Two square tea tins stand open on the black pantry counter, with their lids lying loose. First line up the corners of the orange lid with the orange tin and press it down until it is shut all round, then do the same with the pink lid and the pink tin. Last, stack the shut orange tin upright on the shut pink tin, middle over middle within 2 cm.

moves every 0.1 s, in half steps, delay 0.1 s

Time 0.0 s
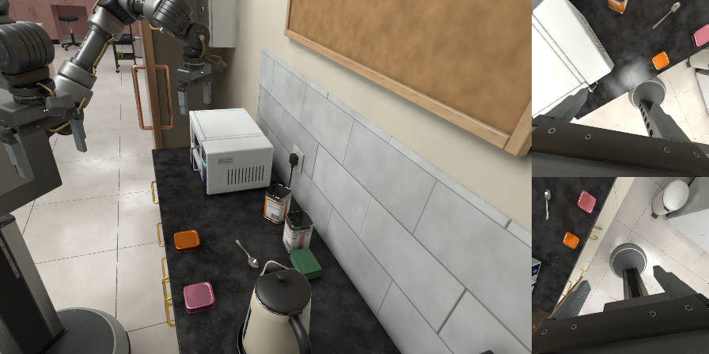C533 R403591390500600500457500410110e349523350 L453600497500600500457500410110e395531523

hold
R500496500 L500496500
R500484500e500484500 L500484500e500484500
R498470499e501468498 L498470499e499468502
R498456499e500456500 L498456499e500456500
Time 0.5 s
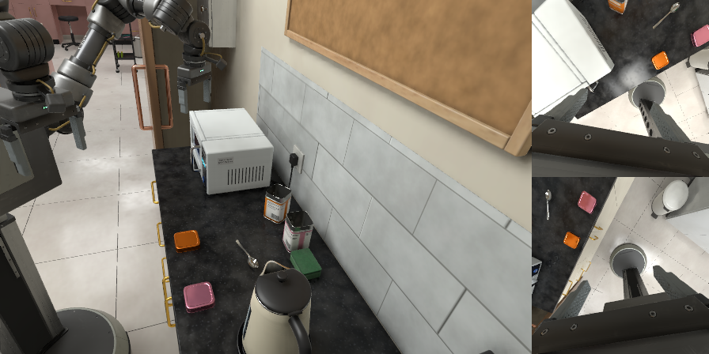C533 R403589390500600500457500410110e349522351 L454598497500600500457500410110e395530522

R498448499e497454505 L498446499e499452496
R500446500e496454507 L500446500e498452493
R500454500e498456501 L500454500e499456498
R500456500e498456499 L500456500e501456498
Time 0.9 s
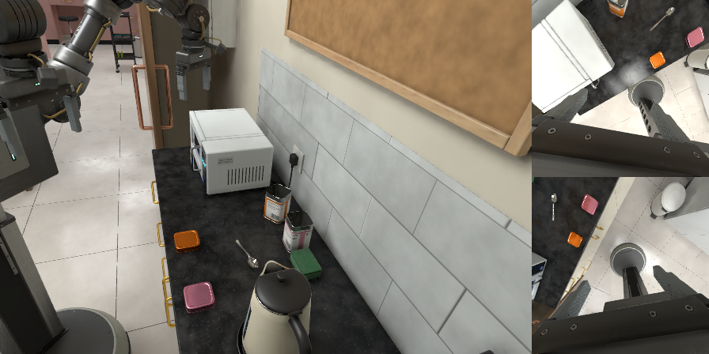C533 R403578390500600500457500410110e349512351 L453587497500600500457500410110e395520522

R500458500e500458500 L501458498e500458500
R500456500e500458500 L501456498e500458500
R500458500e500458500 L498456499e500458500
R498458499e501458498 L498458499e500458500
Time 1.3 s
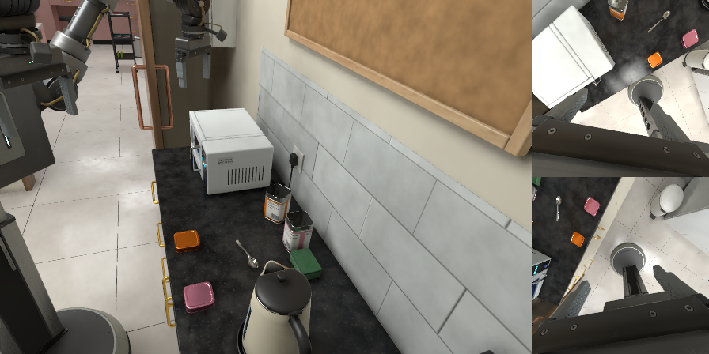C533 R403569390500600500457500410110e348503352 L454578497500600500457500410110e395511521

R498460499e501458498 L500460500e499458502
R501466498e506460493 L500466500e503462505
R501480498e508470492 L500478500e504474509
hold
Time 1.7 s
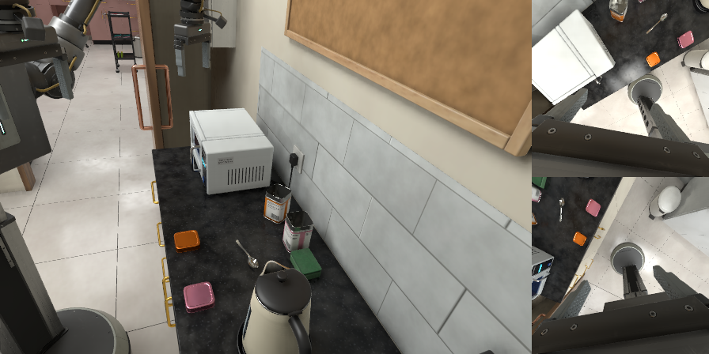C533 R403561390500600500457500410110e349494351 L453570497500600500457500410110e395503522

R500500500
L500500500
hold
hold
hold
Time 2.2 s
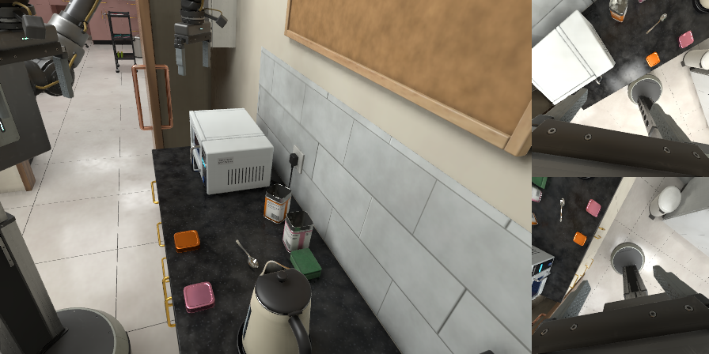C533 R403561390500600500457500410110e349493350 L454570497500600500457500410110e395501523

L499500504
L498504514498498499500
L495506526497496497500
L493510535495494497500
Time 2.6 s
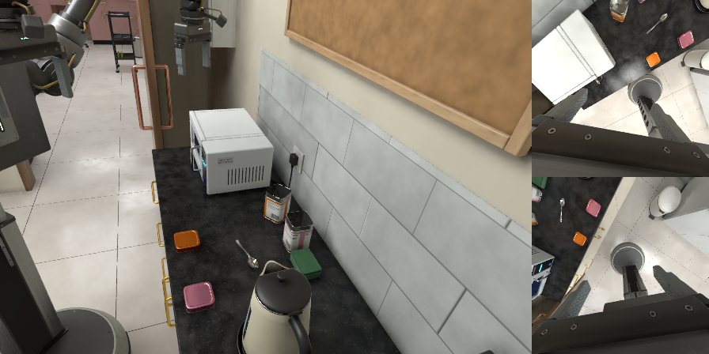C533 R403561390500600500457500410110e349493350 L453570498500600499458500409110e395502524

L490516545493492496500e476520543
L490522551493490496500e473526549
L488530555491490495500e472536557
L486540554488492497500e472548565
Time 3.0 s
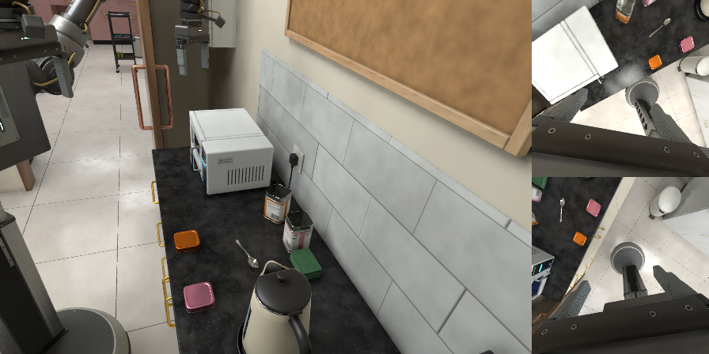C533 R403561390500600500457500410110e349493350 L452574507503600495463496407110e390507533

L484550552486492496500e471558569
L486560546486494496500e476566568
L486572536484496498500e481576565
L488580522484498498500e485586562
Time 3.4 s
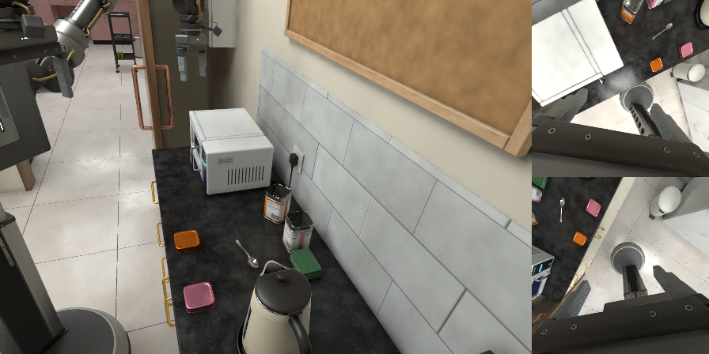C533 R403561390500600500457500410110e349493350 L449584518506599485468488406110e385518547

L491586504484500498500e495596557
L496588484484504498500e506600547
L501590465482510499500e517604538
L506588448482514497500e528606526
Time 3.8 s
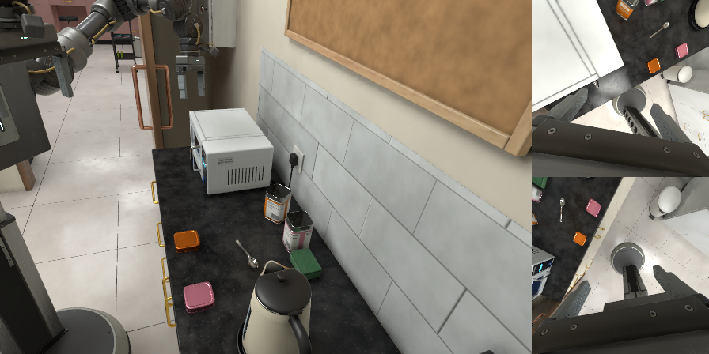C533 R403561390500600500457500410110e349493350 L447602520508596473467477408110e383538559

L509584428485518496500e540604515
L513572412487520494500e551596501
L514560400489524493500e560588491
L515548390490528491500e570576477
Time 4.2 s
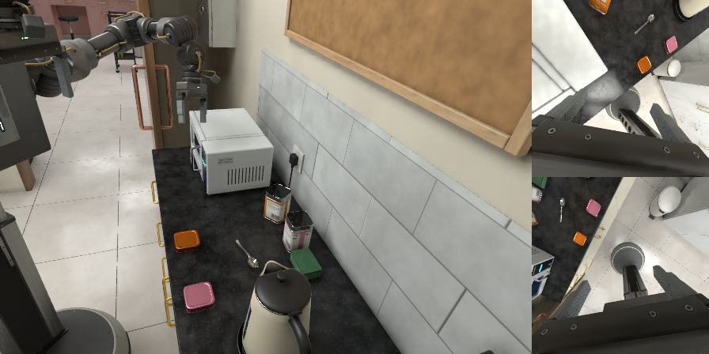C533 R403561390500600500457500410110e349493350 L449620506506592461456467417110e391560563

L514536384493530488500
L512524383495530486500e575548460
Re505498495 L509512389498530485500e574532454
L508502392498530483500e573518451
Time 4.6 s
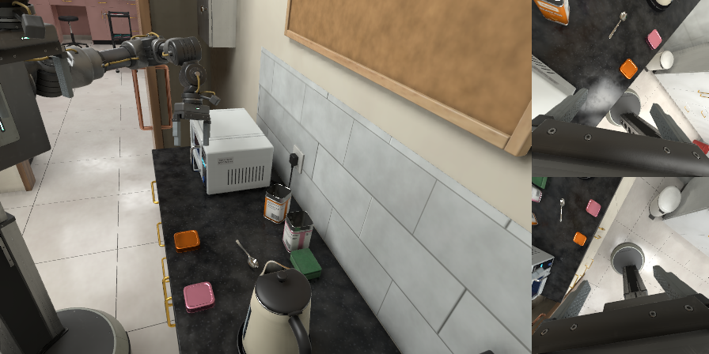C533 R403561390500600500457500410110e350493350 L452628482504589455437468430110e407574556

Re499504502 L506494398501530480500e568506446
L502490405503530480500e564496445
L501486418505528481500e558484445
L501484428505524481500e551480449
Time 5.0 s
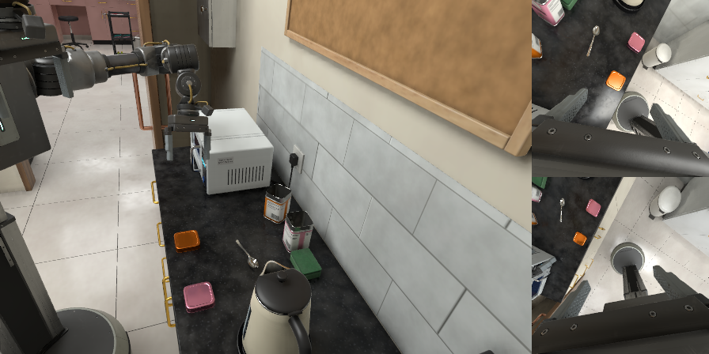C533 R403561390500600500457500410110e350493350 L453628461506589455419478446110e421576545

L498484437505522483500e543478456
L497484448505518483500e534478457
L499484458504516485500e527478462
L498486468506512487500e522476471
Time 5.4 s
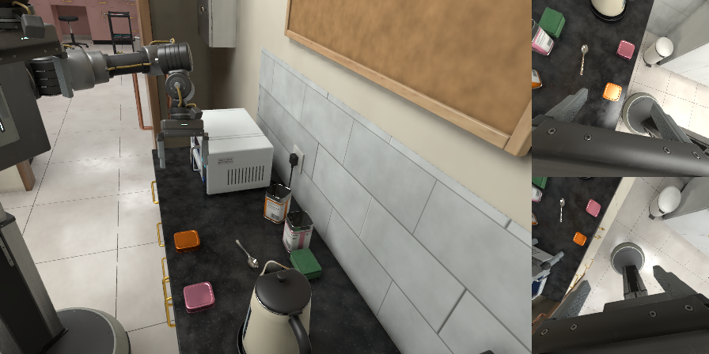C533 R403561390500600500457500410110e350493350 L453625447511590457409491459110e431571535

L500490477505510491500e516482477
L498492483502508492500e510488486
L499496489501504496500e506492493
hold
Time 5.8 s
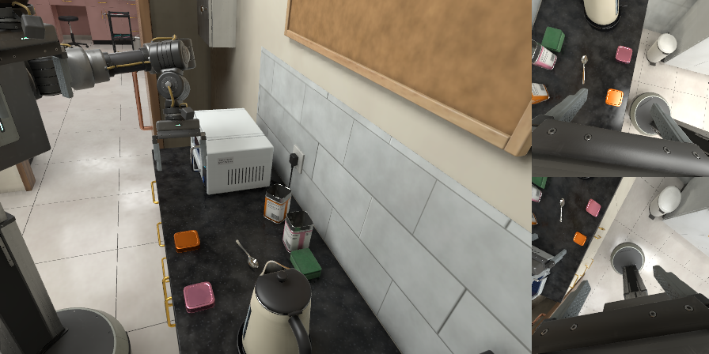C533 R403561390500600500457500410110e350493350 L453622442514590459406499466110e435568529

hold
hold
L500518500e498500499
L500540500500500500497e497506503
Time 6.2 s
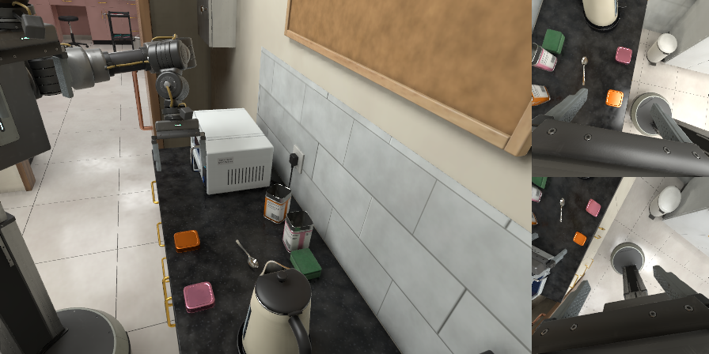C533 R403561390500600500457500410110e350493350 L453622441515590459406500466110e435567529

L500566500e498524506
L500584500500500500495e501540504
L499596502e500548500
L498598499e499544504
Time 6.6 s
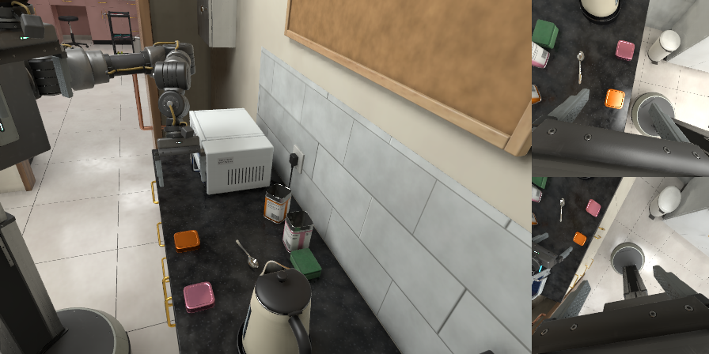C533 R403561390500600500457500410110e350493350 L453637441514590459406500467105e435571529

L498600499e499550498
L498600499500500500496e499552498
L498600499e499548498
L500596500
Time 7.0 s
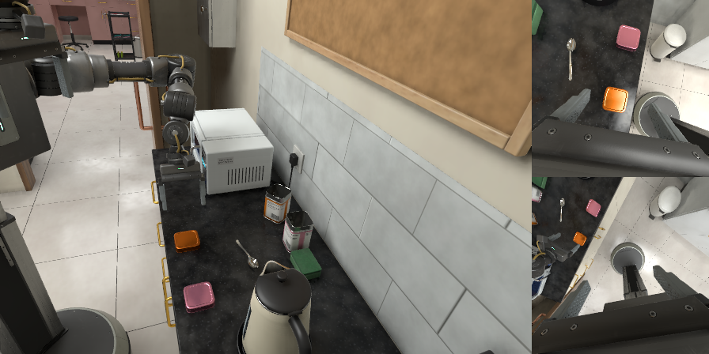C533 R403561390500600500457500410110e350493350 L453658441514590459406500467101e435582529

L500586500
L498570499
L498550499
L498534499499500498503
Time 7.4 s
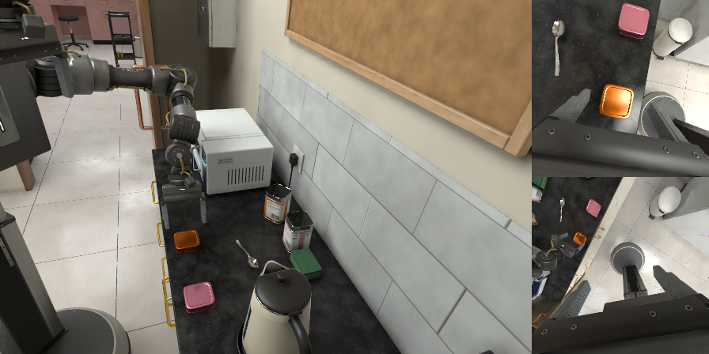C533 R403561390500600500457500410110e350493350 L453675441514590459406499467101e435591527

L500518500
L498506499500500500500
L500500500500500500495
hold
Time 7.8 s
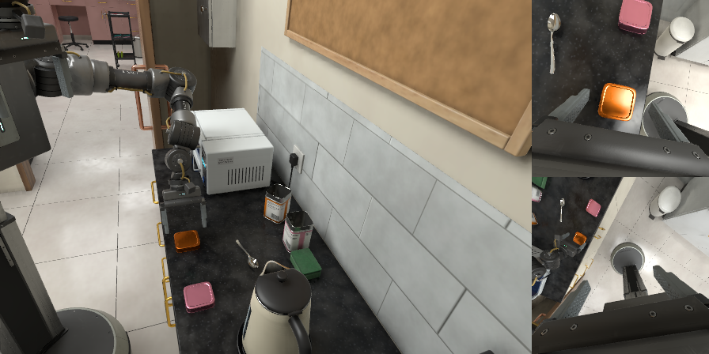C533 R403561390500600500457500410110e350493350 L453679441515590459406500467104e434593527

hold
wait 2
L498518499
L498536499
L500550500
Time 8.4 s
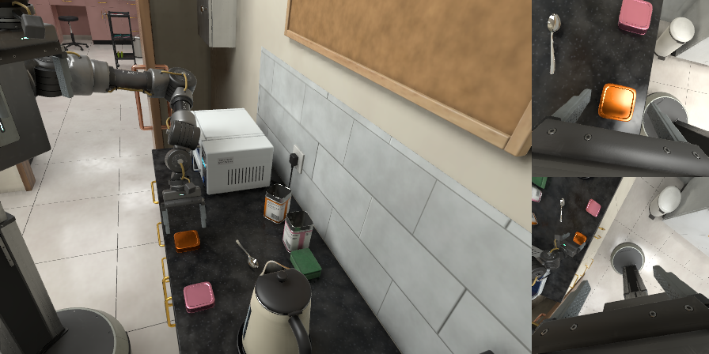C533 R403561390500600500457500410110e350493350 L453680441515590458406500467099e434594527

L500550500
L500544500
L500530500
L500516500
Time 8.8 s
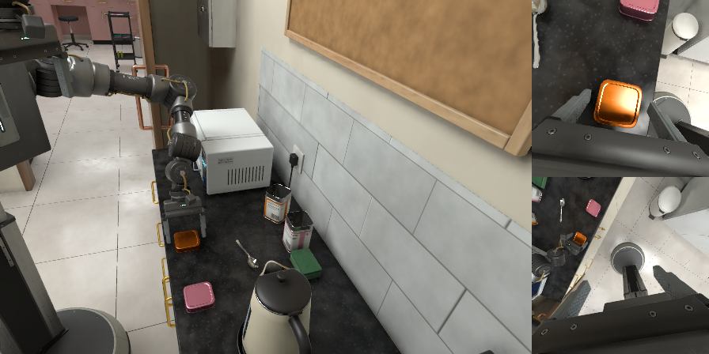C533 R403561390500600500457500410110e350493350 L453690441515590459406500467099e433600525

hold
hold
L498500499500500500460
L500500500500500500460
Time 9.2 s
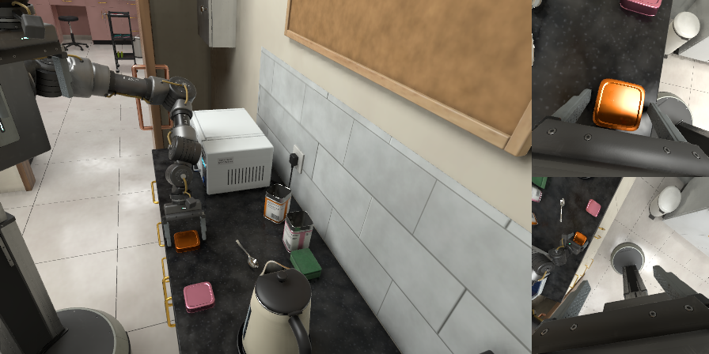C533 R403561390500600500457500410110e350493350 L453692441515590458406500467099e433601525

L500500500500500500460
L500500500500500500460
L500500500500500500490
L498500499500500500490
L498500499500500500490
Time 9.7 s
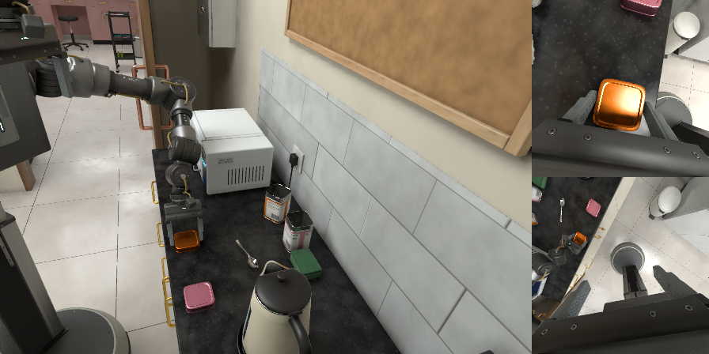C533 R403561390500600500457500410110e350493350 L453692441515590458406500467081e433601525

hold
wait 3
L501478498500496500500
L502452501500494500500e505472505
L506426502500492500500e506458510
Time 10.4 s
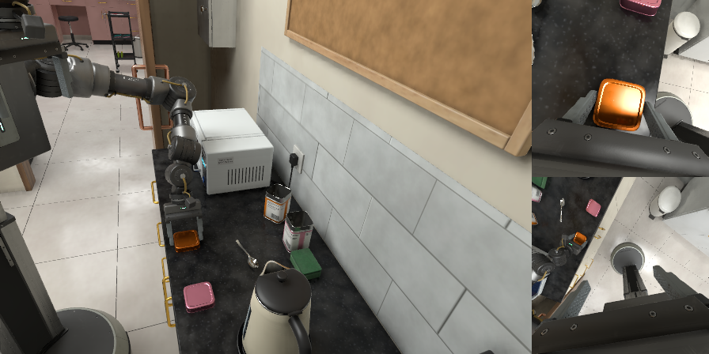C533 R403561390500600500457500410110e350493350 L453691441515590459406500466081e433600525

L509408505499490502500e505448512
L520400511501486502500
L533400517502486501500
L554412529500484500500
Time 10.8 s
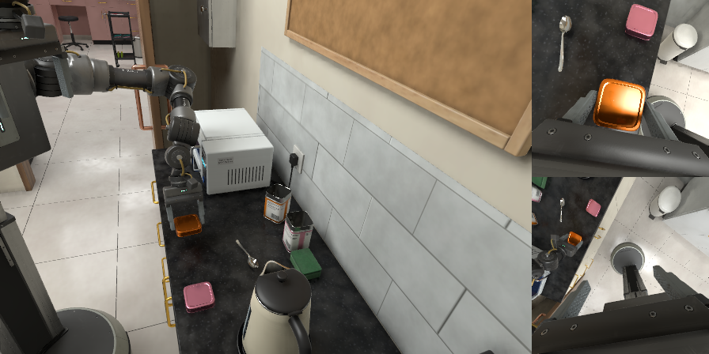C533 R403561390500600500457500410110e350493350 L455673442518590460409500459081e434590528

L571428537500480500500
L585448547500476500500
L590468551500476500500
L595484554500478500500
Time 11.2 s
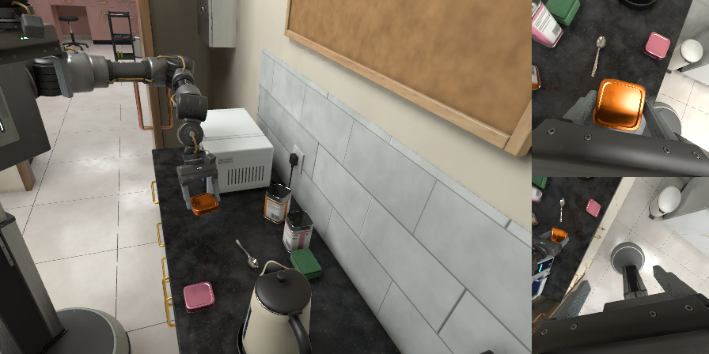C533 R403561390500600500457500410110e350493350 L469658449524590463415500447081e433582532

L596494552502480501500
L598496553501482498500e509488490
L596498552501482498500e512490485
L597498555501482498500
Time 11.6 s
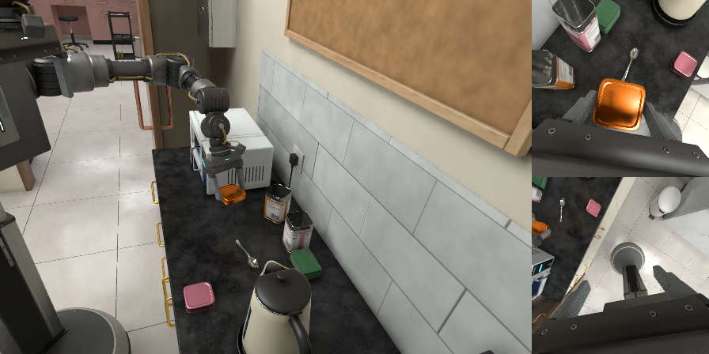C533 R403561390500600500457500410110e350493350 L489655461528590467424499435081e433581531

L597500555500482500500
L597502555501482498500
L594502552502484499500
L583500547502484499500
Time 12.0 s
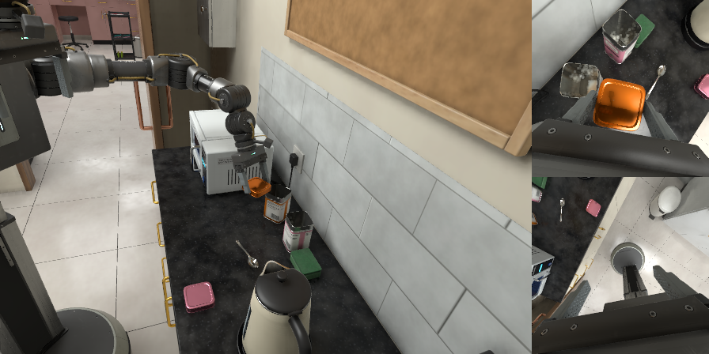C533 R403561390500600500457500410110e350493350 L509655472532590470433499425081e437580526

L570498539501486498500
L554500531501490498500
L536500520502494501500
L518500509502496501500
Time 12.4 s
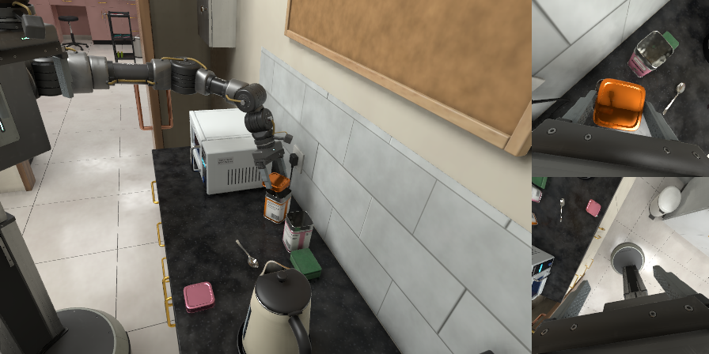C533 R403561390500600500457500410110e350493350 L525655481535590473441499420081e442581516

hold
hold
hold
L500502500
L501514502499500498500
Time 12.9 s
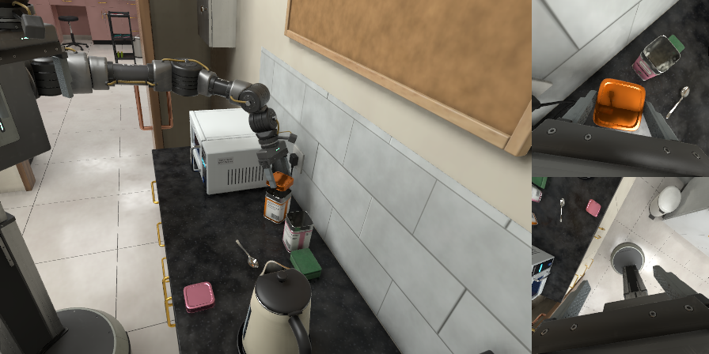C533 R403561390500600500457500410110e350493350 L527655482535590475442500419081e443581513

L501530502
L499536502
L500538500
L500532500
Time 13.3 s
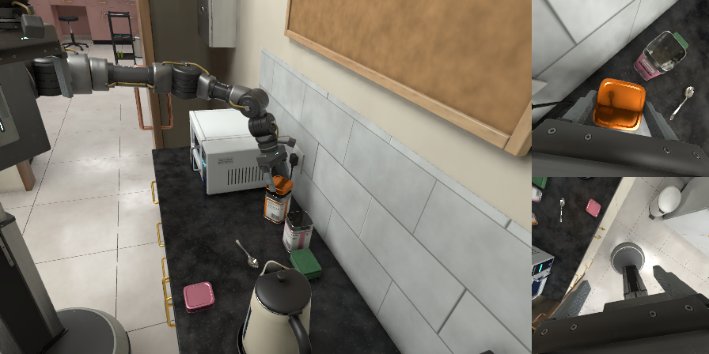C533 R403561390500600500457500410110e350493350 L527661483536590474442500419081e443584513

L498526499
L499520498
L501516498
L500514500
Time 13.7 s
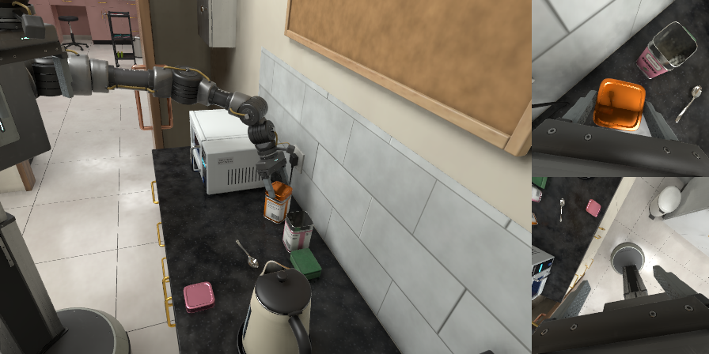C533 R403561390500600500457500410110e350493350 L527666483536589474442500419081e443587512

L500514500
L500516500
L500518500
L500520500
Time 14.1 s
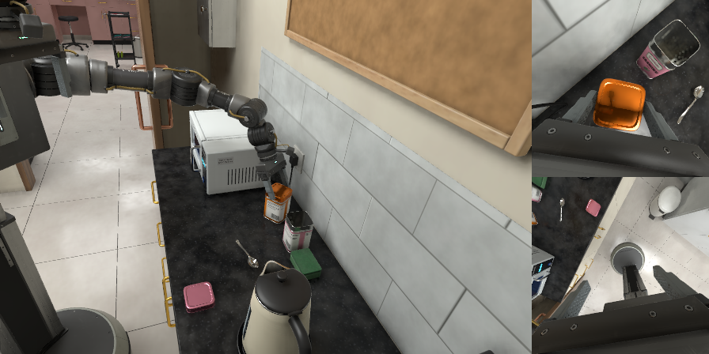C533 R402561390500600500457500410110e350493350 L527668483537589474442500419081e443588511

hold
L500520500
L500522500
hold
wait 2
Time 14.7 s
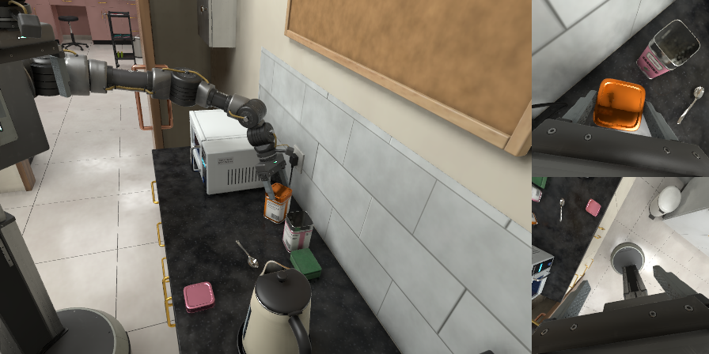C533 R402561390500600500457500410110e350493350 L527668483538589474442500418081e443589511

L500514500
L500506500501502502518
L500504500
hold
hold
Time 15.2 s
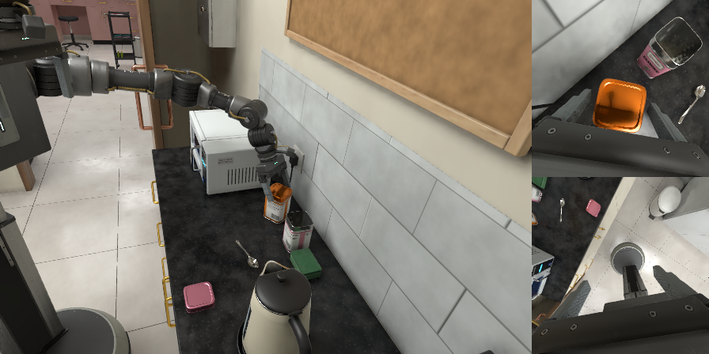C533 R404561390500600500457500410110e350493350 L528669482536589474441500419099e443588511

hold
hold
R500500500
hold
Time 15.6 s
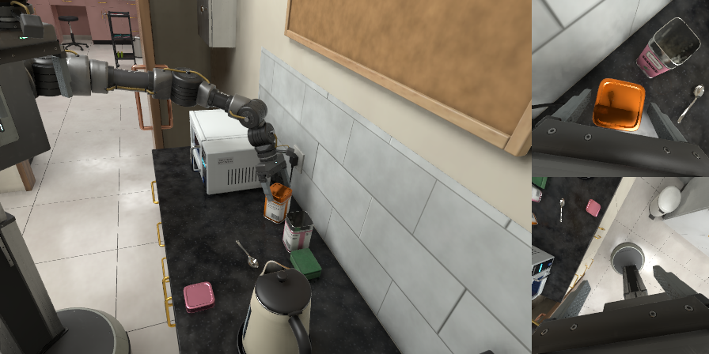C533 R403561390500600500457500410110e350493350 L527668482536589474441500419099e443588511

hold
hold
L498478499
L495456495
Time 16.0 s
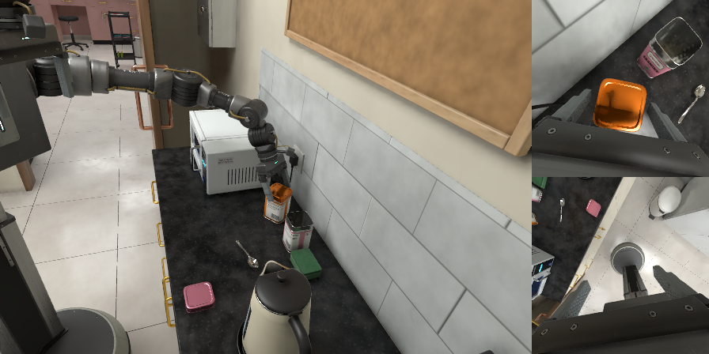C533 R403561390500600500457500410110e350493350 L527668483536590474441500419099e443588511

L484446475500504500500
L470450449499508498500
L457468427497512497500
L449488412496514499500
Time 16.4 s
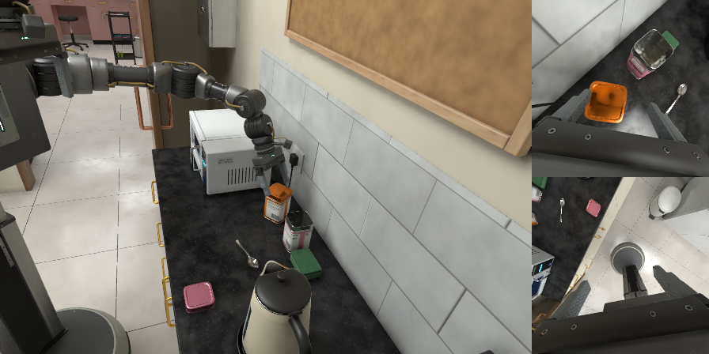C533 R403561390500600500457500410110e350493350 L523658476537589472439501421099e442584516

L443498404496514499500
L443498402496516499500e501502498
L443500404496516499500e505502491
L443500402497516497500e506502487
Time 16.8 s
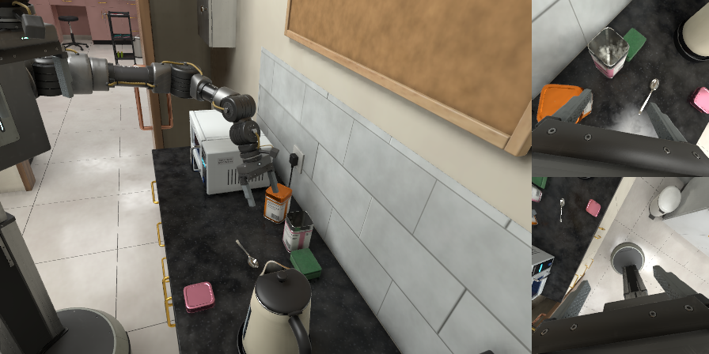C533 R403561390500600500457500410110e350493350 L512657456534588466431500428099e441584518

L443500402497516497500
L445498405496514499500
L444500406496514499500
L443500404496516499500
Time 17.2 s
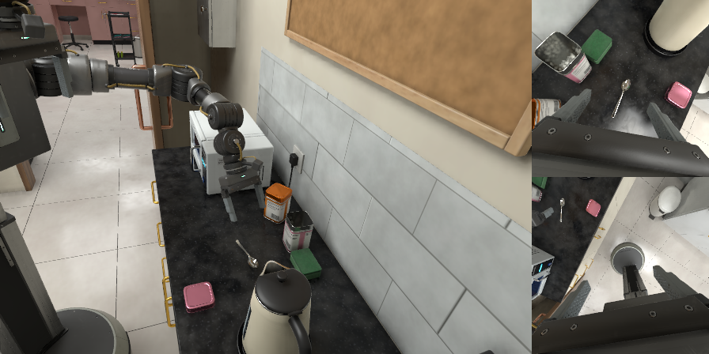C533 R403561390500600500457500410110e350493350 L500657436532586461423499436099e443586514

L443498404497516497500
L442498406497516497500
L444500406496516499500e515504452
L445500405494516498500
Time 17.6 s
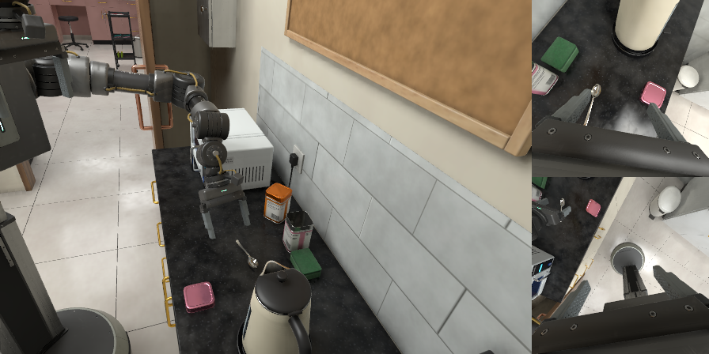C533 R403561390500600500457500410110e350493350 L488657416529585455416499445099e446589505

L444506406495520497500
L444518408495522497500
L453540421495520497500
L461562436497514497500
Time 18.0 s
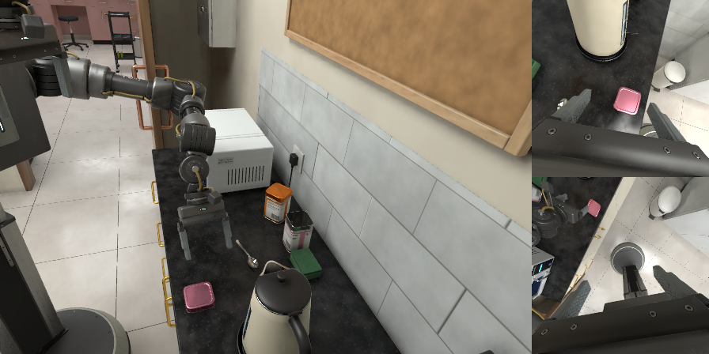C533 R403561390500600500457500410110e350493350 L476660396524582449409499458099e448592494

L473574460498510499500
L485574477498510499500e491542481
L496560493496508499500e491530494
L498540499
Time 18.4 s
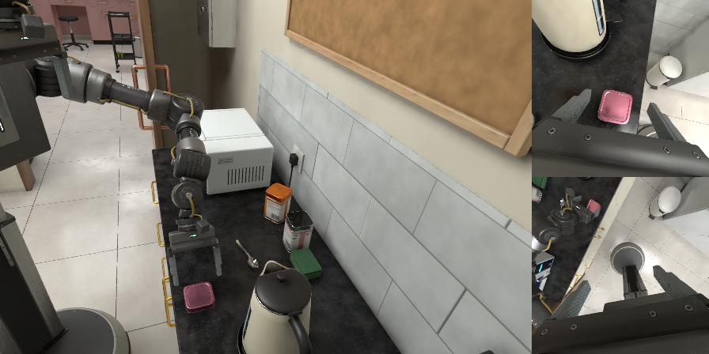C533 R403561390500600500457500410110e350493350 L472674388520582446406500465099e447601486

L499520502499502498500
hold
hold
hold
hold
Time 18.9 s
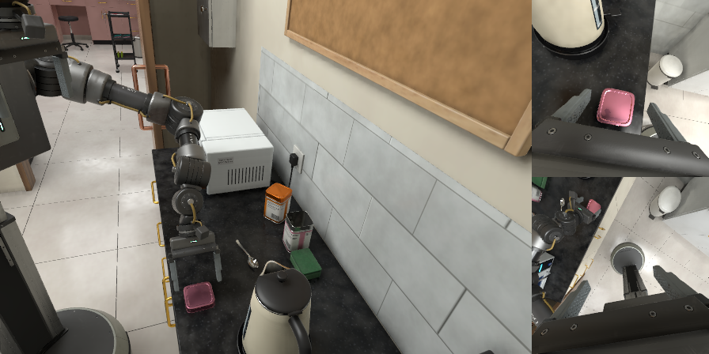C533 R403561390500600500457500410110e350493350 L471678389520581444406500466099e446604486

L499518502
L499536502
L500550500
L501552498
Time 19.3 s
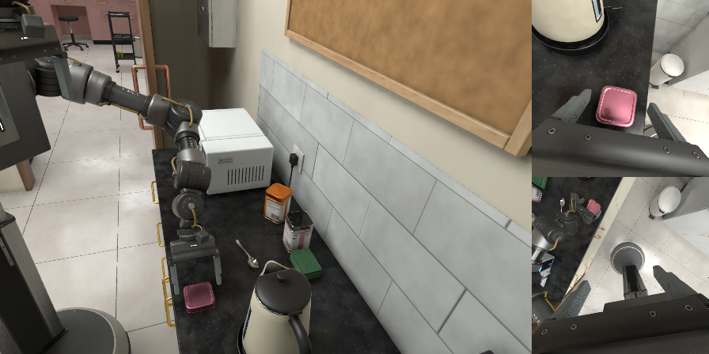C533 R403561390500600500457500410110e350493350 L472683389520581445406500466099e445606486

L500546500
L499532502
L500516500500500500500
hold
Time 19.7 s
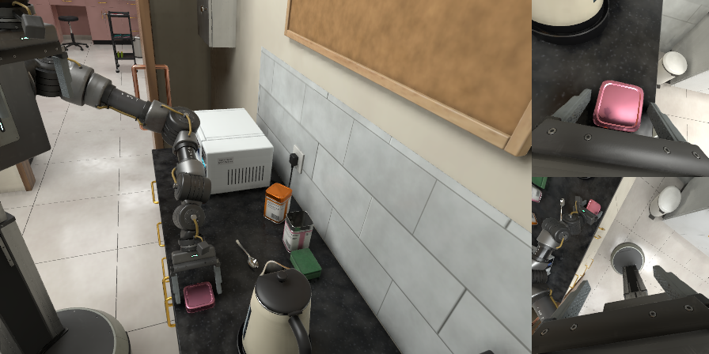C533 R403561390500600500457500410110e350493350 L472692389520581445406500466099e443612484

hold
L498498499500500500460
L498500499500500500460
L500500500500500500460
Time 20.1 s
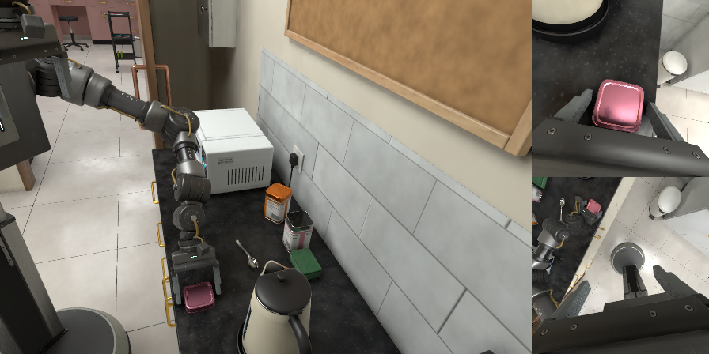C533 R403561390500600500457500410110e350493350 L471692389520581445406500466088e443612484

L500500500500500500460
L500500500500500500490
L500500500500500500490
L500500500500500500490
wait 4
L500478500500494500500
L502454501500486500500
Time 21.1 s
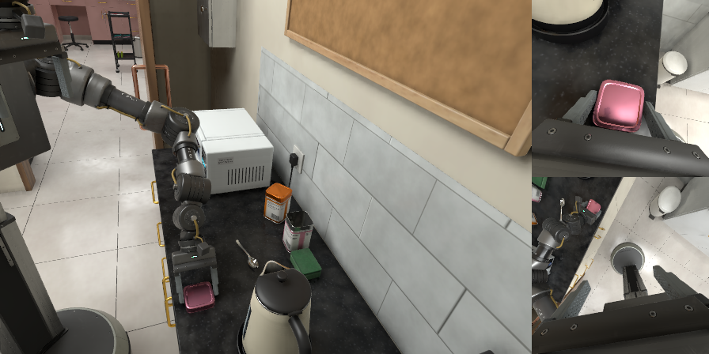C533 R403561390500600500457500410110e350493350 L472692389520581445406500466081e443612484

L505424503500478500500e515460514
L510408509500472500500
L521400516500468500500
L533402523502466501500
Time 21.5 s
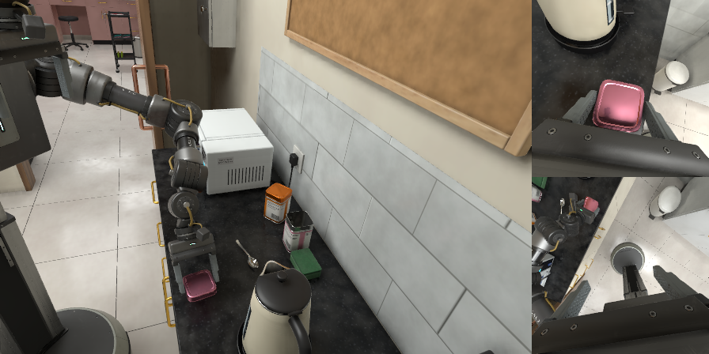C533 R403561390500600500457500410110e350493350 L473678390528581448412500453081e446605486

L547414533502464501500
L556432540500464500500e511452505
L551456541500464500500
L549470540500464500500
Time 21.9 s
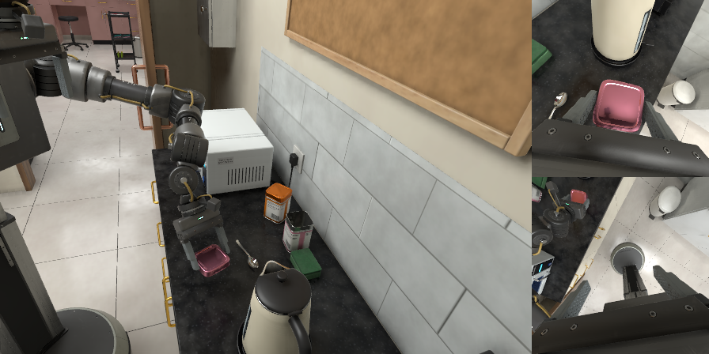C533 R403561390500600500457500410110e350493350 L481660396540581456426500433081e448596488

L549480540500464500500
L557486544500462500500
L563492552502462501500
L571496558502462501500
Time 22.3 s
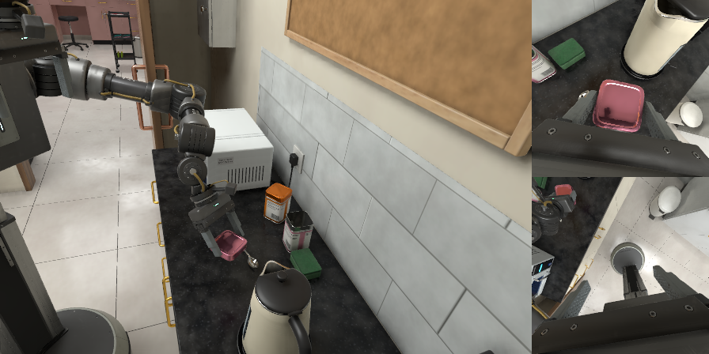C533 R403561390500600500457500410110e350493350 L492655405550581468447499415081e449592488

L576498564500462500500
L580498567501462498500e502488499
L580498567501462498500
L580498565501462498500
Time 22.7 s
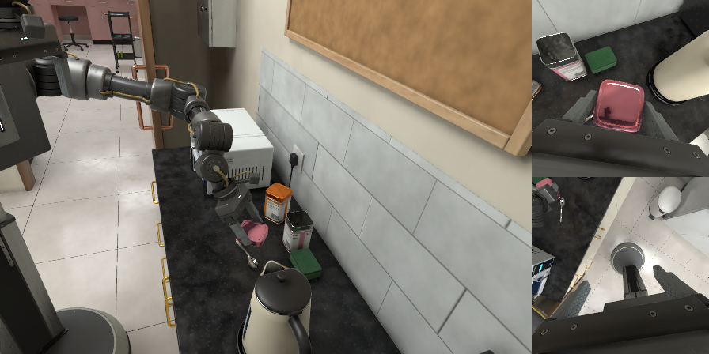C533 R403561390500600500457500410110e350493350 L508655418556581483472500404081e449591488

L576500564500464500500
L578500564500464500500
L578500566501462498500
L574500563501464498500
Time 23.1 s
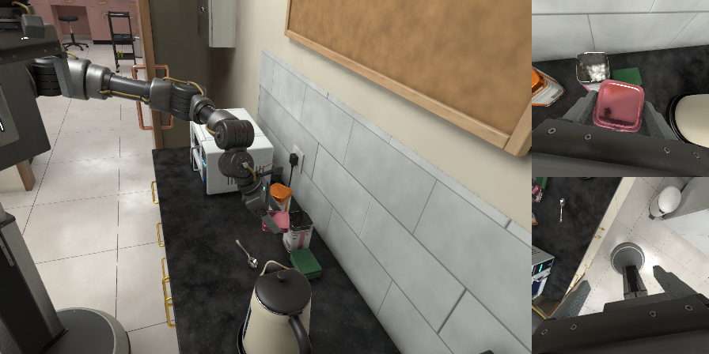C533 R403561390500600500457500410110e350493350 L525655432558581499498499400081e450589484

L566498555502468499500
L556498546502472501500
L541498534501480498500
L527498524501486498500
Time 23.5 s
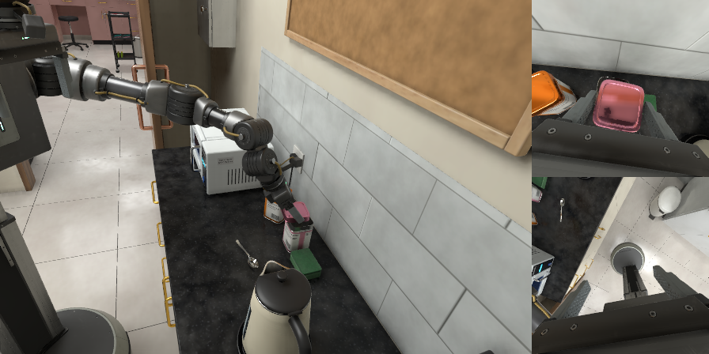C533 R403561390500600500457500410110e350493350 L539655444557581513522500403081e450588472

L515498512
L505498503500498500500
hold
hold
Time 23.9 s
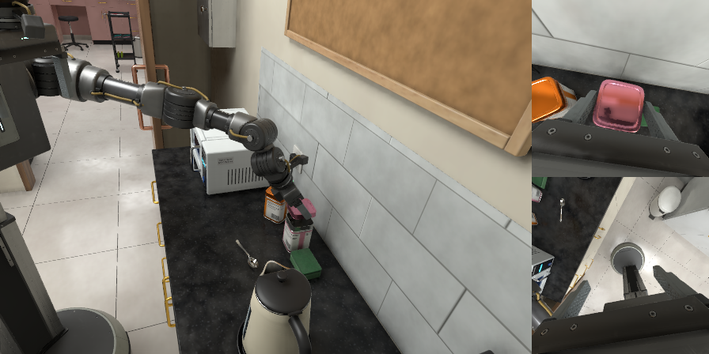C533 R403561390500600500457500410110e350493350 L543655448556581517529500404081e450587466

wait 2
L501502498
L500514500
L499530502
L501538502
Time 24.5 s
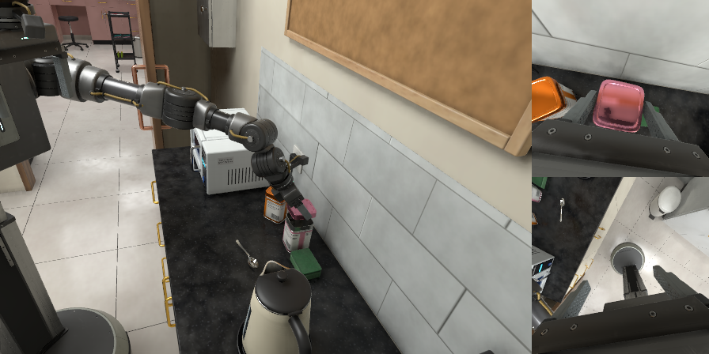C533 R403561390500600500457500410110e350493350 L543656447556581517529500404081e450588465

L502536501
L501532498
L499526498
L498520499
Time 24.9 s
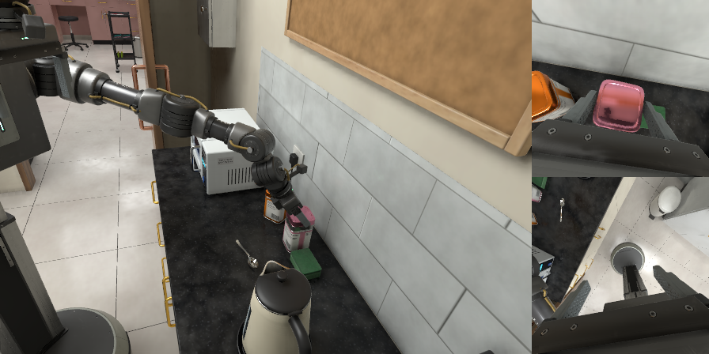C533 R403561390500600500457500410110e350493350 L543664447556581517529500404081e449592461

L498524499
hold
hold
L499518502
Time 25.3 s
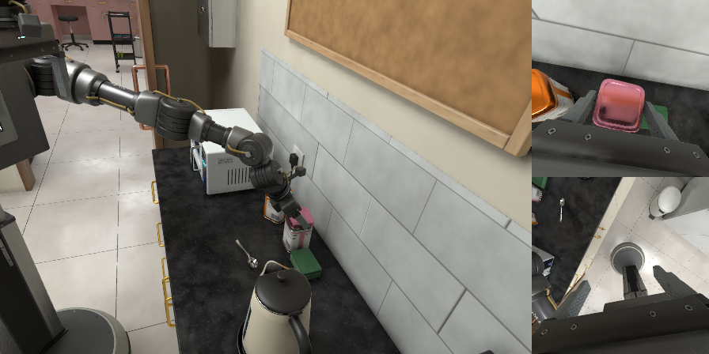C533 R402561390500600500457500410110e350493350 L543665447557580518529501404082e448593459

L499518502
L499520502
L499522502
hold
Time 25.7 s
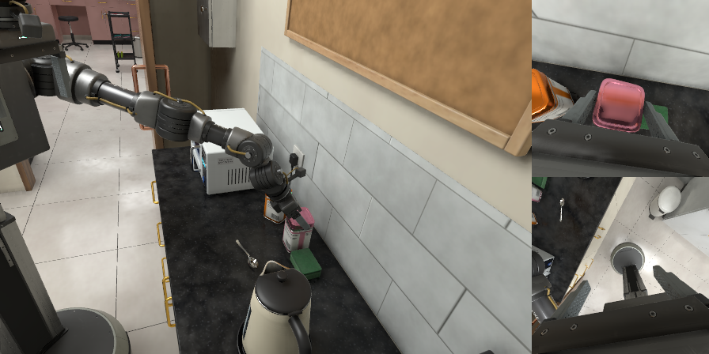C533 R402561390500600500457500410110e350493350 L543665447557580518528501404081e448594458

L499522502
L502510501
L497510503
L497512503
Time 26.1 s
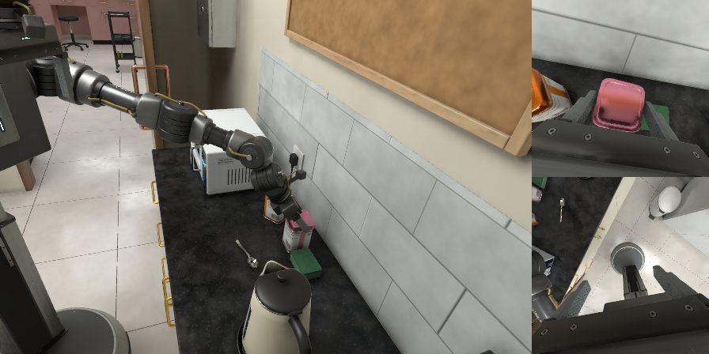C533 R403561390500600500457500410110e350493350 L543668447557581516529499404081e448595458

L499510502
hold
hold
hold
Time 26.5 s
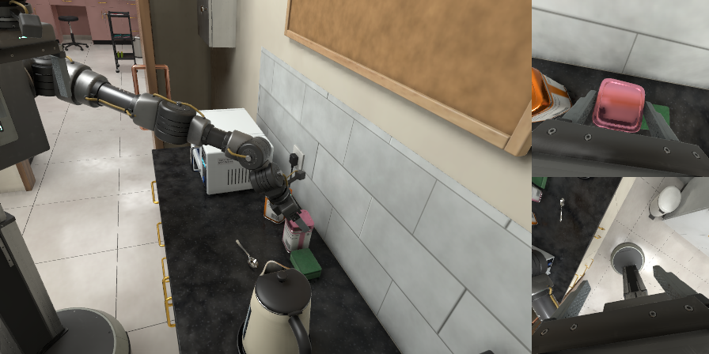C533 R403561390500600500457500410110e350493350 L543668447557581516529499404081e447595457

L499512502
L499518502
L500520500
L500522500
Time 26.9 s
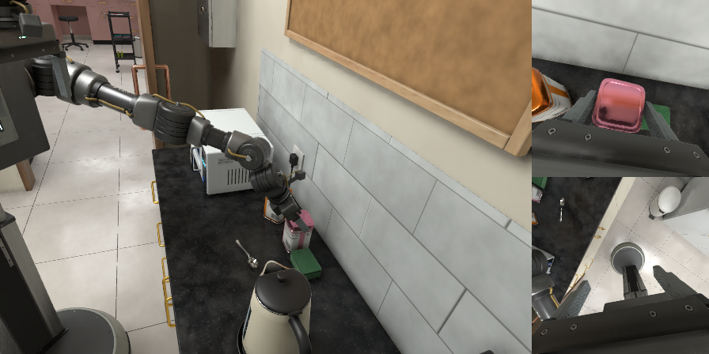C533 R402561390500600500457500410110e350493350 L543668448557581516529499404081e447595456

L500524500
L500524500
L500526500
L500528500
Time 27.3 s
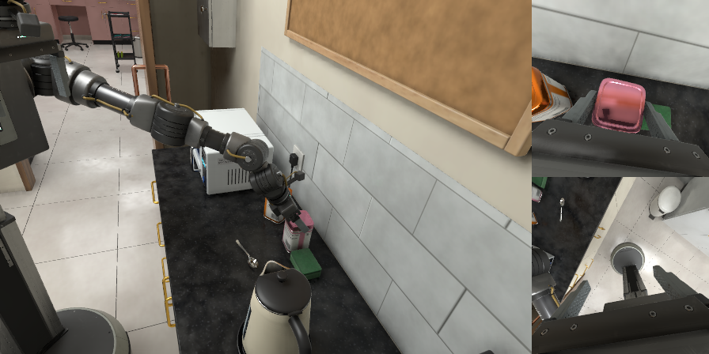C533 R402561390500600500457500410110e350493350 L543669448557580517529500404081e446596454

hold
L500528500
hold
hold
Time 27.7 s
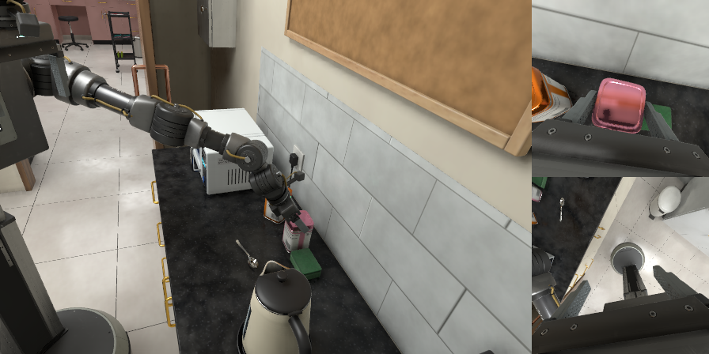C533 R402561390500600500457500410110e350493350 L543669448558580517529500404081e446596454

L500516500e500506515
L500508500499500504518e505502526
L500506500e505500522
Le502500509
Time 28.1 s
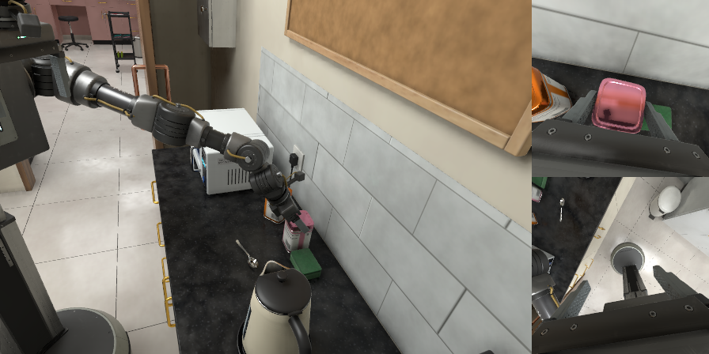C533 R402561390500600500457500410110e350493350 L543669448557580518529500404082e447596457

hold
L496494499
hold
hold
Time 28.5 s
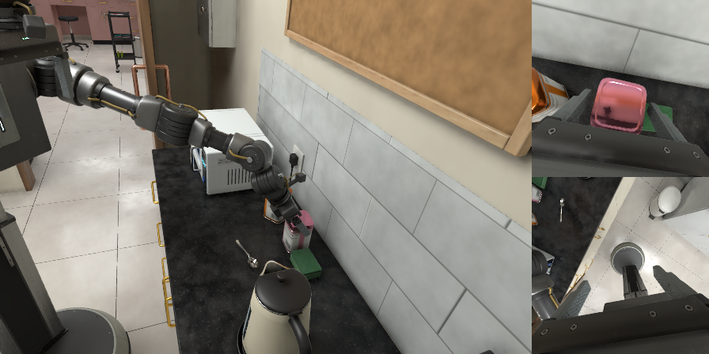C533 R403561390500600500457500410110e350493350 L543670448556581517529500404099e447596457

hold
hold
L500500500
L498486499
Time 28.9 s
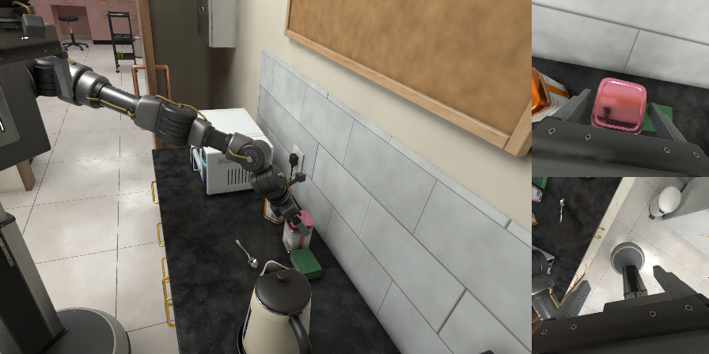C533 R403561390500600500457500410110e350493350 L543670448556581517529500404099e447596457

L496464499
L496450507500504500500
L492448523500512500500
L489462534500520500500
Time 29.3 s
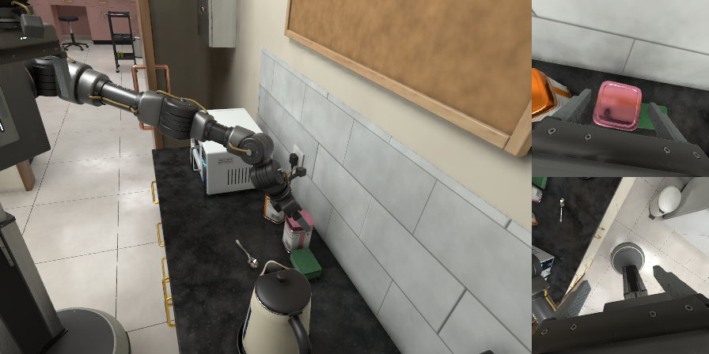C533 R403561390500600500457500410110e350493350 L543664448557581516528500404099e449593464

L485478541500530500500
L482494543499536502500
L481500547499538502500e487490604
L481500549500540500500e481492601
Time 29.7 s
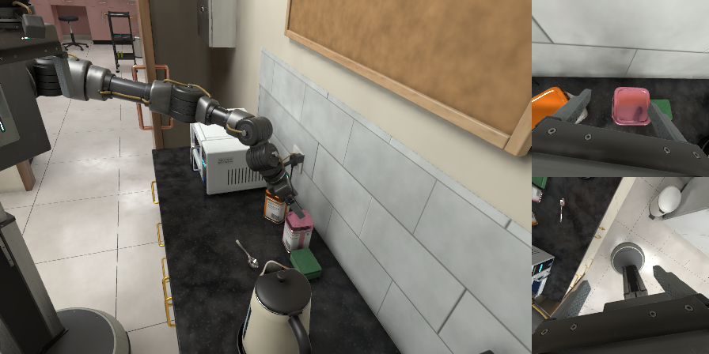C533 R403561390500600500457500410110e350493350 L540658455559581505509500400099e449592487

L479500548500540500500e477494593
L478500550499538502500
L478500550498538501500
L478498550498538499500
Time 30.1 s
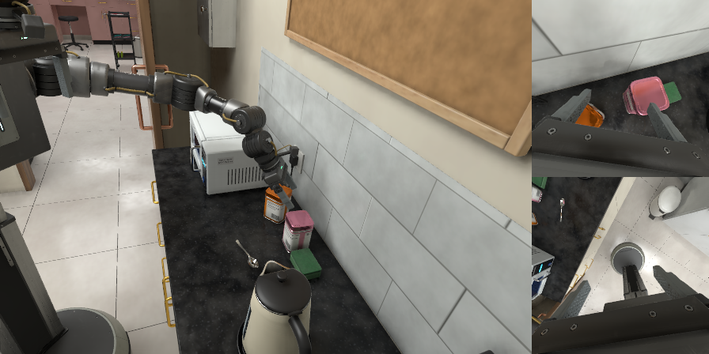C533 R403561390500600500457500410110e350493350 L536658465558581489481501402099e445590506

L479498548500538500500
L480498544500536500500
L481498540500532500500
L485498531500526500500
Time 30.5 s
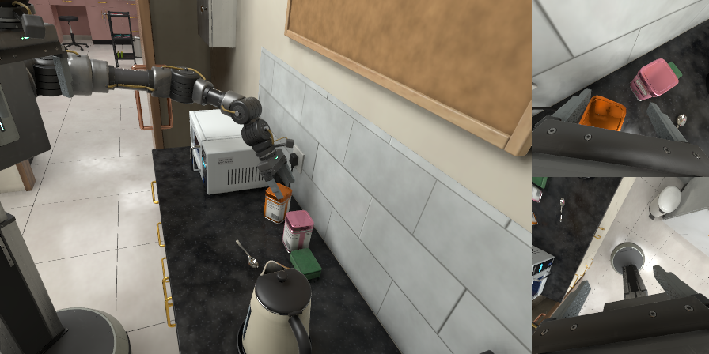C533 R403561390500600500457500410110e350493350 L531658476553581474455500411099e440588519

L490500522500518500500
L494500515500510500500
hold
hold
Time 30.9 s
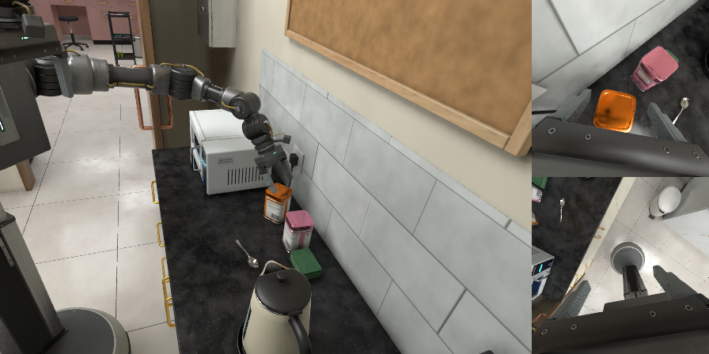C533 R403561390500600500457500410110e350493350 L529658481549581467443500418099e438588523

hold
L500518500
L499538502
L499552502
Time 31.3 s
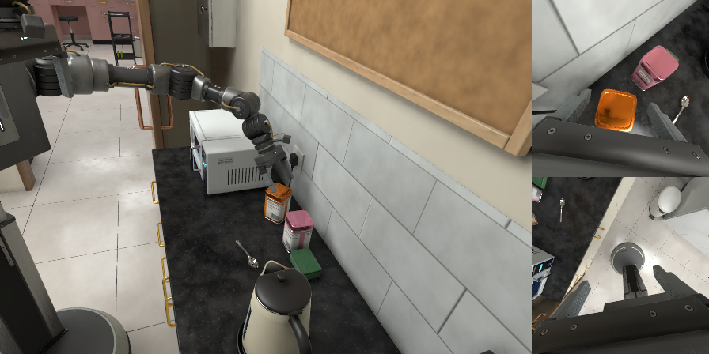C533 R403561390500600500457500410110e350493350 L529659481548581467443500418099e438588523

L499552502
L500546500
L500534500
L500518500500500500500
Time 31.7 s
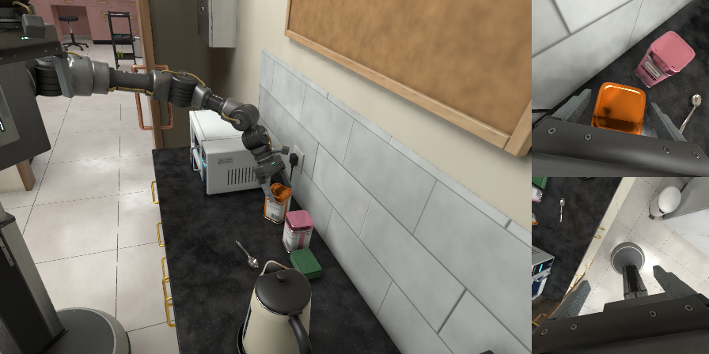C533 R403561390500600500457500410110e350493350 L529670482548581466443500418099e438594520

hold
hold
L498498499500500500460
L498498499500500500460
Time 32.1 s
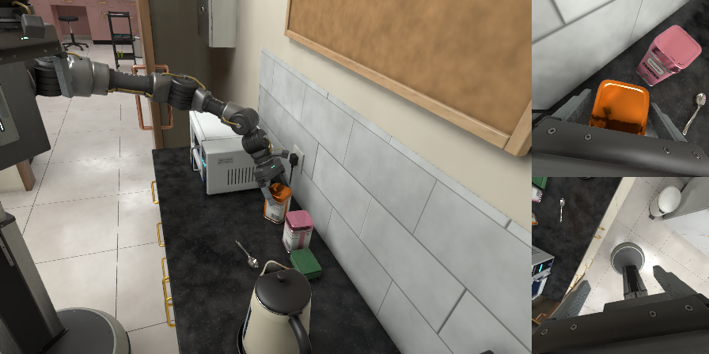C533 R403561390500600500457500410110e350493350 L529672482548581466443500418099e438595519

L500500500500500500460
L500500500500500500460
L500500500500500500490
L500500500500500500490
L500500500500500500490
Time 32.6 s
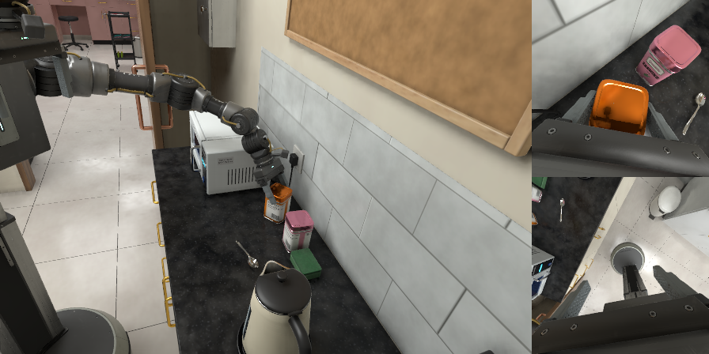C533 R403561390500600500457500410110e350493350 L529672482548581466443500418081e438595519

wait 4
L500476500500496500500
L502450501500492500500
L502418501500486500500e496456524
L500398500500482500500e496448524
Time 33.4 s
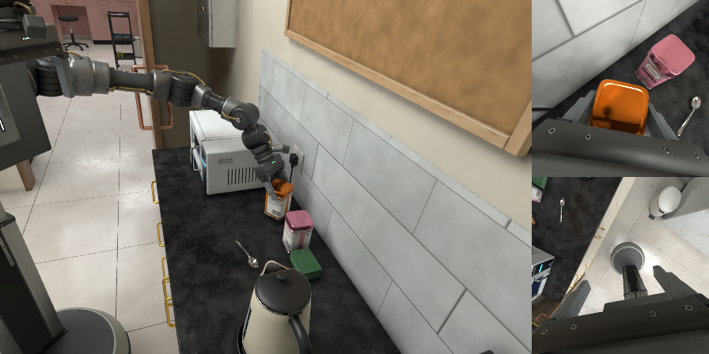C533 R404561390500600500457500410110e350493350 L529666482549581469446500416081e438593521

L502384494500478500500e500448515
L506390485500476500500e507456498
L514414473500472500500e513466481
L521444460500468500500e526478457
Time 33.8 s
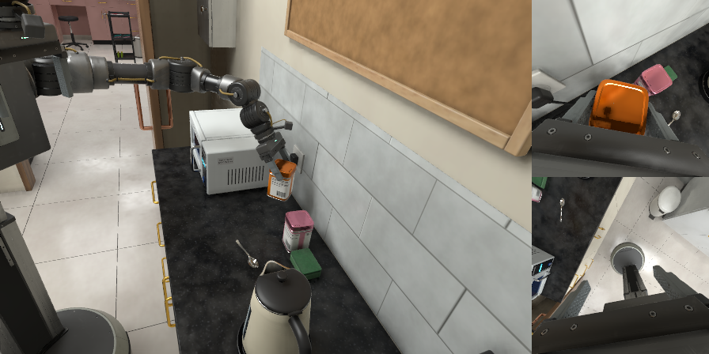C533 R403561390500600500457500410110e350493350 L530643480554581477461500408081e438583524

L524468448500464500500e532486440
L526480443500460500500
L527490437501460498500
L528494433501462498500
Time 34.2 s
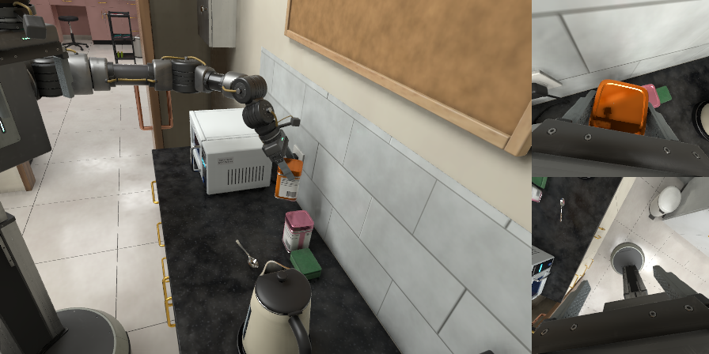C533 R403561390500600500457500410110e349494351 L536637470558581492487500401081e444579512

L527498431500462500500
L527498431500462500500
L525498436501466498500
L520498447501470498500
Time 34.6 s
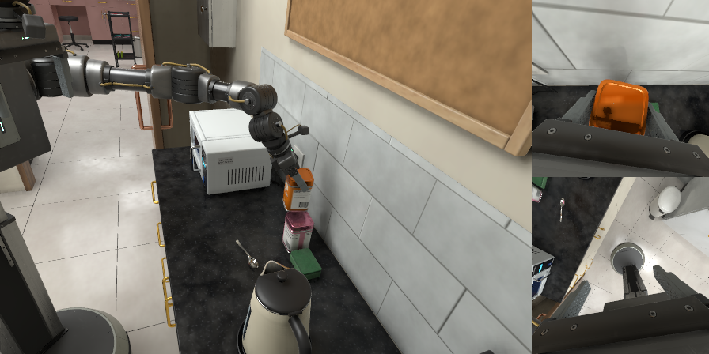C533 R403561390500600500457500410110e349494351 L542637456558581508514500401081e450578488

L515498460500476500500
L507498473500484500500
hold
L499498496
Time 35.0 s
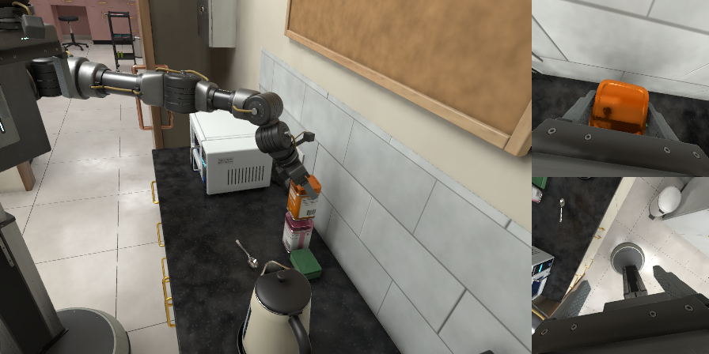C533 R403561390500600500457500410110e349494351 L544637448556581517529500404081e451577466

hold
L500498500
hold
hold
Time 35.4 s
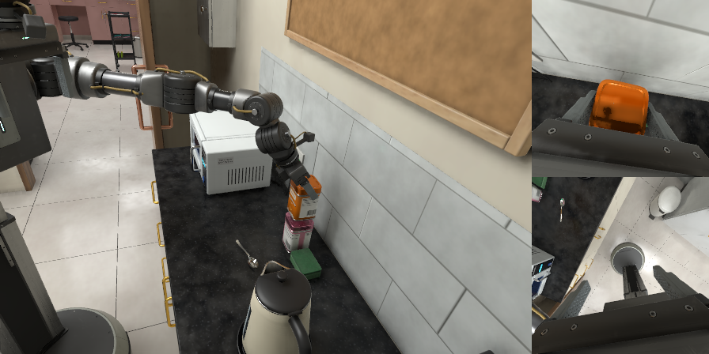C533 R403561390500600500457500410110e349494351 L545637448556581517529500404081e451577465

hold
L498508499
L498518499500498500500
L498522499
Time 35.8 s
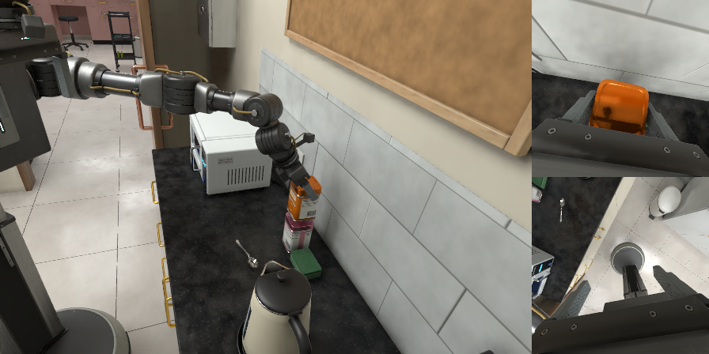C533 R403561390500600500457500410110e349494351 L544639448556581517529500404081e451577465

L499516498
L498514499
L498510499
hold
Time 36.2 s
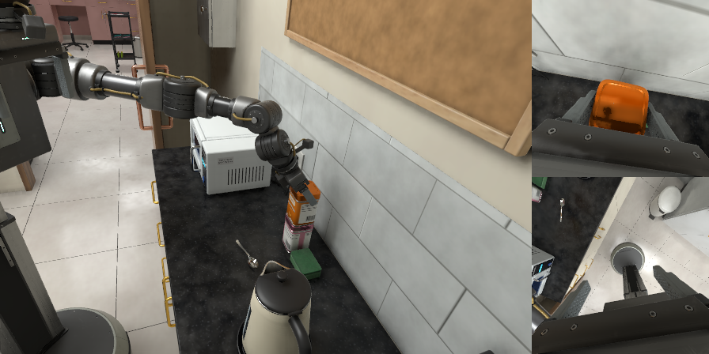C533 R403561390500600500457500410110e349494351 L544643448556581517530500404081e451580464

hold
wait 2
L500500500500500500518
hold
hold
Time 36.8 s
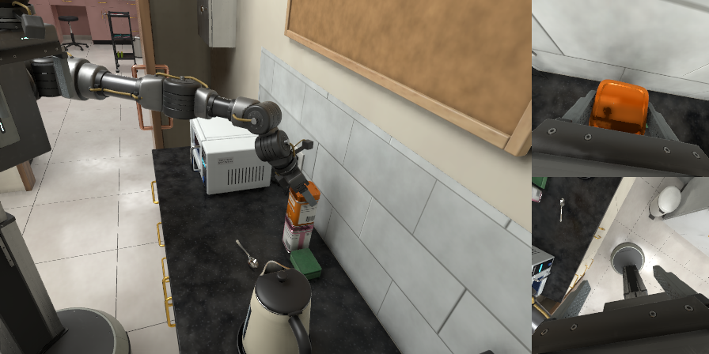C533 R403561390500600500457500410110e349494351 L544643448556581517530500404081e451580464

hold
hold
hold
L500490500
L500470500
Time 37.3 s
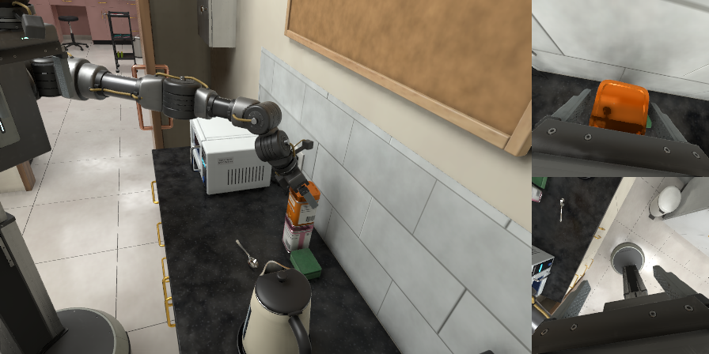C533 R403561390500600500457500410110e349494351 L544643448556581517530500404099e451580464

L498444499
L498422499
L498410499
L498408499
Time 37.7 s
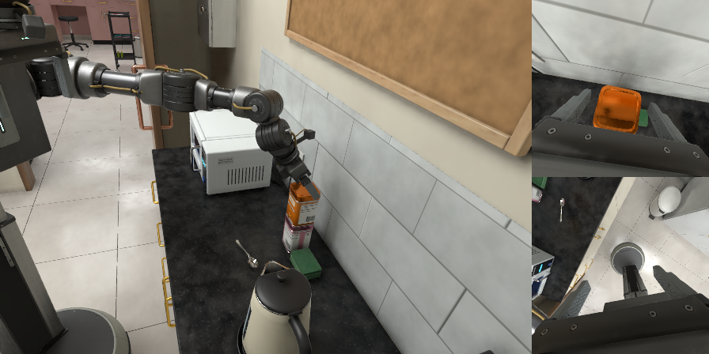C533 R403561390500600500457500410110e349494351 L545633448556581517530500404099e451574464

L498416499
L498432499
L498456499
hold
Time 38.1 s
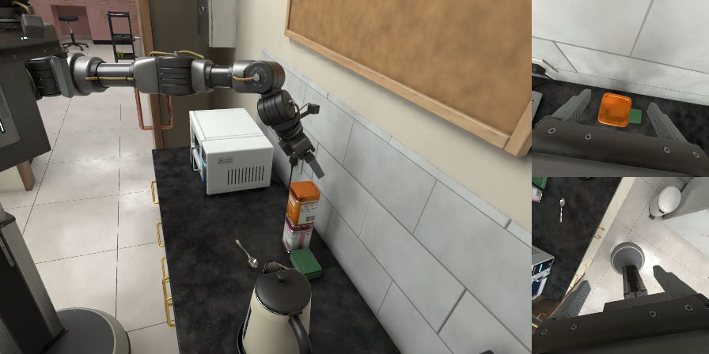C533 R403561390500600500457500410110e349494351 L544615448556581517529500404099e450563461

L502496501
hold
hold
hold
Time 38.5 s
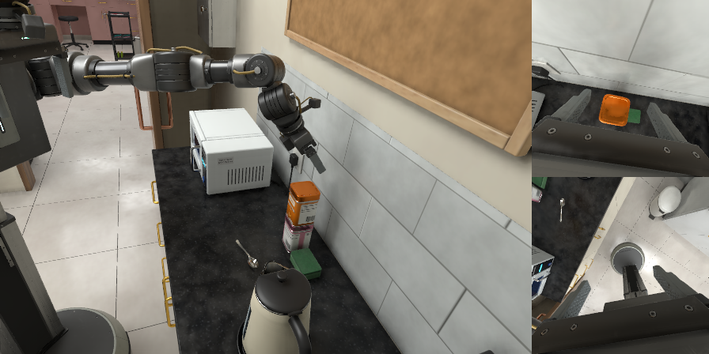C533 R403561390500600500457500410110e349494351 L544613448556581517529500404099e449561459

hold
hold
hold
hold
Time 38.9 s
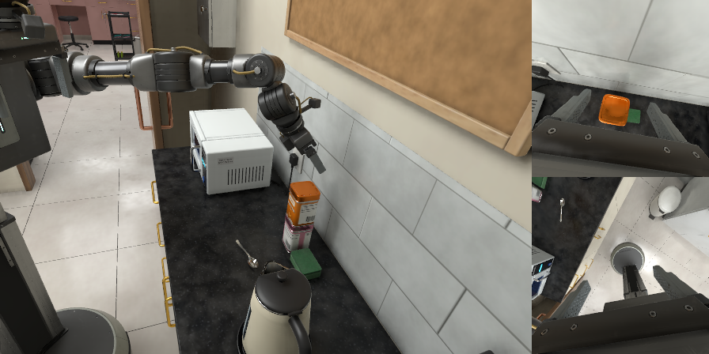C533 R403561390500600500457500410110e349494351 L544613448556581517530500404099e449561459

hold
hold
hold
hold
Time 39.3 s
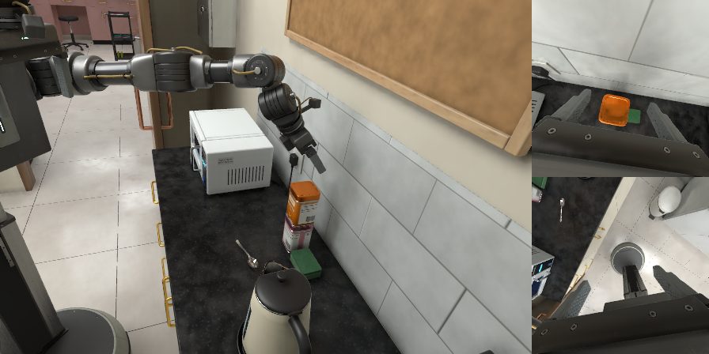C533 R403561390500600500457500410110e349494351 L545613448556581517530500404099e449561459

done
